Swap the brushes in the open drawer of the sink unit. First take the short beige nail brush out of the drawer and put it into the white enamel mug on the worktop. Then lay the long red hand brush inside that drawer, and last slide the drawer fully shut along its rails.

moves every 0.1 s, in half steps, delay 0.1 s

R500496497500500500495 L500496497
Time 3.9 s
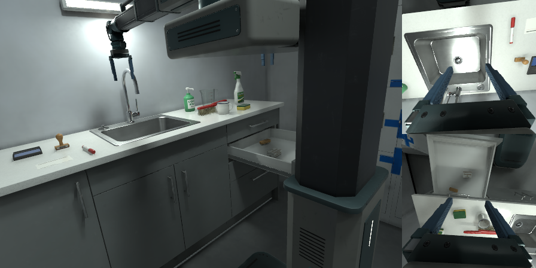C516 R608504610500600500423500437080e604441584 L403504550501600500424501435080e420441532

R504496505502500503500 L498496481501498502500
R512496516506498505500 L495496458505494504500
R521496527511498507505 L493496429508488507500
R527494538513496510500 L490494406509484508500
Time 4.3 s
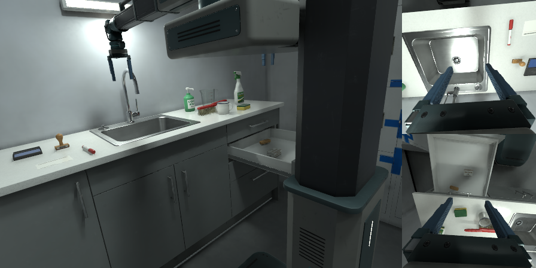C516 R610504613497600504423500436075e607441585 L402504543498600503427500432080e422441522

R531492547515496513500 L488494393510482510500
R532490548515496513500 L485494390510482510500
R531490547515496513500 L487494389509482511500
R531488547515496513500 L487494391509482511500
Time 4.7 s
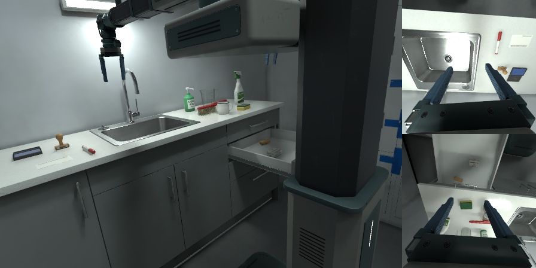C516 R617503625486598516426500433075e618441590 L399503517489599510438501422080e426441498

R531486547515496513500 L485492390509482511500
R531484547515496513500 L487492389507482512500
R532482544515496513500 L487490389507482512500
R533480545515496513500 L487490389507480512500
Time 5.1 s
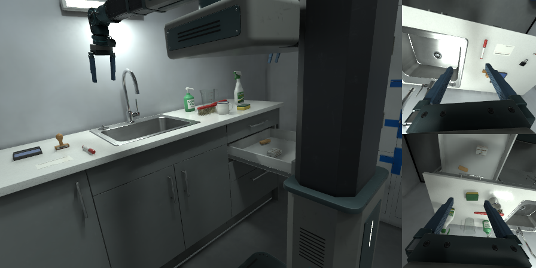C516 R624500636475593526428500431075e630441595 L396502493479597514449501414080e431441474

R533480545515496513500 L486488387505480514500
R530478545514496515500 L485488390505482514500
R530478545514496515500 L485488390504482512500
R531476547515496513500 L487488389504482512500
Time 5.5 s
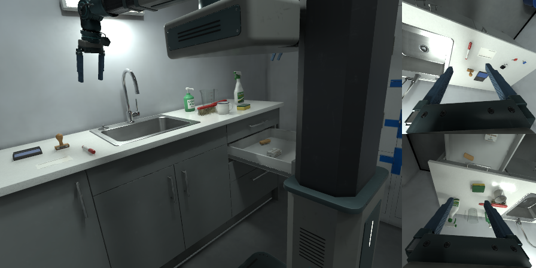C516 R631496646465587534430500429075e641441600 L393500470468594514462501408080e436441453

R531474547515496513500 L487486389505482514500
R530472545514496515500 L486486387504482515500
R532472544514496515500 L486486387503482513500
R530470545514496515500 L485486390503482513500
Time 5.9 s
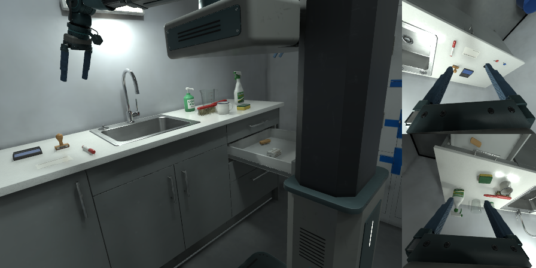C516 R637492655456580541432500427075e653441607 L391498449458590513473501404080e441441434

R528472539513498513500 L488486403501484512500
R520478530510498510500 L491488426500486510500
R511484517505498506500 L493492455
L497496480500496503500
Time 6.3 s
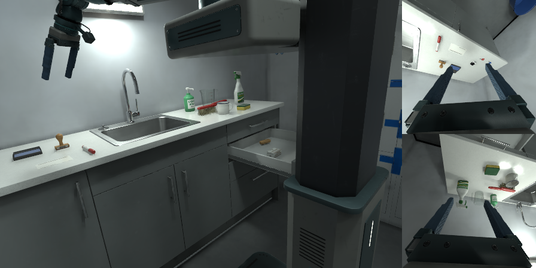C516 R642487662449573545433500426075e661441611 L389496433451587509482500402080e444441423

hold
hold
hold
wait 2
L498498497
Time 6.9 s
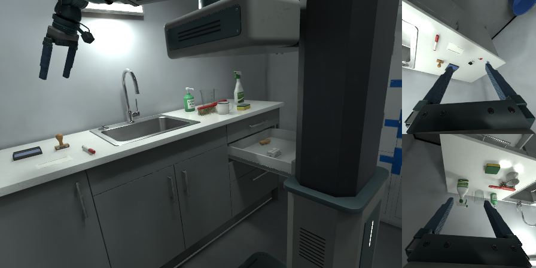C516 R642487662449573545433500426075e661441611 L389495432451586509482500402080e445441423

hold
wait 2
R500498497 L500500497
R500502497e500506500 L500506497e500506500
R500510497e500514500 L500512497e500514500
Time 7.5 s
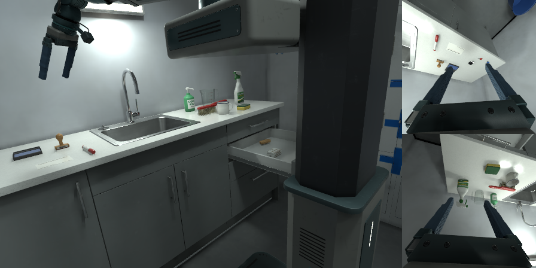C516 R642488662449573545433500426075e661442611 L389496432451587509482500402080e444442423

R500518497e500522500 L500520497e502522499
R499524498e500528500 L500526497e500528500
R499530498e500534500 L499532498e500534500
R499536498e500538500 L499538498e498538501
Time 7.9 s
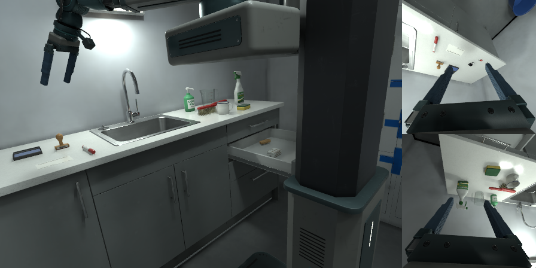C516 R642493662449573545433500426075e661447611 L389501432451586509482500402080e444447423

R500542497e498542501 L499546498e497542500
R500548497e498544501 L502550499e496544501
R500552497e495544504 L500556497e493544501
R499550498e497544502 L500554497e496544501
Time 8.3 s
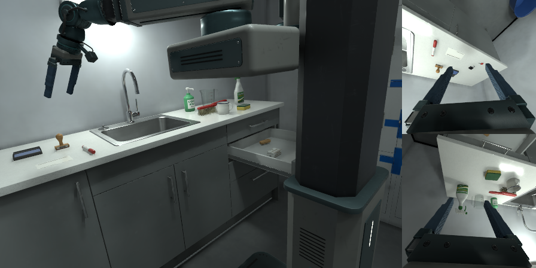C516 R642504662450574545433500426075e661457612 L389512432452587509482500402080e444457423

R499548498e498544501 L499552498e497544500
R500548497e500544500 L502550499e498544501
R502550499e498544501 L500554497e497544500
R502548499e500544500 L500552497e497544500
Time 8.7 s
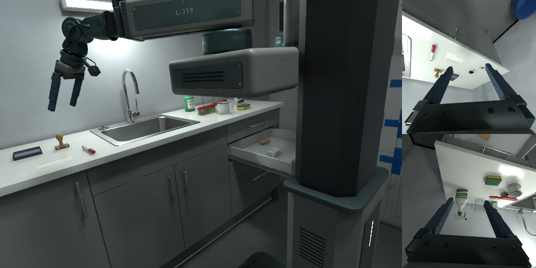C516 R642514662450575544433500426075e661467612 L389522432452587508482500402080e444467423

R499546498e499544498 L499552498e497544500
R500546497e499544498 L499550498e500544500
R500548497e499544498 L499552498e498544501
R500548497e499544498 L500552497e500544500
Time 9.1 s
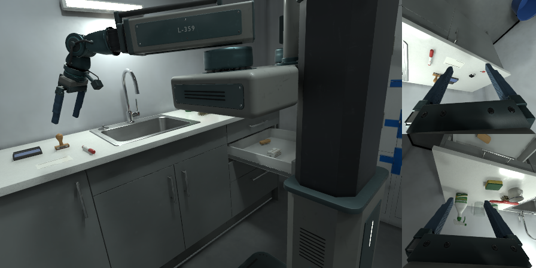C516 R642525662450575544433500426075e661477612 L389533432452587508482500402080e443477423

R499548498e497544500 L500552497e500544500
R499548498e497544500 L500552497e497544500
R500550497e497544500 L499554498e497544500
R500546497e499544498 L499550498e500544500
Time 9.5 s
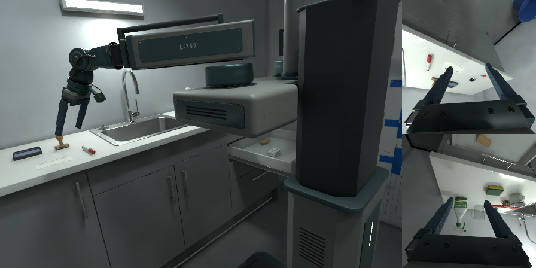C516 R642534662450575544433500426075e661487612 L389542432452588508482500402080e443487423

R500546497e499544498 L502550499e500544500
R500548497e500544500 L502552499e500544500
R499548498e498544501 L499554498e497544500
R499548498e498544501 L499552498e497544500
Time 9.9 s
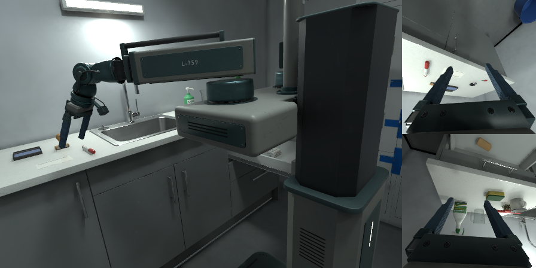C516 R642544662450575544433500426075e661497612 L389552432452587508482500402080e443497423

R499548498e498544501 L500552497e499544498
R502548499e500544500 L500552497e500544500
R502548499e500544500 L499552498e497544500
R500548497e499544498 L499552498e500544500
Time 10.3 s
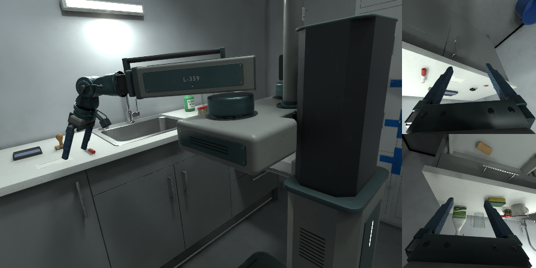C516 R642555662450575544433500426075e661507612 L389563432452587508482500402080e443507423

R499548498e497544500 L502554499e498544501
R499546498e499544498 L502552499e500544500
R500548497e500544500 L499552498e500544500
R500546497e499544498 L499550498e499544498
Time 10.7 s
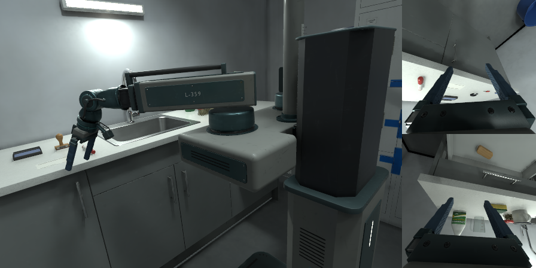C516 R642565662450575544433500426075e661517612 L389573432452587508482500402080e443517423

R500548497e498544501 L500552497e497544500
R502546499e500544500 L500550497e500544500
R500546500e500544500 L499552498e498544501
R499546498e500544500 L500550500e498544501
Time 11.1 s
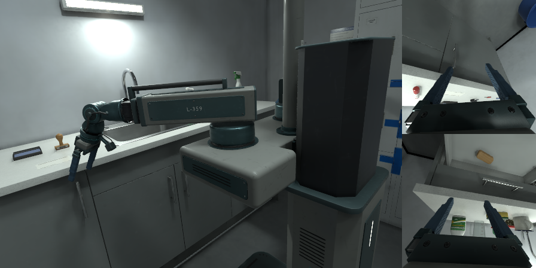C516 R642575662450574544433500426075e661527612 L389583432452587508482500402080e443527423

R499546498e499544498 L502550499e500544500
R500542497e500544497 L500546497e502544499
R502536499e504544495 L499540498e504544499
R500530497e502536496 L499534498e504536499
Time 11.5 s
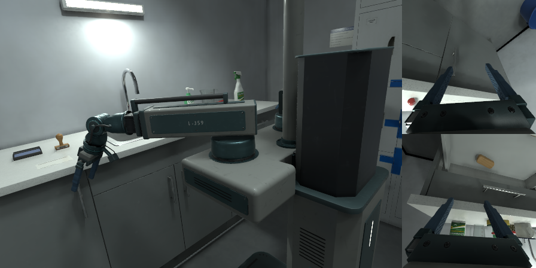C516 R642584662449573545433500426075e661537611 L389592432451587509482500402080e444537423

R499520498e500526497 L502524499e502526499
R499512498e499516498 L500514497e500516500
Re500508500 L499506498e500508500
R502500499 L499502498e500502500
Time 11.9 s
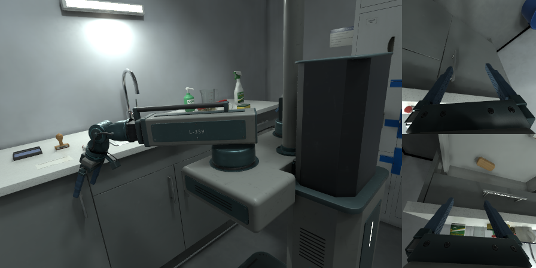C516 R642587662449573545433500426075e661541611 L389595432451587509482500402080e444541423

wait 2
R499496498
hold
R499498498
R500504497e499508498 L500506500e500508500
R500514497e500518497 L500518500e500518500
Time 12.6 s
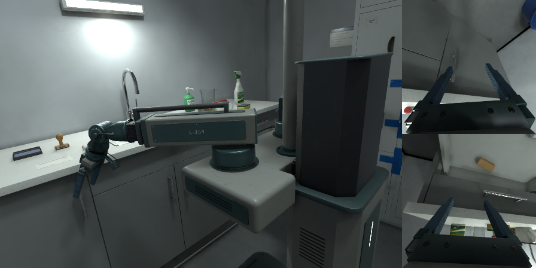C516 R642587662449573545433500426075e661541611 L389595432451587509482500402080e444541423

R500526500e500530497 L500528497e500530500
R500536500e500538500 L500538497e499538498
R499544498e497544500 L499546498e497544500
R500552497e496544501 L500554500e491544502
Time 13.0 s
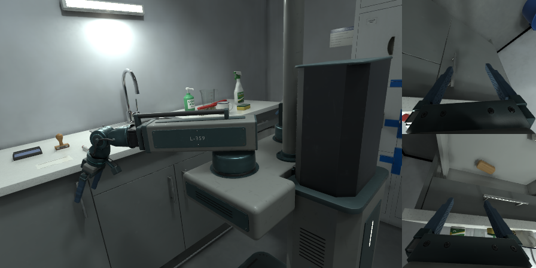C516 R642594662449573545433500426075e661549612 L389602432451587509482500402080e444549423

R499552498e495544504 L500556500e491544502
R499550498e497544502 L500554497e493544501
R500548497e500544500 L500552497e497544500
R502546499e500544500 L500550497e500544500
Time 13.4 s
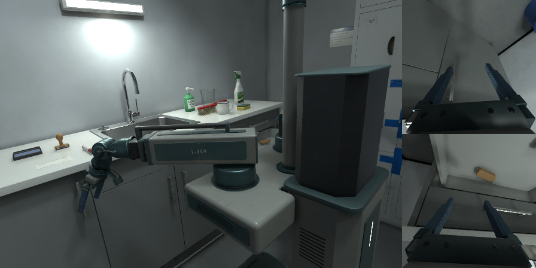C516 R642605662450575544433500426075e661559612 L389613432452587508482500402080e444559423

R500550500e498544501 L500554500e497544500
R500548500e498544501 L500554500e497544500
R499548498e499544498 L499552498e498544501
R500546497e500544497 L499550498e500544500
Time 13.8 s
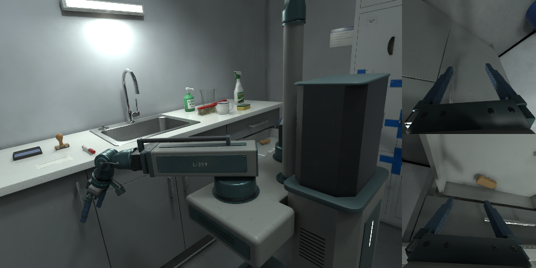C516 R642615662450575544433500426075e661569612 L389623432452588508482500402080e443569423

R500548497e499544498 L499552498e497544500
R502546499e500544500 L502552499e500544500
R500548500e500544500 L502552499e500544500
R499546498e499544498 L500550500e500544500
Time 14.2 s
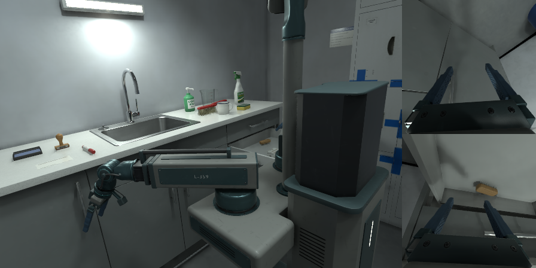C516 R642626662450574544433500426075e661579612 L389634432452587508482500402080e444579423

R499546498e499544498 L499550498e497544500
R500548497e499544498 L499552498e499544498
R502546499e500544500 L500550497e500544500
R500540500e502544499 L502544499e503544500
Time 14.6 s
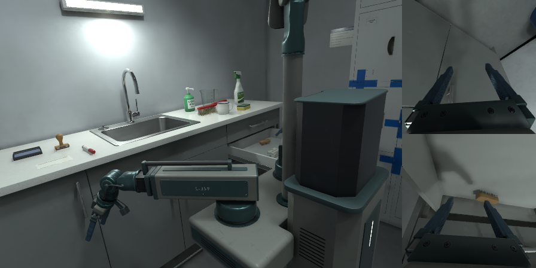C516 R642636662450574544433500426075e661589612 L389644432452587509482500402080e444589423

R500530500e504540495 L500534500e507540499
R500520497e502526496 L500524500e503526500
R500506497
hold
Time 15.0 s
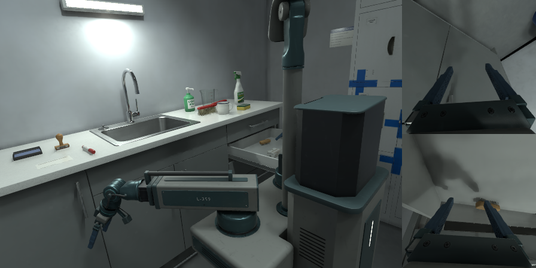C516 R642641662449573545433500426075e661595611 L389650432451587509482500402080e445595423

hold
hold
R505498481500502500495
R509496460500504500500
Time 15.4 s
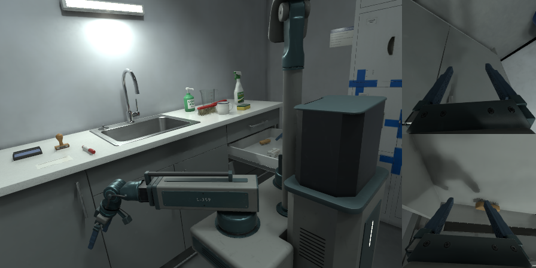C516 R642641662449573545433500426075e662595610 L389649432451587509482500402080e444595423

R509496437503506500500
R502496428502510499505
R478498436500518500500
R454498457498522501500
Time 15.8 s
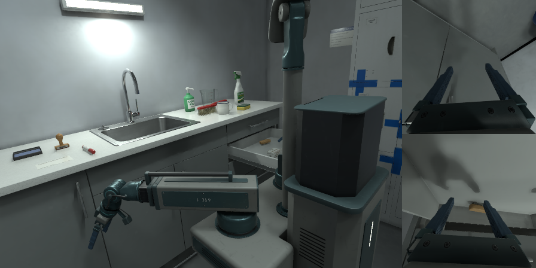C516 R642641647454573550427500432070e658595594 L389649432450586509483500402080e445595423

R453498491500520500500
R465498514500514500500
R482498516500508500500
hold
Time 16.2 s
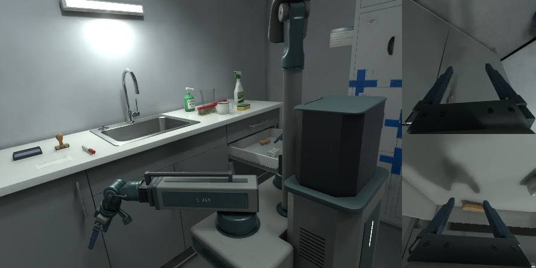C516 R634641647459573555420500440070e648595591 L389650432450586509482500402080e445595423

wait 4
R499496498
hold
hold
hold
R512498531500490500510
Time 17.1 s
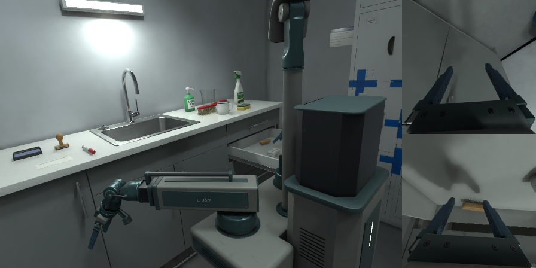C516 R634641648459573555420500440070e648595591 L389650432450586509482500402080e445595423

R525498562500482500500
R533498578500478500500
R528496569500478500500
R517496545500486500500
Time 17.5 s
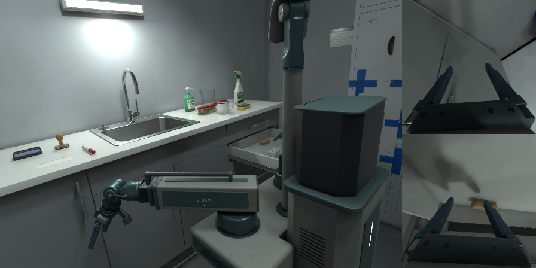C516 R640641662452573548429500429080e658595610 L389649432450586509482500402080e445595423

hold
hold
hold
hold
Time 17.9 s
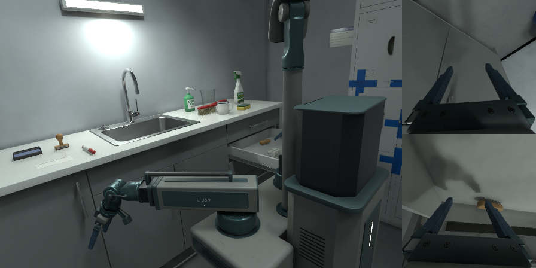C516 R640641664451573547431500428080e659595612 L389649432450586509482500402080e445595423

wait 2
R496500498498494497500
R490506497496486495500
R485508497495478494500
R482510493494474492500
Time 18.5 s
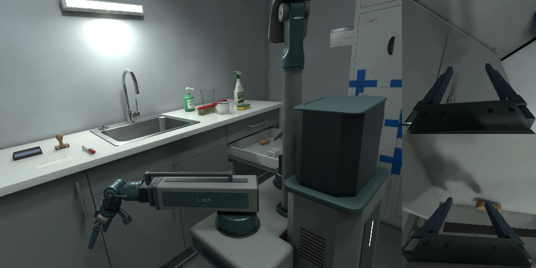C516 R639642664449575543436500423080e659595616 L389649432450586509482500402080e445595423

R479510493495470491500
R478508494495470491500
R476508496497472492500
R474506495497472492500
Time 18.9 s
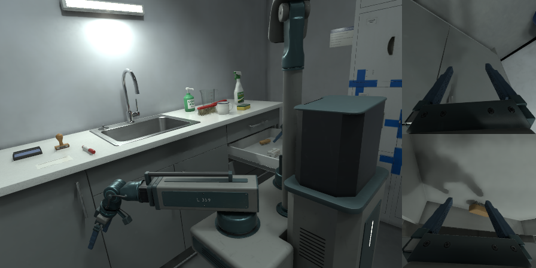C516 R634645663446579528454500411080e657595623 L389649432450586509482500402080e445595423

R471506495497470492500
R469504493498470494500
R467502493498470494500
R465502494499470496500
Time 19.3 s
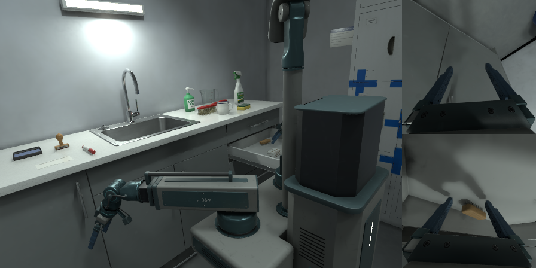C516 R628647662445582515474501403080e651595630 L389649432450586509482500402080e445595423

R462500497499470496500
R461500495499472498500
R469498496499480498500
R485496497500490500500
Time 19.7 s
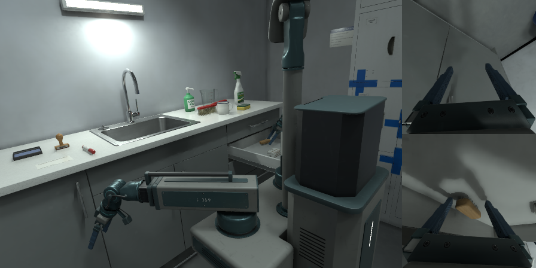C516 R620648661445584502496500400080e645595636 L389650432450586509482500402080e445595423

R493496498500494500500
hold
hold
hold
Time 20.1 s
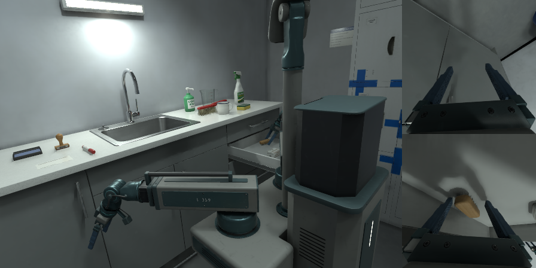C516 R619648661445584500499500400080e644595637 L389649432450586509482500402080e445595423

hold
R499496498500502500460
R498496497500502500460
R498496497500500500460
R499496496502500499460
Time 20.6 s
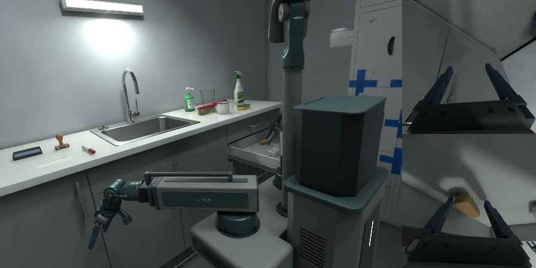C516 R618648661445584500499500400062e644595637 L389650432450586509482500402080e445595423

R500496497502500499460
R499496498500500500460
R500498500500500500464
hold
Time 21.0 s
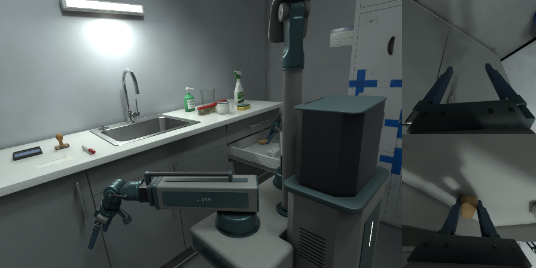C516 R618648660446584501499500400035e643595636 L389649432451587509482500402080e445595423

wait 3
R503494490500496503500
R506492478499492506500
R511490456499486506500
R517490437499480506500
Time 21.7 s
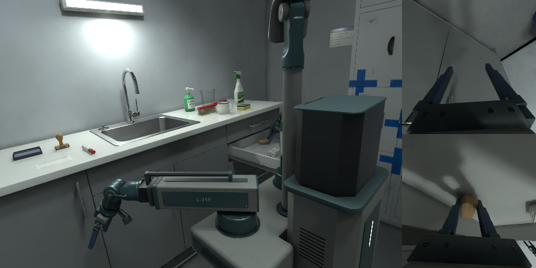C516 R619647657444583498503500400035e646595634 L389649432451587509482500402080e445595423

R522490427501476504500
R525492428501476504500
R519494440500480503500
R514496453498484501500
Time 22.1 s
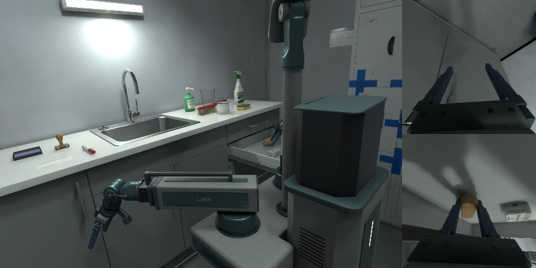C516 R624646641442581488521501402035e650595625 L389649432451587509482500402080e445595423

R509496473
hold
R500498500500498500500
R500498500
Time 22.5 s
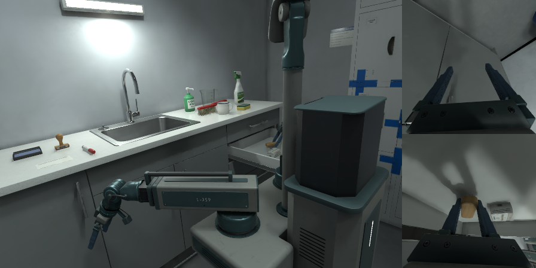C516 R625646638443581485525500403035e650595624 L389649432451587509482500402080e445595423

hold
hold
hold
R499496498 L499498498
R499490498 L499494498
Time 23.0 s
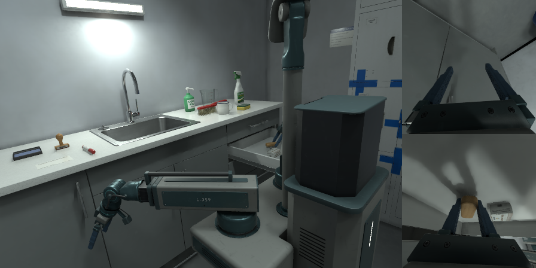C516 R625646638443581485525500403035e650595624 L389649432451586509482500402080e444595423

R500484500e500488500 L500486497e500488500
R500476500e500480500 L502478499e502480499
R500470500e500474500 L500472500e500474500
R499464498e500466500 L500466500e500466500
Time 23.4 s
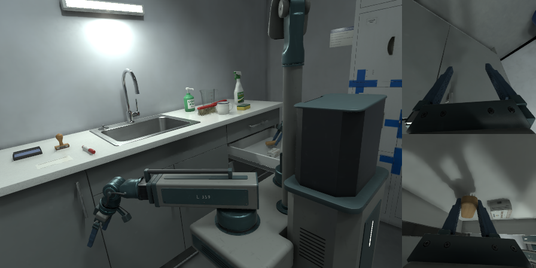C516 R625641638443581485525500403035e650591624 L389645432451586509482500402080e445591423

R500458497e502462499 L499460498e500462500
R500452497e503458500 L500454497e502458499
R502446499e506456501 L500448497e504456499
R500440500e507456502 L500442500e509456498
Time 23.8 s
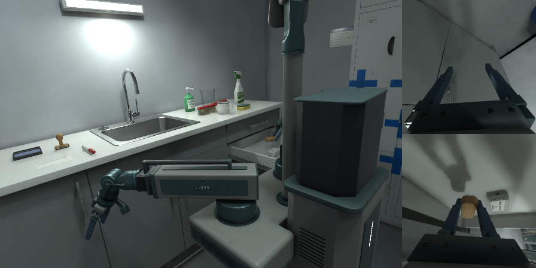C516 R625631638442580485525500403035e651582624 L389635432450586509482500402080e445582423

R500440500e507456502 L500442500e507456499
R499442498e503456500 L499444498e504456499
R500446497e502456499 L500448497e502456499
R500446497e502456499 L500446497e502456499
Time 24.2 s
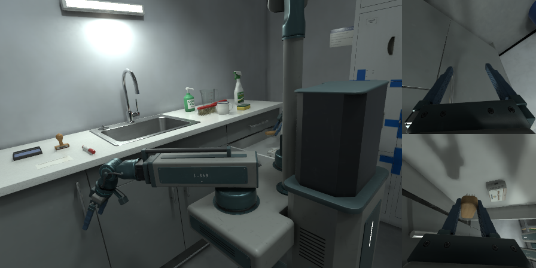C516 R625621638441580485525500403035e651572624 L389625432449586509482500402080e445572423

R499446498e500456500 L500446500e502456499
R499444498e503456500 L500444500e503456500
R499444498e503456500 L499444498e502456499
R502442499e503456500 L500444497e502456499
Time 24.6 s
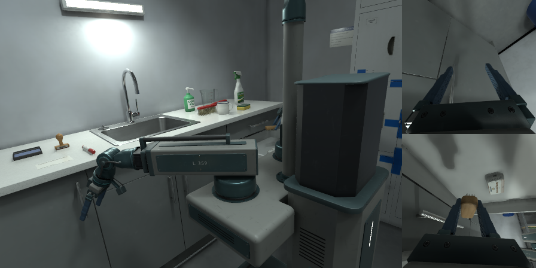C516 R625612638441580485525500403035e651562624 L389616432449585509482500402080e446562423

R502444499e503456500 L500446497e502456499
R500446500e500456500 L502448499e500456500
R499446498e499456498 L500446500e500456500
R499444498e502456499 L499446498e500456500
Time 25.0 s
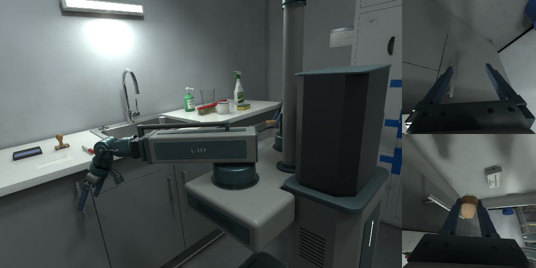C516 R625602638442580485525500403035e651552624 L389606432449586509482500402080e446552423

R500444497e502456499 L499446498e502456499
R500444497e503456500 L500444497e502456499
R499446498e500456500 L502448499e502456499
R500446500e500456500 L500446500e500456500
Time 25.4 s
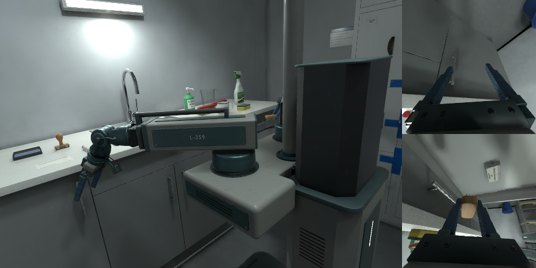C516 R625592638441580485525500403035e651542624 L389596432449586509482500402080e446542423

R500446500e502456499 L499446498e500456500
R500444497e502456499 L500446497e502456499
R500444497e502456499 L500446497e502456499
R500446497e502456499 L499446498e500456500
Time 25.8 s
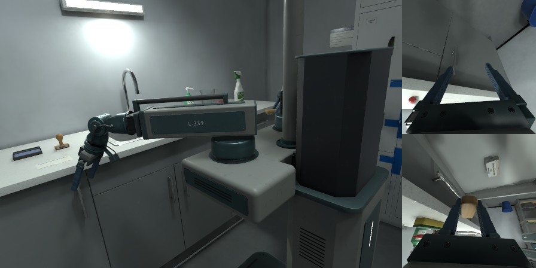C516 R625581638441580485525500403035e651532624 L389584432449586509482500402080e446532423

R499444498e503456500 L499444498e502456499
R499444498e500456500 L500446500e502456499
R499444498e503456500 L502446499e502456499
R500444497e503456500 L500444497e502456499
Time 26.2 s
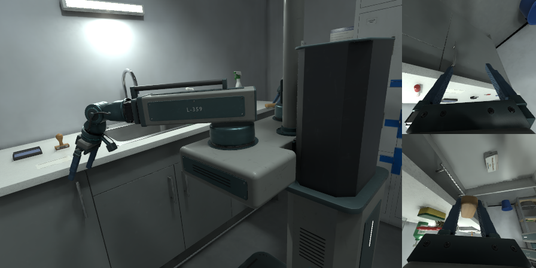C516 R625571638441580485525500403035e651522624 L389574432449586509482500402080e446522423

R500444497e503456500 L500446497e502456499
R502446499e500456500 L499448498e500456500
R500446500e500456500 L499448498e500456500
R499446498e500456500 L499446498e502456499
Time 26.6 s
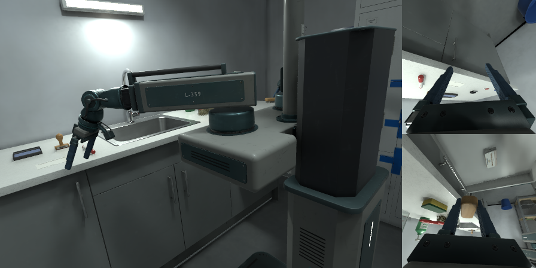C516 R625562638442580485525500403035e651512624 L389566432449586509482500402080e445512423

R499444498e502456499 L500444497e504456499
R500446497e502456499 L500446497e502456499
R500450497e499456498 L502452499e497456500
R500456497e495456496 L500458500e491456502
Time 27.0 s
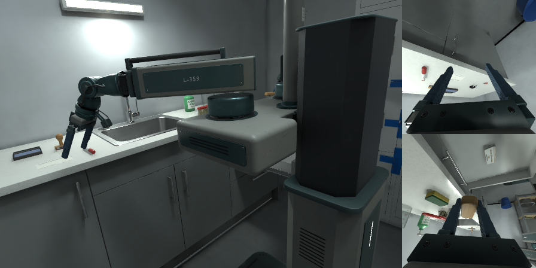C516 R625553638442580485525500403035e651502624 L389556432450586509482500402080e445502423

R499466498e496464498 L499466498e494464502
R499476498e499478498 L499476498e497478500
R500484500e500488500 L500486497e500488500
R502490499e502494499 L500492497e500494500
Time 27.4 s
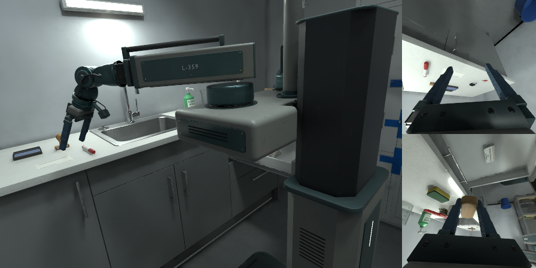C516 R625547638443581485525500403035e650496624 L389550432451587509482500402080e445496423

R500494497
hold
hold
R498498497
R481506492502498493500
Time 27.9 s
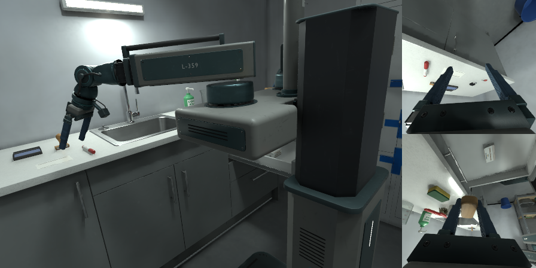C516 R625547638443581485525500403035e650496624 L389550432451586509482500402080e445496423

R462516487505494484500
R447526480508492474500
R440530478511492469500
R443530479511494466500
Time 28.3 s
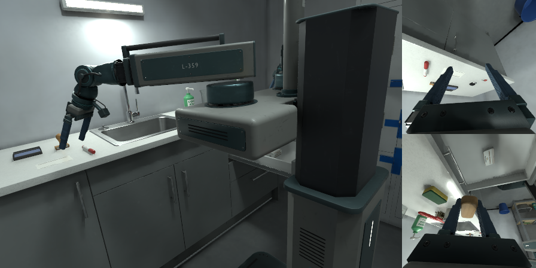C516 R616552635455588486529500404035e633496619 L389550432451586509482500402080e445496423

R450526481511494466500
R455520484511494466500
R459516486513496465500
R462510487513498465500
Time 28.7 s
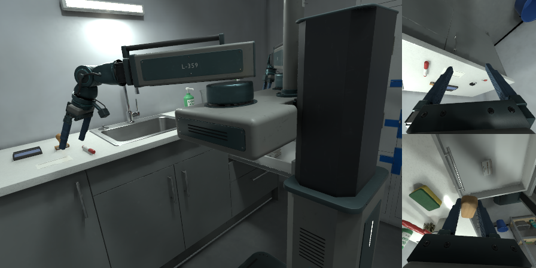C516 R604558632483598494534500406035e610496610 L389550432451586509482500402080e445496423

R466504489513498467500
R465500491514496466500
R465494491513496465500
R465488491513498465500
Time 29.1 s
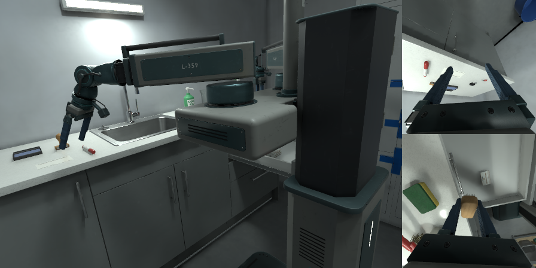C516 R597559630509600503536500407035e590496602 L389550432451586509483500402080e445496423

R465484494514498466500
R465478497514496469500
R463474498513494467500
R459468499514494466500
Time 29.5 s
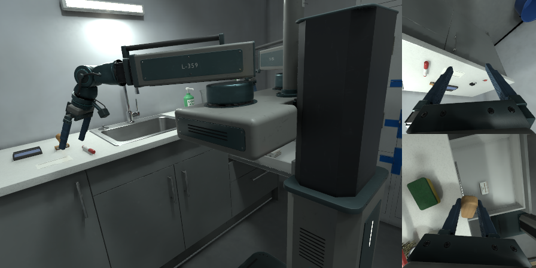C516 R590556629530594512538500407035e570496596 L389551432451586509483500402080e445496423

R453464501515492468500
R447460503514490469500
R441456505515486471500
R429456510516482472500
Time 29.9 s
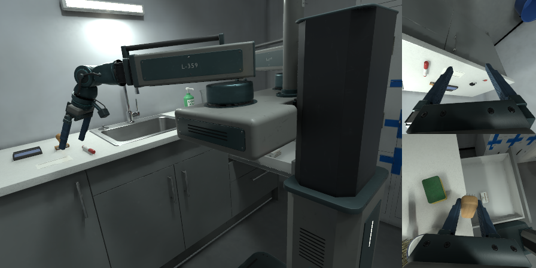C516 R577547631553581527546500411035e551496589 L389551432451587509483500402080e445496423

R417456514514478476500
R409464520512476480500
R402470523510472487500
R398482526507468492500
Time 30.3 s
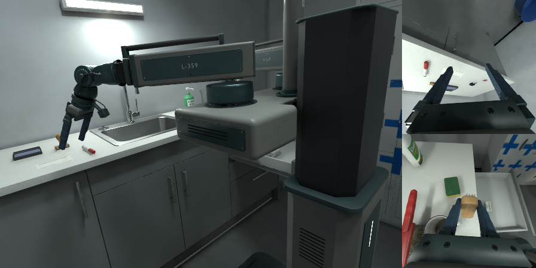C516 R557540635558569544561500421035e531496584 L389551432451587509482500402080e445496423

R398490526503468498500
R416498519500472500500
R440500514498480501500
R469500506500488503500
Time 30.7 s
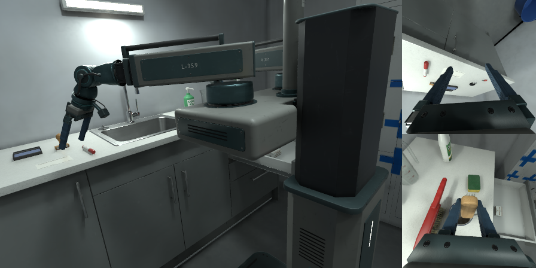C516 R540539639549568555574499433035e520496583 L389551432451587509482500402080e445496423

hold
hold
hold
hold
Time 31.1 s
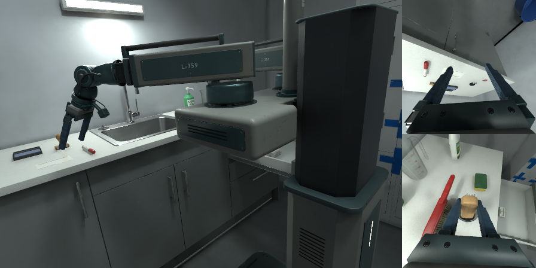C516 R538539640547568556577500436035e520496582 L389551432451587509482500402080e445496423

hold
hold
R506496498
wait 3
R506498508
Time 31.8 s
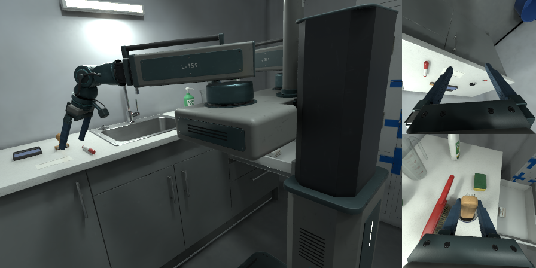C516 R538539640547568556577500436035e521496582 L389551432451587509482500402080e445496423

R510498513
R509498511
R504496502
hold
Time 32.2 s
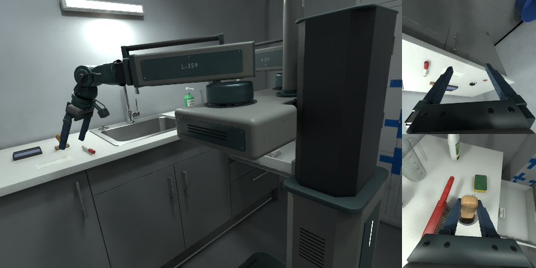C516 R540539642547568556577500436035e522496584 L389551432451587509482500402080e445496423

hold
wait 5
R499502498 L502502499
R500512497e497516502 L502514499e500516500
R502530499e498532501 L502530499e500532500
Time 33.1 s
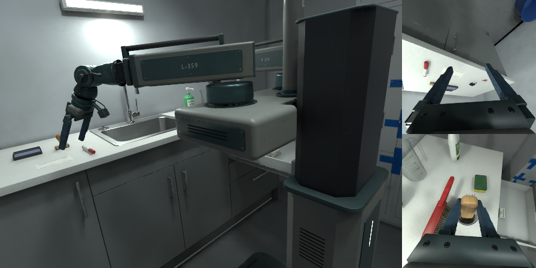C516 R539541642547568556577500436035e521498584 L389552432451587509482500402080e445498423

R502544499e501542504 L502544499e496542501
R502554499e502546506 L502554499e493546501
R502554499e502544506 L502556499e491544502
R502550499e501544504 L502552499e496544501
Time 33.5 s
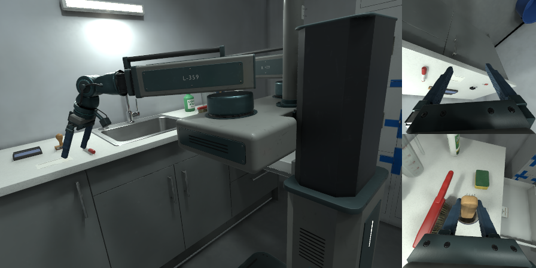C516 R539551642546569555577500436035e522507585 L389562432452587509482500402080e444507423

R502548499e500544503 L502550499e498544501
R502540499e497544500 L502542499e504544499
R502526499e495536496 L502530499e507536499
hold
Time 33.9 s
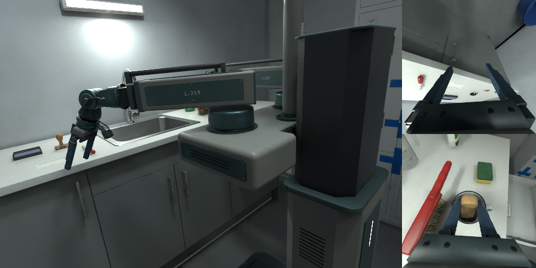C516 R539560642547568556577500436035e521517584 L389571432451587509482500402080e444517423

hold
hold
hold
R502498499500500500515
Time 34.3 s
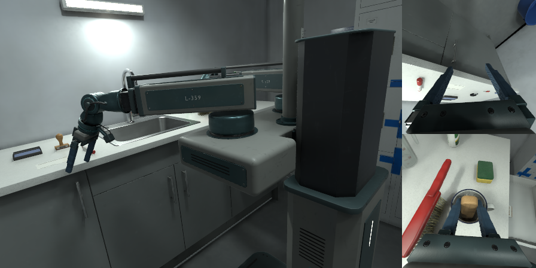C516 R539560642547568556577500436035e521517584 L389571432451587509482500402080e444517423

R503498498500500500509
hold
hold
hold
hold
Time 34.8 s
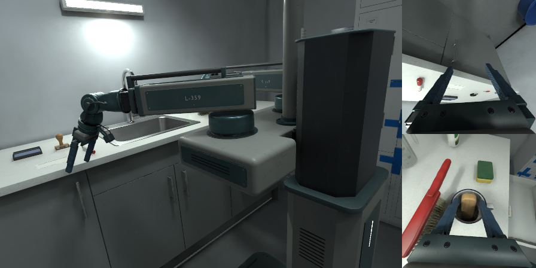C516 R539560642547568556577500436044e522517584 L389571432451587509482500402080e444517423

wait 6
R502494499 L502494499
R502484499e498486501 L502482499e500486500
R502466499e498470501 L502466499e500470500
R502452499e497458500 L502452499e502458499
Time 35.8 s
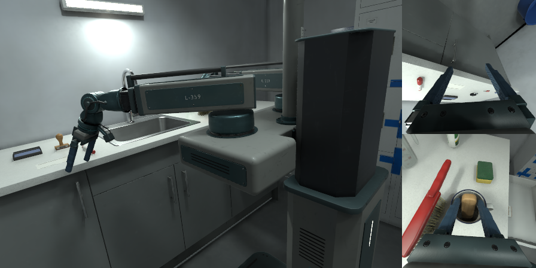C516 R539558642547568556577500436044e521514584 L389569432451586509482500402080e445514423

R502444499e497454500 L502444499e504454499
R502448499e497456500 L502446499e504456499
R502456499e500456503 L502454499e497456500
R502470499e500470503 L502470499e496470501
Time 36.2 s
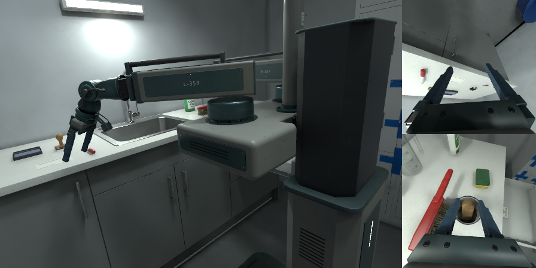C516 R539546642547568556577500436044e521504584 L389558432450586509482500402080e445504423

hold
hold
hold
hold
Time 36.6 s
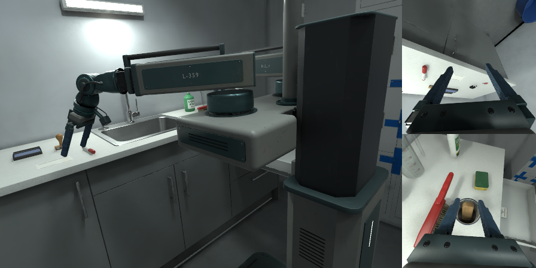C516 R539545642547568556577500436044e521502584 L389557432451587509482500402080e445502423

R482498493500508500512
R460498488498514501500
R435502482497520502500
R422506482495524504500
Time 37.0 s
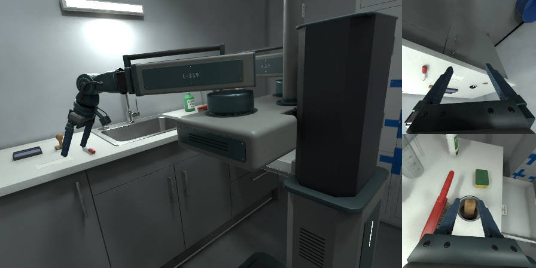C516 R531546640551569551570500429056e512502586 L389557432451587509482500402080e445502423

R418516493490522510500
R422528510485516517500
R436536532482508522500
R448536548481502525500
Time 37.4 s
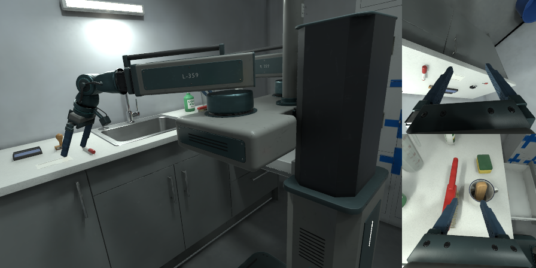C516 R516551641551577539562500421056e497502597 L389557432451587509482500402080e445502423

R464530548484500522500
R477518538489498516500
R490508520493498508500
hold
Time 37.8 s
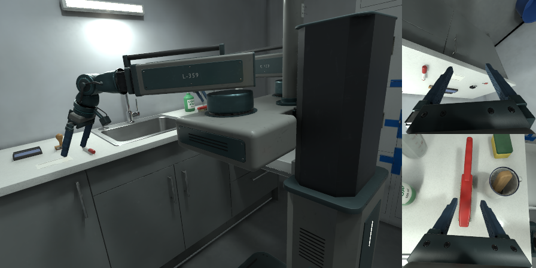C516 R509557650540586531562500421056e496502609 L389557432451587509482500402080e445502423

hold
hold
L502496499
hold
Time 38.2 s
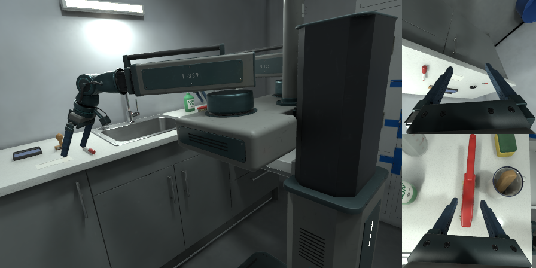C516 R508557650539587531562500421056e496502609 L389557432451587509482500402080e445502423

R502500499 L502502499
R502514499e500518500 L502514499e500518500
R502532499e501534502 L502532499e497534500
R502544499e501544502 L502544499e497544500
R502546499e501546502 L502546499e497546500
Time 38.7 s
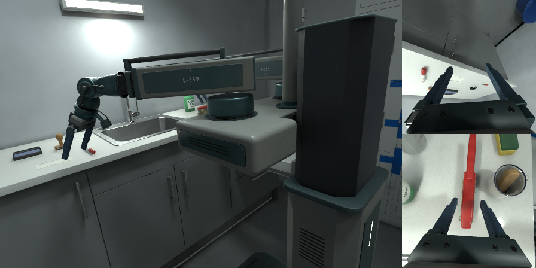C516 R509563650539587531562500421056e496509609 L389563432451587509482500402080e445509423

R502538499e500540500 L502538499e500540500
R502522499e500526500 L502522499e500526500
hold
hold
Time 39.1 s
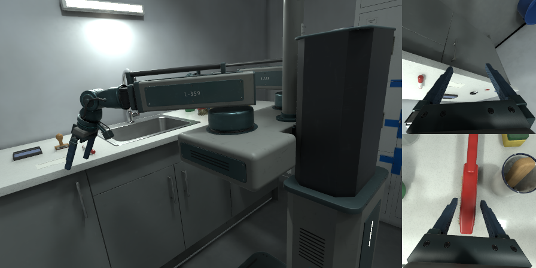C516 R509569650539587531562500421056e496515609 L389569432451586509482500402080e445515423

hold
hold
R502496499501500502460
R502496499501500502460
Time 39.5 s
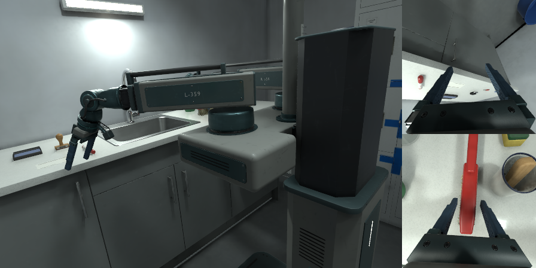C516 R509569650539587531562500421056e497514609 L389569432451586509482500402080e445514423

R502496499500500500460
hold
hold
R502496499500500500460
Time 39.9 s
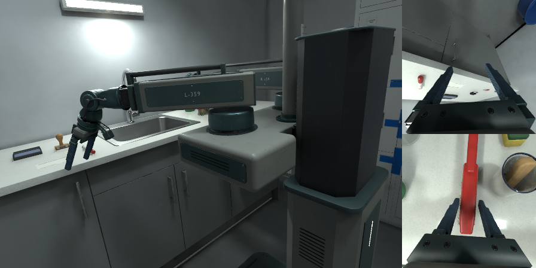C516 R509569650539587531562500421036e496514609 L389569432451586509482500402080e445514423

R502496499500500500490
R502496499500500500490
R502496499500500500490
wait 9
R502492499 L502494499
R502482499e500486500 L502482499e500486500
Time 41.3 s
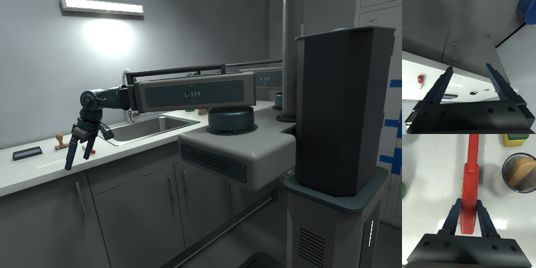C516 R508569650539587531562500421036e496514609 L389569432451586509482500402080e445514423

R502466499e500470500 L502468499e500470500
R503452498e499460498 L502454499e502460499
R502440499e494456495 L502442499e506456498
R502438499e494454495 L502440499e507454499
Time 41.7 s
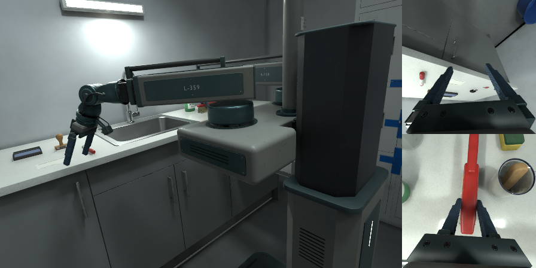C516 R509562650540587531562500421036e496506609 L389562432450586509482500402080e445506423

R500440497e495456496 L502442499e504456499
R500442497e498456497 L502444499e502456499
R502442499e496456498 L502444499e502456499
R502444499e498456501 L500446497e500456500
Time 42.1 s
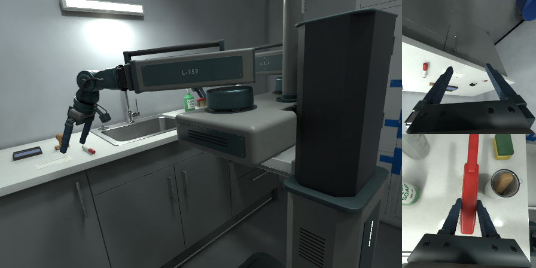C516 R509550650541586532562500421036e496496608 L389550432449586509482500402080e446496423

R502442499e497456500 L502444496e500456500
R502446499e500456500 L503448498e500456500
R502456499e504456505 L502458499e491456502
R502472499e505474504 L502476499e491474502
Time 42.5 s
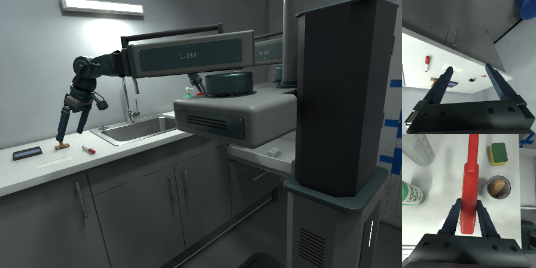C516 R508542650540586531562500421036e496486609 L389542432450586509482500402080e445486423

R502488499
L502500499
hold
hold
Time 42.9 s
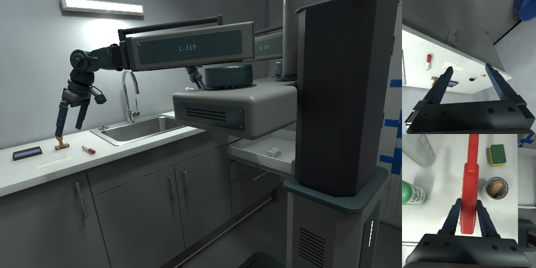C516 R508540650539587531562500421036e497485609 L389540432451587509482500402080e444485423

R505494496
R523494487
R544494476
R570494463500496500500
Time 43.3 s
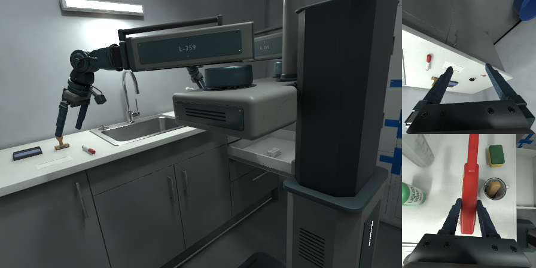C516 R515540647539587531562500422036e501485606 L389540432451587509482500402080e445485423

R587496455
R595496449500496500500
R590494450502496499500
R592494449502496499500
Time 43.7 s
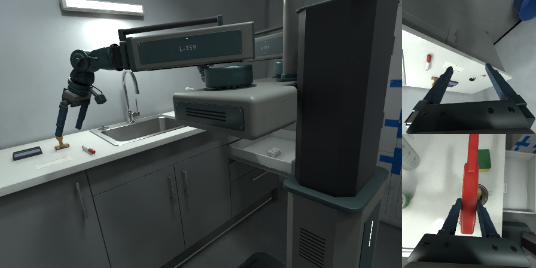C516 R534540637538587533565500424036e519485595 L389540432451587509482500402080e444485423

R592496452500496500500
R592496452500496500500
R593496450502496499500
R592496449502496499500
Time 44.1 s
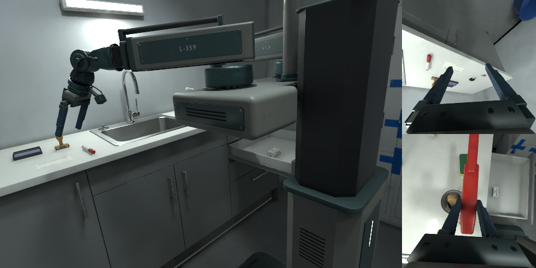C516 R552540628537587534567500426036e538485583 L389540432451587509482500402080e444485423

R592496449500496500500
R592496452500496500500
R593496450500496497500
R593496450500496497500
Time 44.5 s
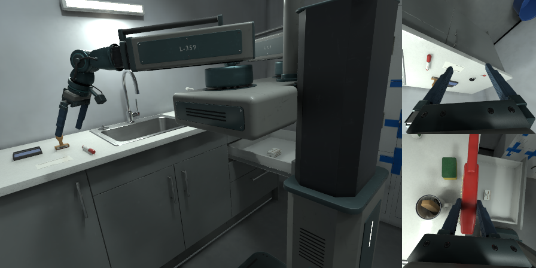C516 R574540616536587535570500429036e556485571 L389540432451587509482500402080e444485423

R589496451502496499500
R571496460
R552496470500498500500
R528496484
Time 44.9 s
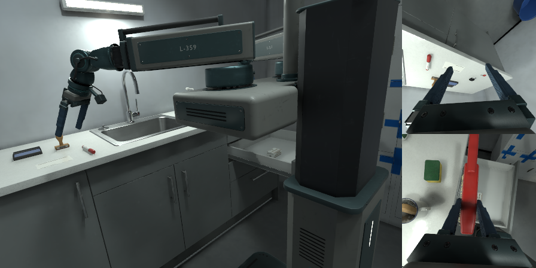C516 R587540608535587536572500430036e569485561 L389540432451587509482500402080e444485423

hold
R502496499
hold
hold
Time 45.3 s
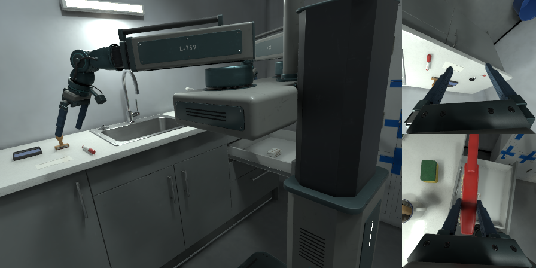C516 R588540608535587536572500430036e570485561 L389540432451587509482500402080e444485423

R499502498 L502504499
R499512498e499516498 L502514499e500516500
R502524499e499528498 L502524499e500528500
R502534499e502536499 L500536497e499536498
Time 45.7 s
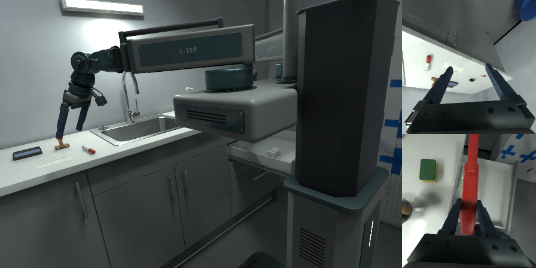C516 R588543608535587536572500430036e570488561 L389543432451587509482500402080e445488423

R502542499e501542502 L500544497e496542501
R500550497e502544503 L500554500e491544502
R502554499e504544505 L500556500e491544502
R502552499e502544503 L502554499e493544501
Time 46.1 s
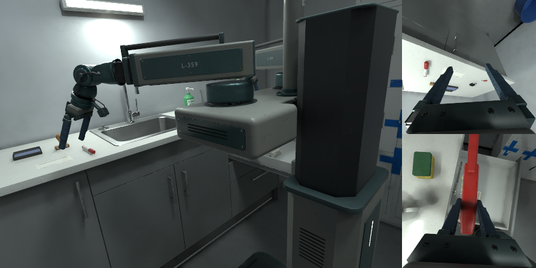C516 R588555608534588534572500430036e571498561 L389554432452587508482500402080e443498423

R502548499e500544500 L502550499e499544498
R500550497e500544500 L502552499e497544500
R500550497e500544500 L502552499e497544500
R502548499e500544500 L500550497e499544498
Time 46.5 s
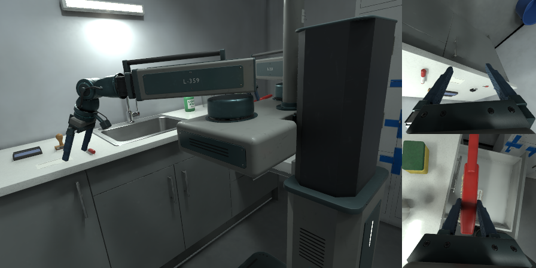C516 R588563608533588534572500430036e571508561 L389563432452588508482500402080e443508423

R502548499e499544498 L500550497e500544500
R500548500e500544500 L502550499e497544500
R500548500e500544500 L502550499e500544500
R502548499e499544498 L502550499e498544501
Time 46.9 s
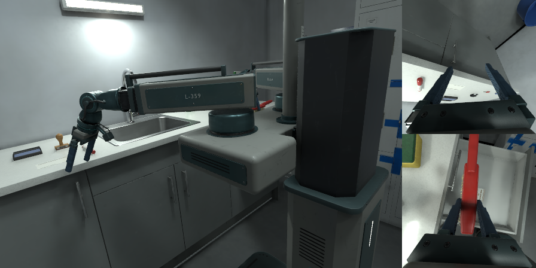C516 R588575608534588535572500430036e571518561 L389574432452587509482500402080e444518423

R500550497e502544499 L502552499e497544500
R500550497e500544500 L500552500e497544500
R502548499e500544500 L500550500e497544500
R502546499e499544498 L500548497e500544500
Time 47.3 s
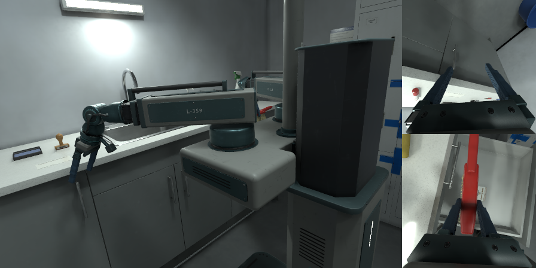C516 R588583608534588534572500430036e571528561 L389583432452587509482500402080e443528423

R502540499e496544495 L500542497e504544499
R499530498e495538494 L502532499e506538498
R499516498e498522497 L502518499e504522499
hold
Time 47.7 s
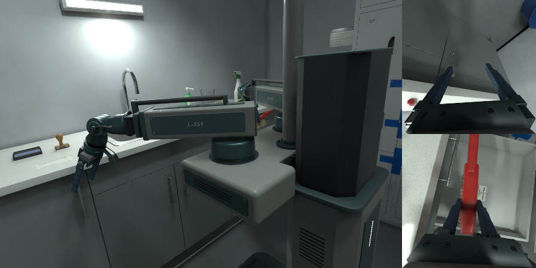C516 R588591608535587536572500430036e570536561 L389590432451587509482500402080e445536423

hold
hold
R502500499 L502502499
R502508499e500512497 L502510499e500512500
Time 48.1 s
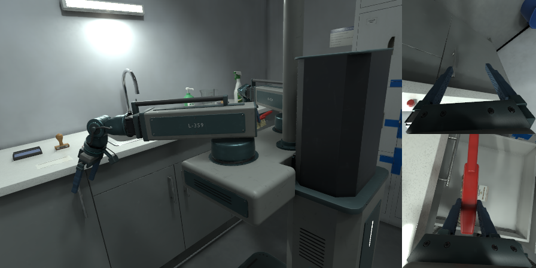C516 R588591608535587536572500430036e570536561 L389591432451587509482500402080e444536423

R502520499e499524498 L500522500e500524500
R502530499e499536498 L500532500e500536500
R502540499e500540500 L502542499e497540500
R499550498e502544503 L502552499e493544501
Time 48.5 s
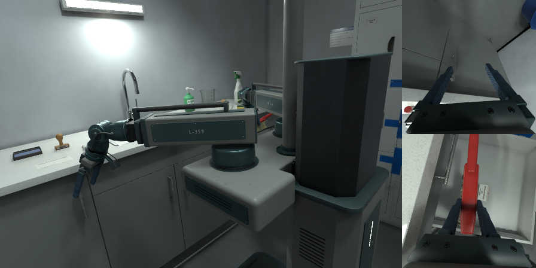C516 R588599608534587535572500430036e570543561 L389599432451587509482500402080e444543423

R499556498e504546505 L500558497e490546500
R502550499e501544502 L499552498e494544499
R502548499e502544499 L502550499e498544501
R502548499e499544498 L502550499e500544500
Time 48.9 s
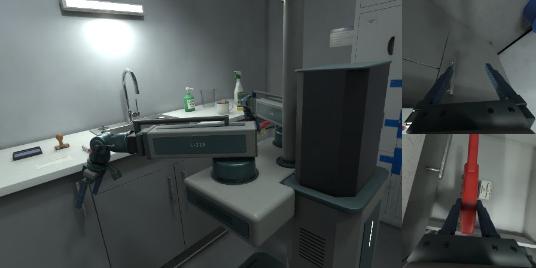C516 R588608608534588535572500430036e571553561 L389608432452587509482500402080e444553423

R500550500e500544500 L502552499e497544500
R502550499e500544500 L500552500e497544500
R502548499e499544498 L500550500e498544501
R500550497e500544500 L502552499e497544500
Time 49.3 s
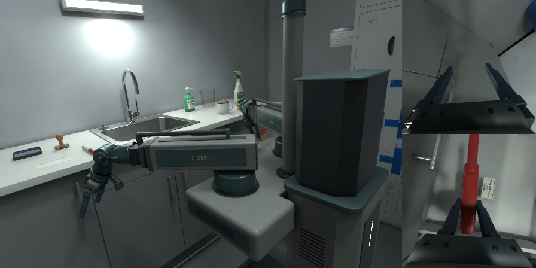C516 R588618608534588534572500430036e571563561 L389618432452587509482500402080e443563423

R499548498e499544498 L502550499e499544498
R500550500e500544500 L502552499e497544500
R500548500e500544500 L500550500e497544500
R502548499e502544499 L500550500e497544500
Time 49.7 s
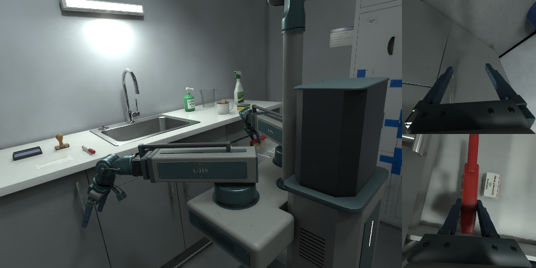C516 R588628608534588534572500430036e571573561 L389628432452587509482500402080e444573423

R500550497e502544499 L500552497e497544500
R502548499e500544500 L500552497e499544498
R502542499e498544497 L502546499e502544499
R500534500e495542494 L500536500e509542498
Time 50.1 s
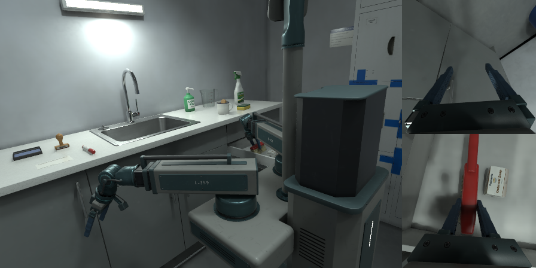C516 R588639608534587535571500430036e571583561 L389639432451587509482500402080e444583423

R499520498e496528495 L500522500e506528498
R500506497e499512498 L502508499e502512499
hold
hold
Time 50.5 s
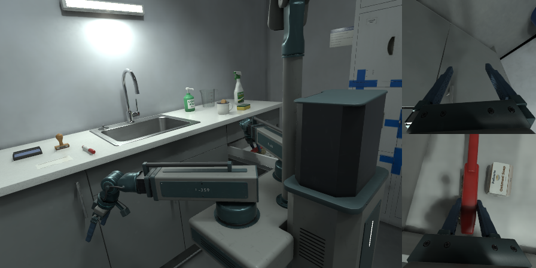C516 R588641608535586536572500430036e570587560 L389641432451587509482500402080e445587423

R500498500
hold
R500498500500500500515 L500498500
hold
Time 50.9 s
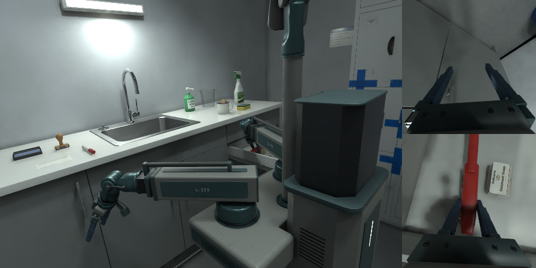C516 R588641608535587536572500430036e570587560 L389641432451587509482500402080e445587423

hold
hold
hold
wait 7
R500494500 L502494499
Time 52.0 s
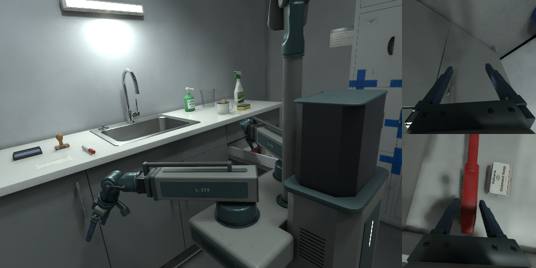C516 R588641608535587536572500430051e570587561 L389641432451587509482500402080e445587423

R500482500e500484500 L502482499e500484500
R500466500e500468500 L500466500e500468500
R502454499e500460497 L500454500e500460500
R502456499e502458499 L500454500e499458498
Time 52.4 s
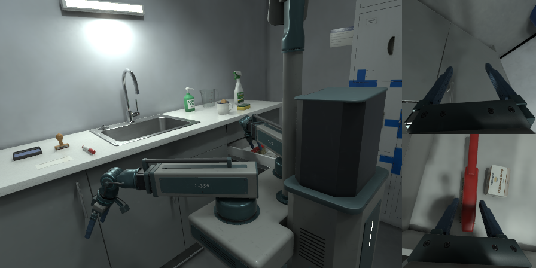C516 R588634608535587536572500430051e570581561 L389634432451586509482500402080e445581423

R502466499e502468499 L502466499e499468498
hold
hold
hold
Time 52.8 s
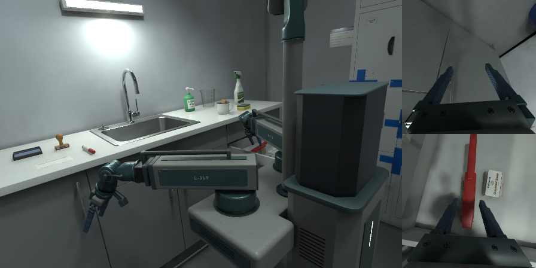C516 R588631608535587536572500430051e570577561 L389631432451587509482500402080e445577423

hold
R502498496500500500529
R514494479502508499500
R533492457505516496500
R551490435504526495500
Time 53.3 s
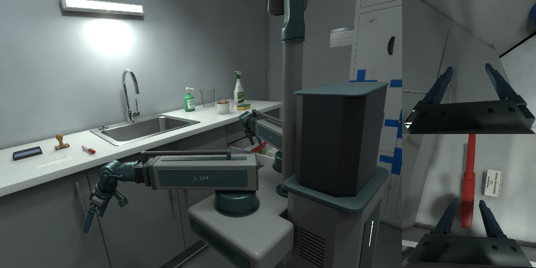C516 R591631603538586535567500426051e571577557 L389631432451587509482500402080e445577423

R565490424504532495500
R570496423502536499500
R569504429498536504500
R566510441495534509500
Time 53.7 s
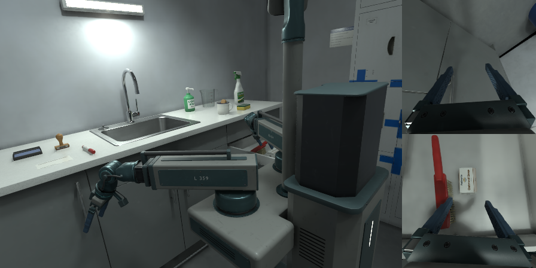C516 R605630587546585525547501412080e579577547 L389631432451587509482500402080e445577423

R560516453493532513500
R554518466492530519500
R548520473493528523500
R544520481492526526500
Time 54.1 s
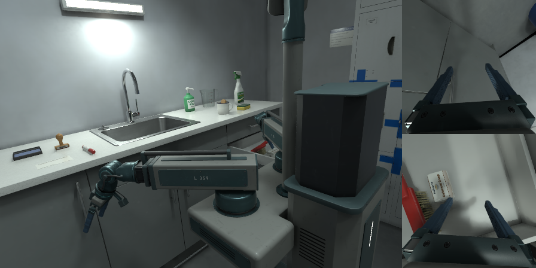C516 R617634579538592511525501403080e592577547 L389631432451587509482500402080e445577423

R540518489494524528500
R536516495495522529500
R533512497496520531500
R531508501496520531500
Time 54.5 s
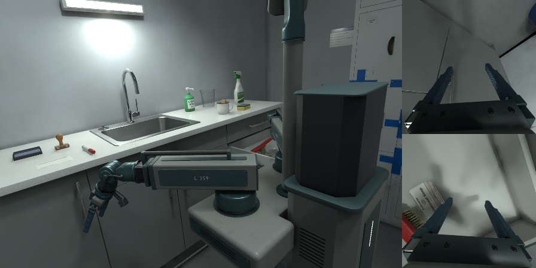C516 R625638577518598502509501400080e608577552 L389631432451586509482500402080e445577423

R531504504498518530500 L499498498
R529500505499518531500
R528498506500518533500
R528494506502518532500
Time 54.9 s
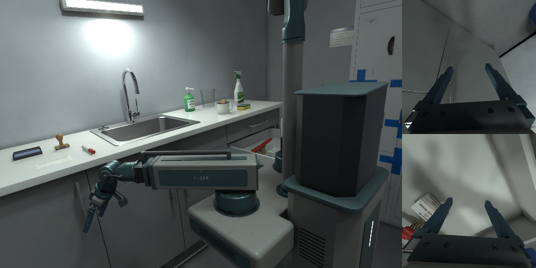C516 R632639579494600500495500400080e625577555 L389631432451586509482500402080e444577423

R528488506503518530500
R528484506505518532500
R528480506505518532500
R529476505506518531500
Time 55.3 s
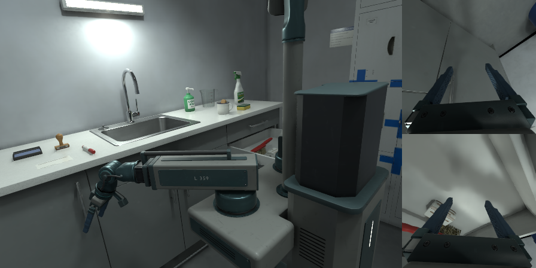C516 R638637580471595506481500402080e642577555 L389631432451586509482500402080e444577423

R532472503508520529500
R534470499508520529500
R536468497509520528500
R538466493509522528500
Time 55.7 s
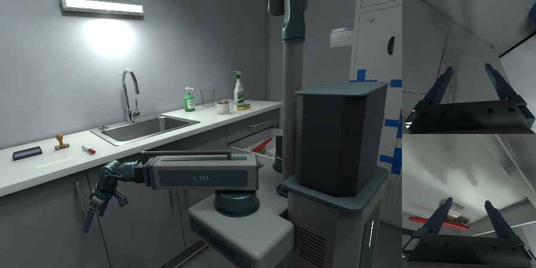C516 R645631580452586517466500406080e658577550 L389631432451586509482500402080e444577423

R543464487510524525500
R547464479510526523500
R551464471512528521500
R555468460511530517500
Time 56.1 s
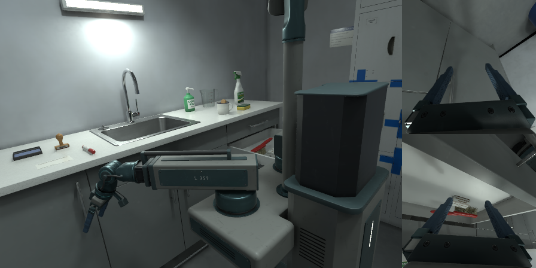C516 R655624576443575534449500414080e672577538 L389631432450586509482500402080e444577423

R560472451510532513500
R566480439507534509500
R566486431504534505500
R553494438501528502500
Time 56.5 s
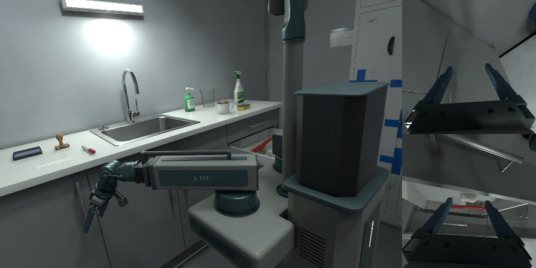C516 R669619563448568552429500429080e679577518 L389631432450586509482500402080e444577423

R537498453500520500500
R517500477
R505500491
hold
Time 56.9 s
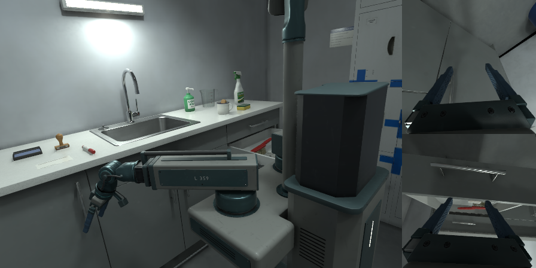C516 R674619557453568557423500436080e680577510 L389631432450586509482500402080e444577423

hold
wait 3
R498498501
hold
hold
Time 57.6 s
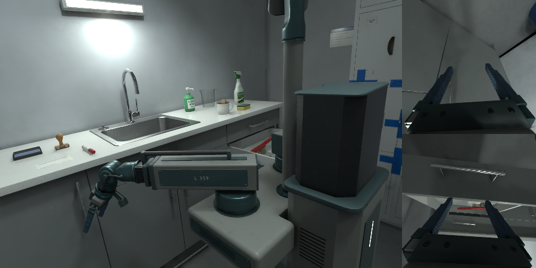C516 R674619557453568556423500436080e680577511 L389631432450586509482500402080e444577423

hold
R500504500 L500504500
R500516500e498518501 L500516500e500518500
R500534500e498532501 L500532500e500532500
R500546500e498542501 L500546500e497542500
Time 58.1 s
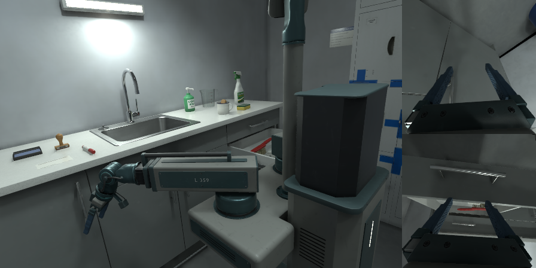C516 R674625557453568556423500436080e680580511 L389636432451586509482500402080e445580423

R500550500500502500500e497546502 L500552500e496546501
R500546500e497544500 L500548500e497544500
R499536498e502540499 L500536500e502540499
R499518498e502522499 L500518500e502522499
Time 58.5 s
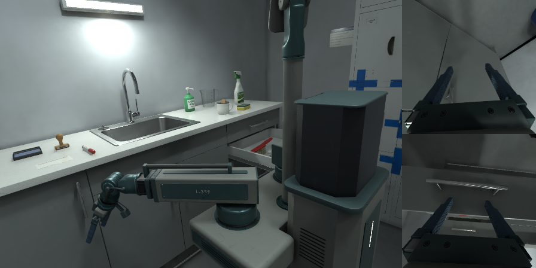C516 R674633557454568557423500437080e680590511 L389644432451587509482500402080e444590423

hold
hold
hold
hold
R492498509
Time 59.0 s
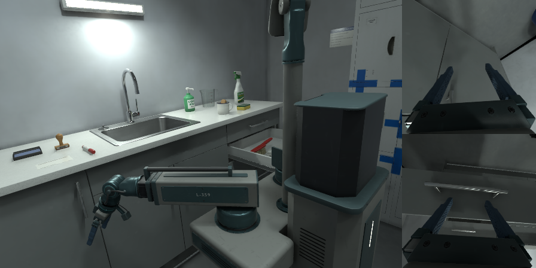C516 R674634557454568557423500437080e680591511 L389645432450586509482500402080e445591423

R485498519
R478498527
R473498531
R463498541
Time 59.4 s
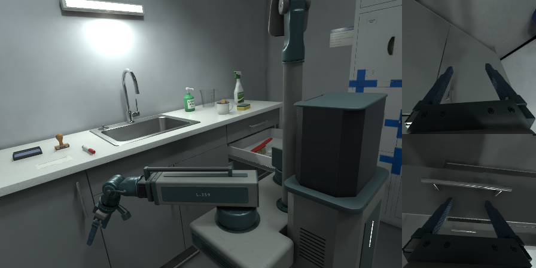C516 R670634562454568557423500437080e677591515 L389645432450586509482500402080e445591423

R450498556
R442498568
R435498576
R431498581
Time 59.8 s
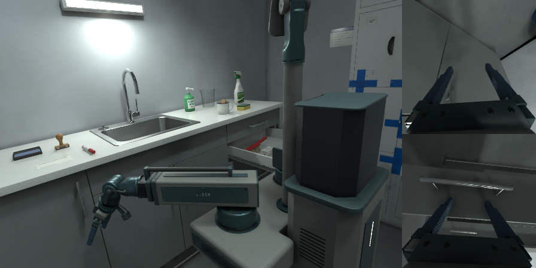C516 R660634573454568557423500437080e667591525 L389645432450586509482500402080e445591423

R430498580
R432498578
R433496577
R434496579
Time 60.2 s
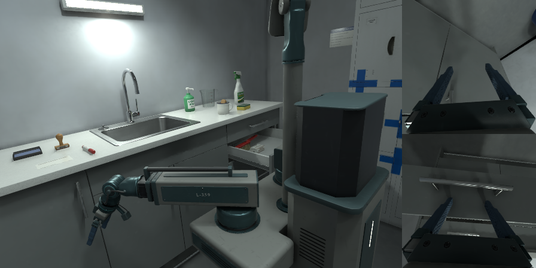C516 R646634590454569556423500437080e656591539 L389645432450586509482500402080e445591423

R436496577
R434496579
R433496577
R433498577
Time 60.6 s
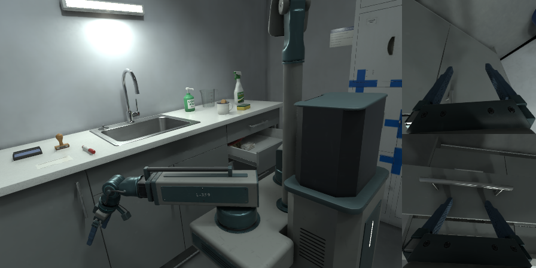C516 R632634607454568557423500437080e645591553 L389645432450586509482500402080e445591423

R435498576
R434496579
R436496577
R436496577
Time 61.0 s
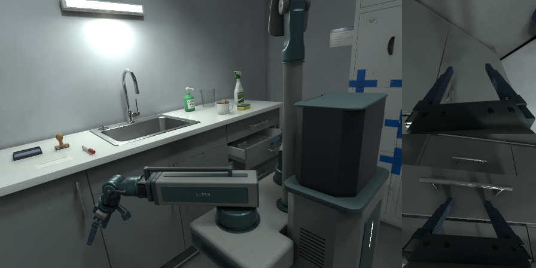C516 R618634624454568557423500437080e634591568 L389645432450586509482500402080e445591423

R436498575
R440498569
R447496562
R458496550
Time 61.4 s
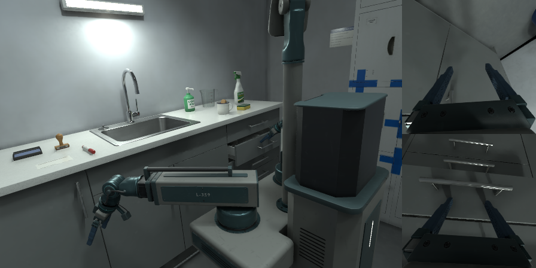C516 R604634641454568557423500437080e624591582 L389645432450586509482500402080e445591423

R467496539
R478496527
R483496518
R492496509
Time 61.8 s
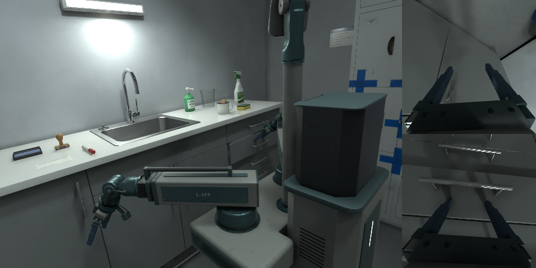C516 R599634648454568557423500437080e620591588 L389645432450586509482500402080e445591423

hold
hold
hold
R498498501
R495498504
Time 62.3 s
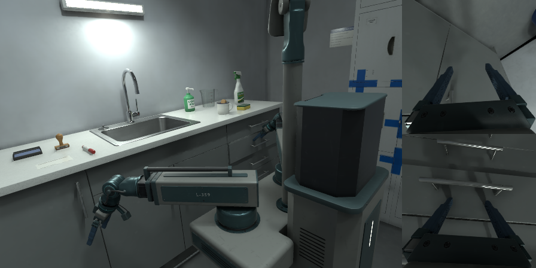C516 R598634649454568557423500437080e620591589 L389645432451586509482500402080e445591423

R493498508
R492498509
R492498509
R492498509
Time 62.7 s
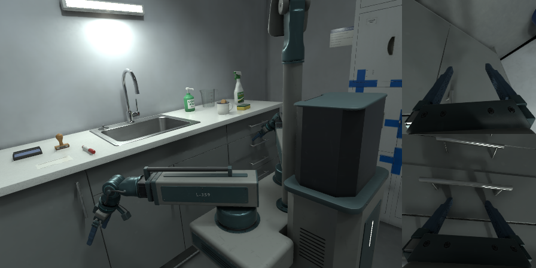C516 R596634651454568557423500437080e618591591 L389645432451586509482500402080e445591423

R493498508
R493498508
R492498509
R500498500500500500500
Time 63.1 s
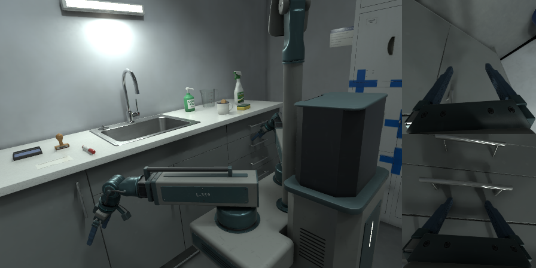C516 R596634651454569556423500437080e618591592 L389645432450586509482500402080e445591423

hold
hold
R500496500
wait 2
R512496486
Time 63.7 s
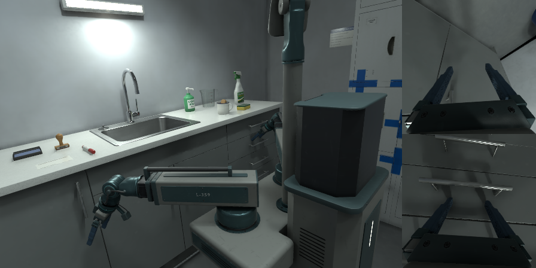C516 R596634651454569556423500437080e618591591 L389645432451586509482500402080e445591423

R528496468
R547496443
R559496429500498500500
R562496424
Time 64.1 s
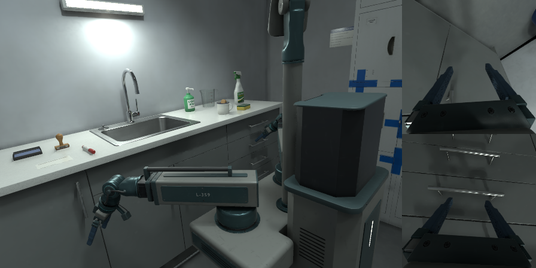C516 R605634640454568556423500436080e625591581 L389645432451586509482500402080e445591423

R559498429500500500500
R544498446
R529498465
R513498485
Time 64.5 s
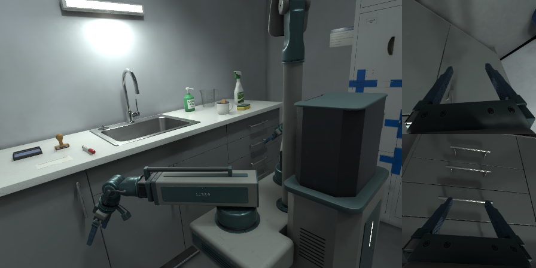C516 R614634629454568557423500436080e633591570 L389645432451586509483500402080e445591423

hold
hold
hold
hold
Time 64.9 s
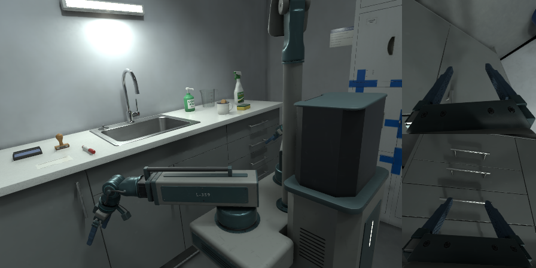C516 R615634628454568556423500436080e633591570 L389645432451586509482500402080e445591423

hold
R500498497
hold
hold
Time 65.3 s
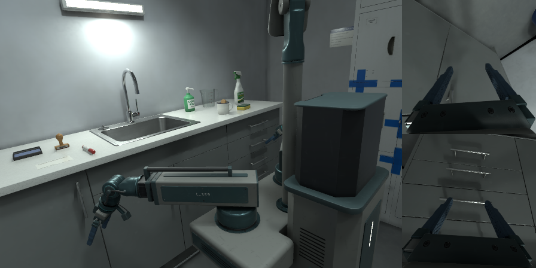C516 R615634628454568556423500436080e633591570 L389645432451586509482500402080e445591423

hold
hold
hold
hold
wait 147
done
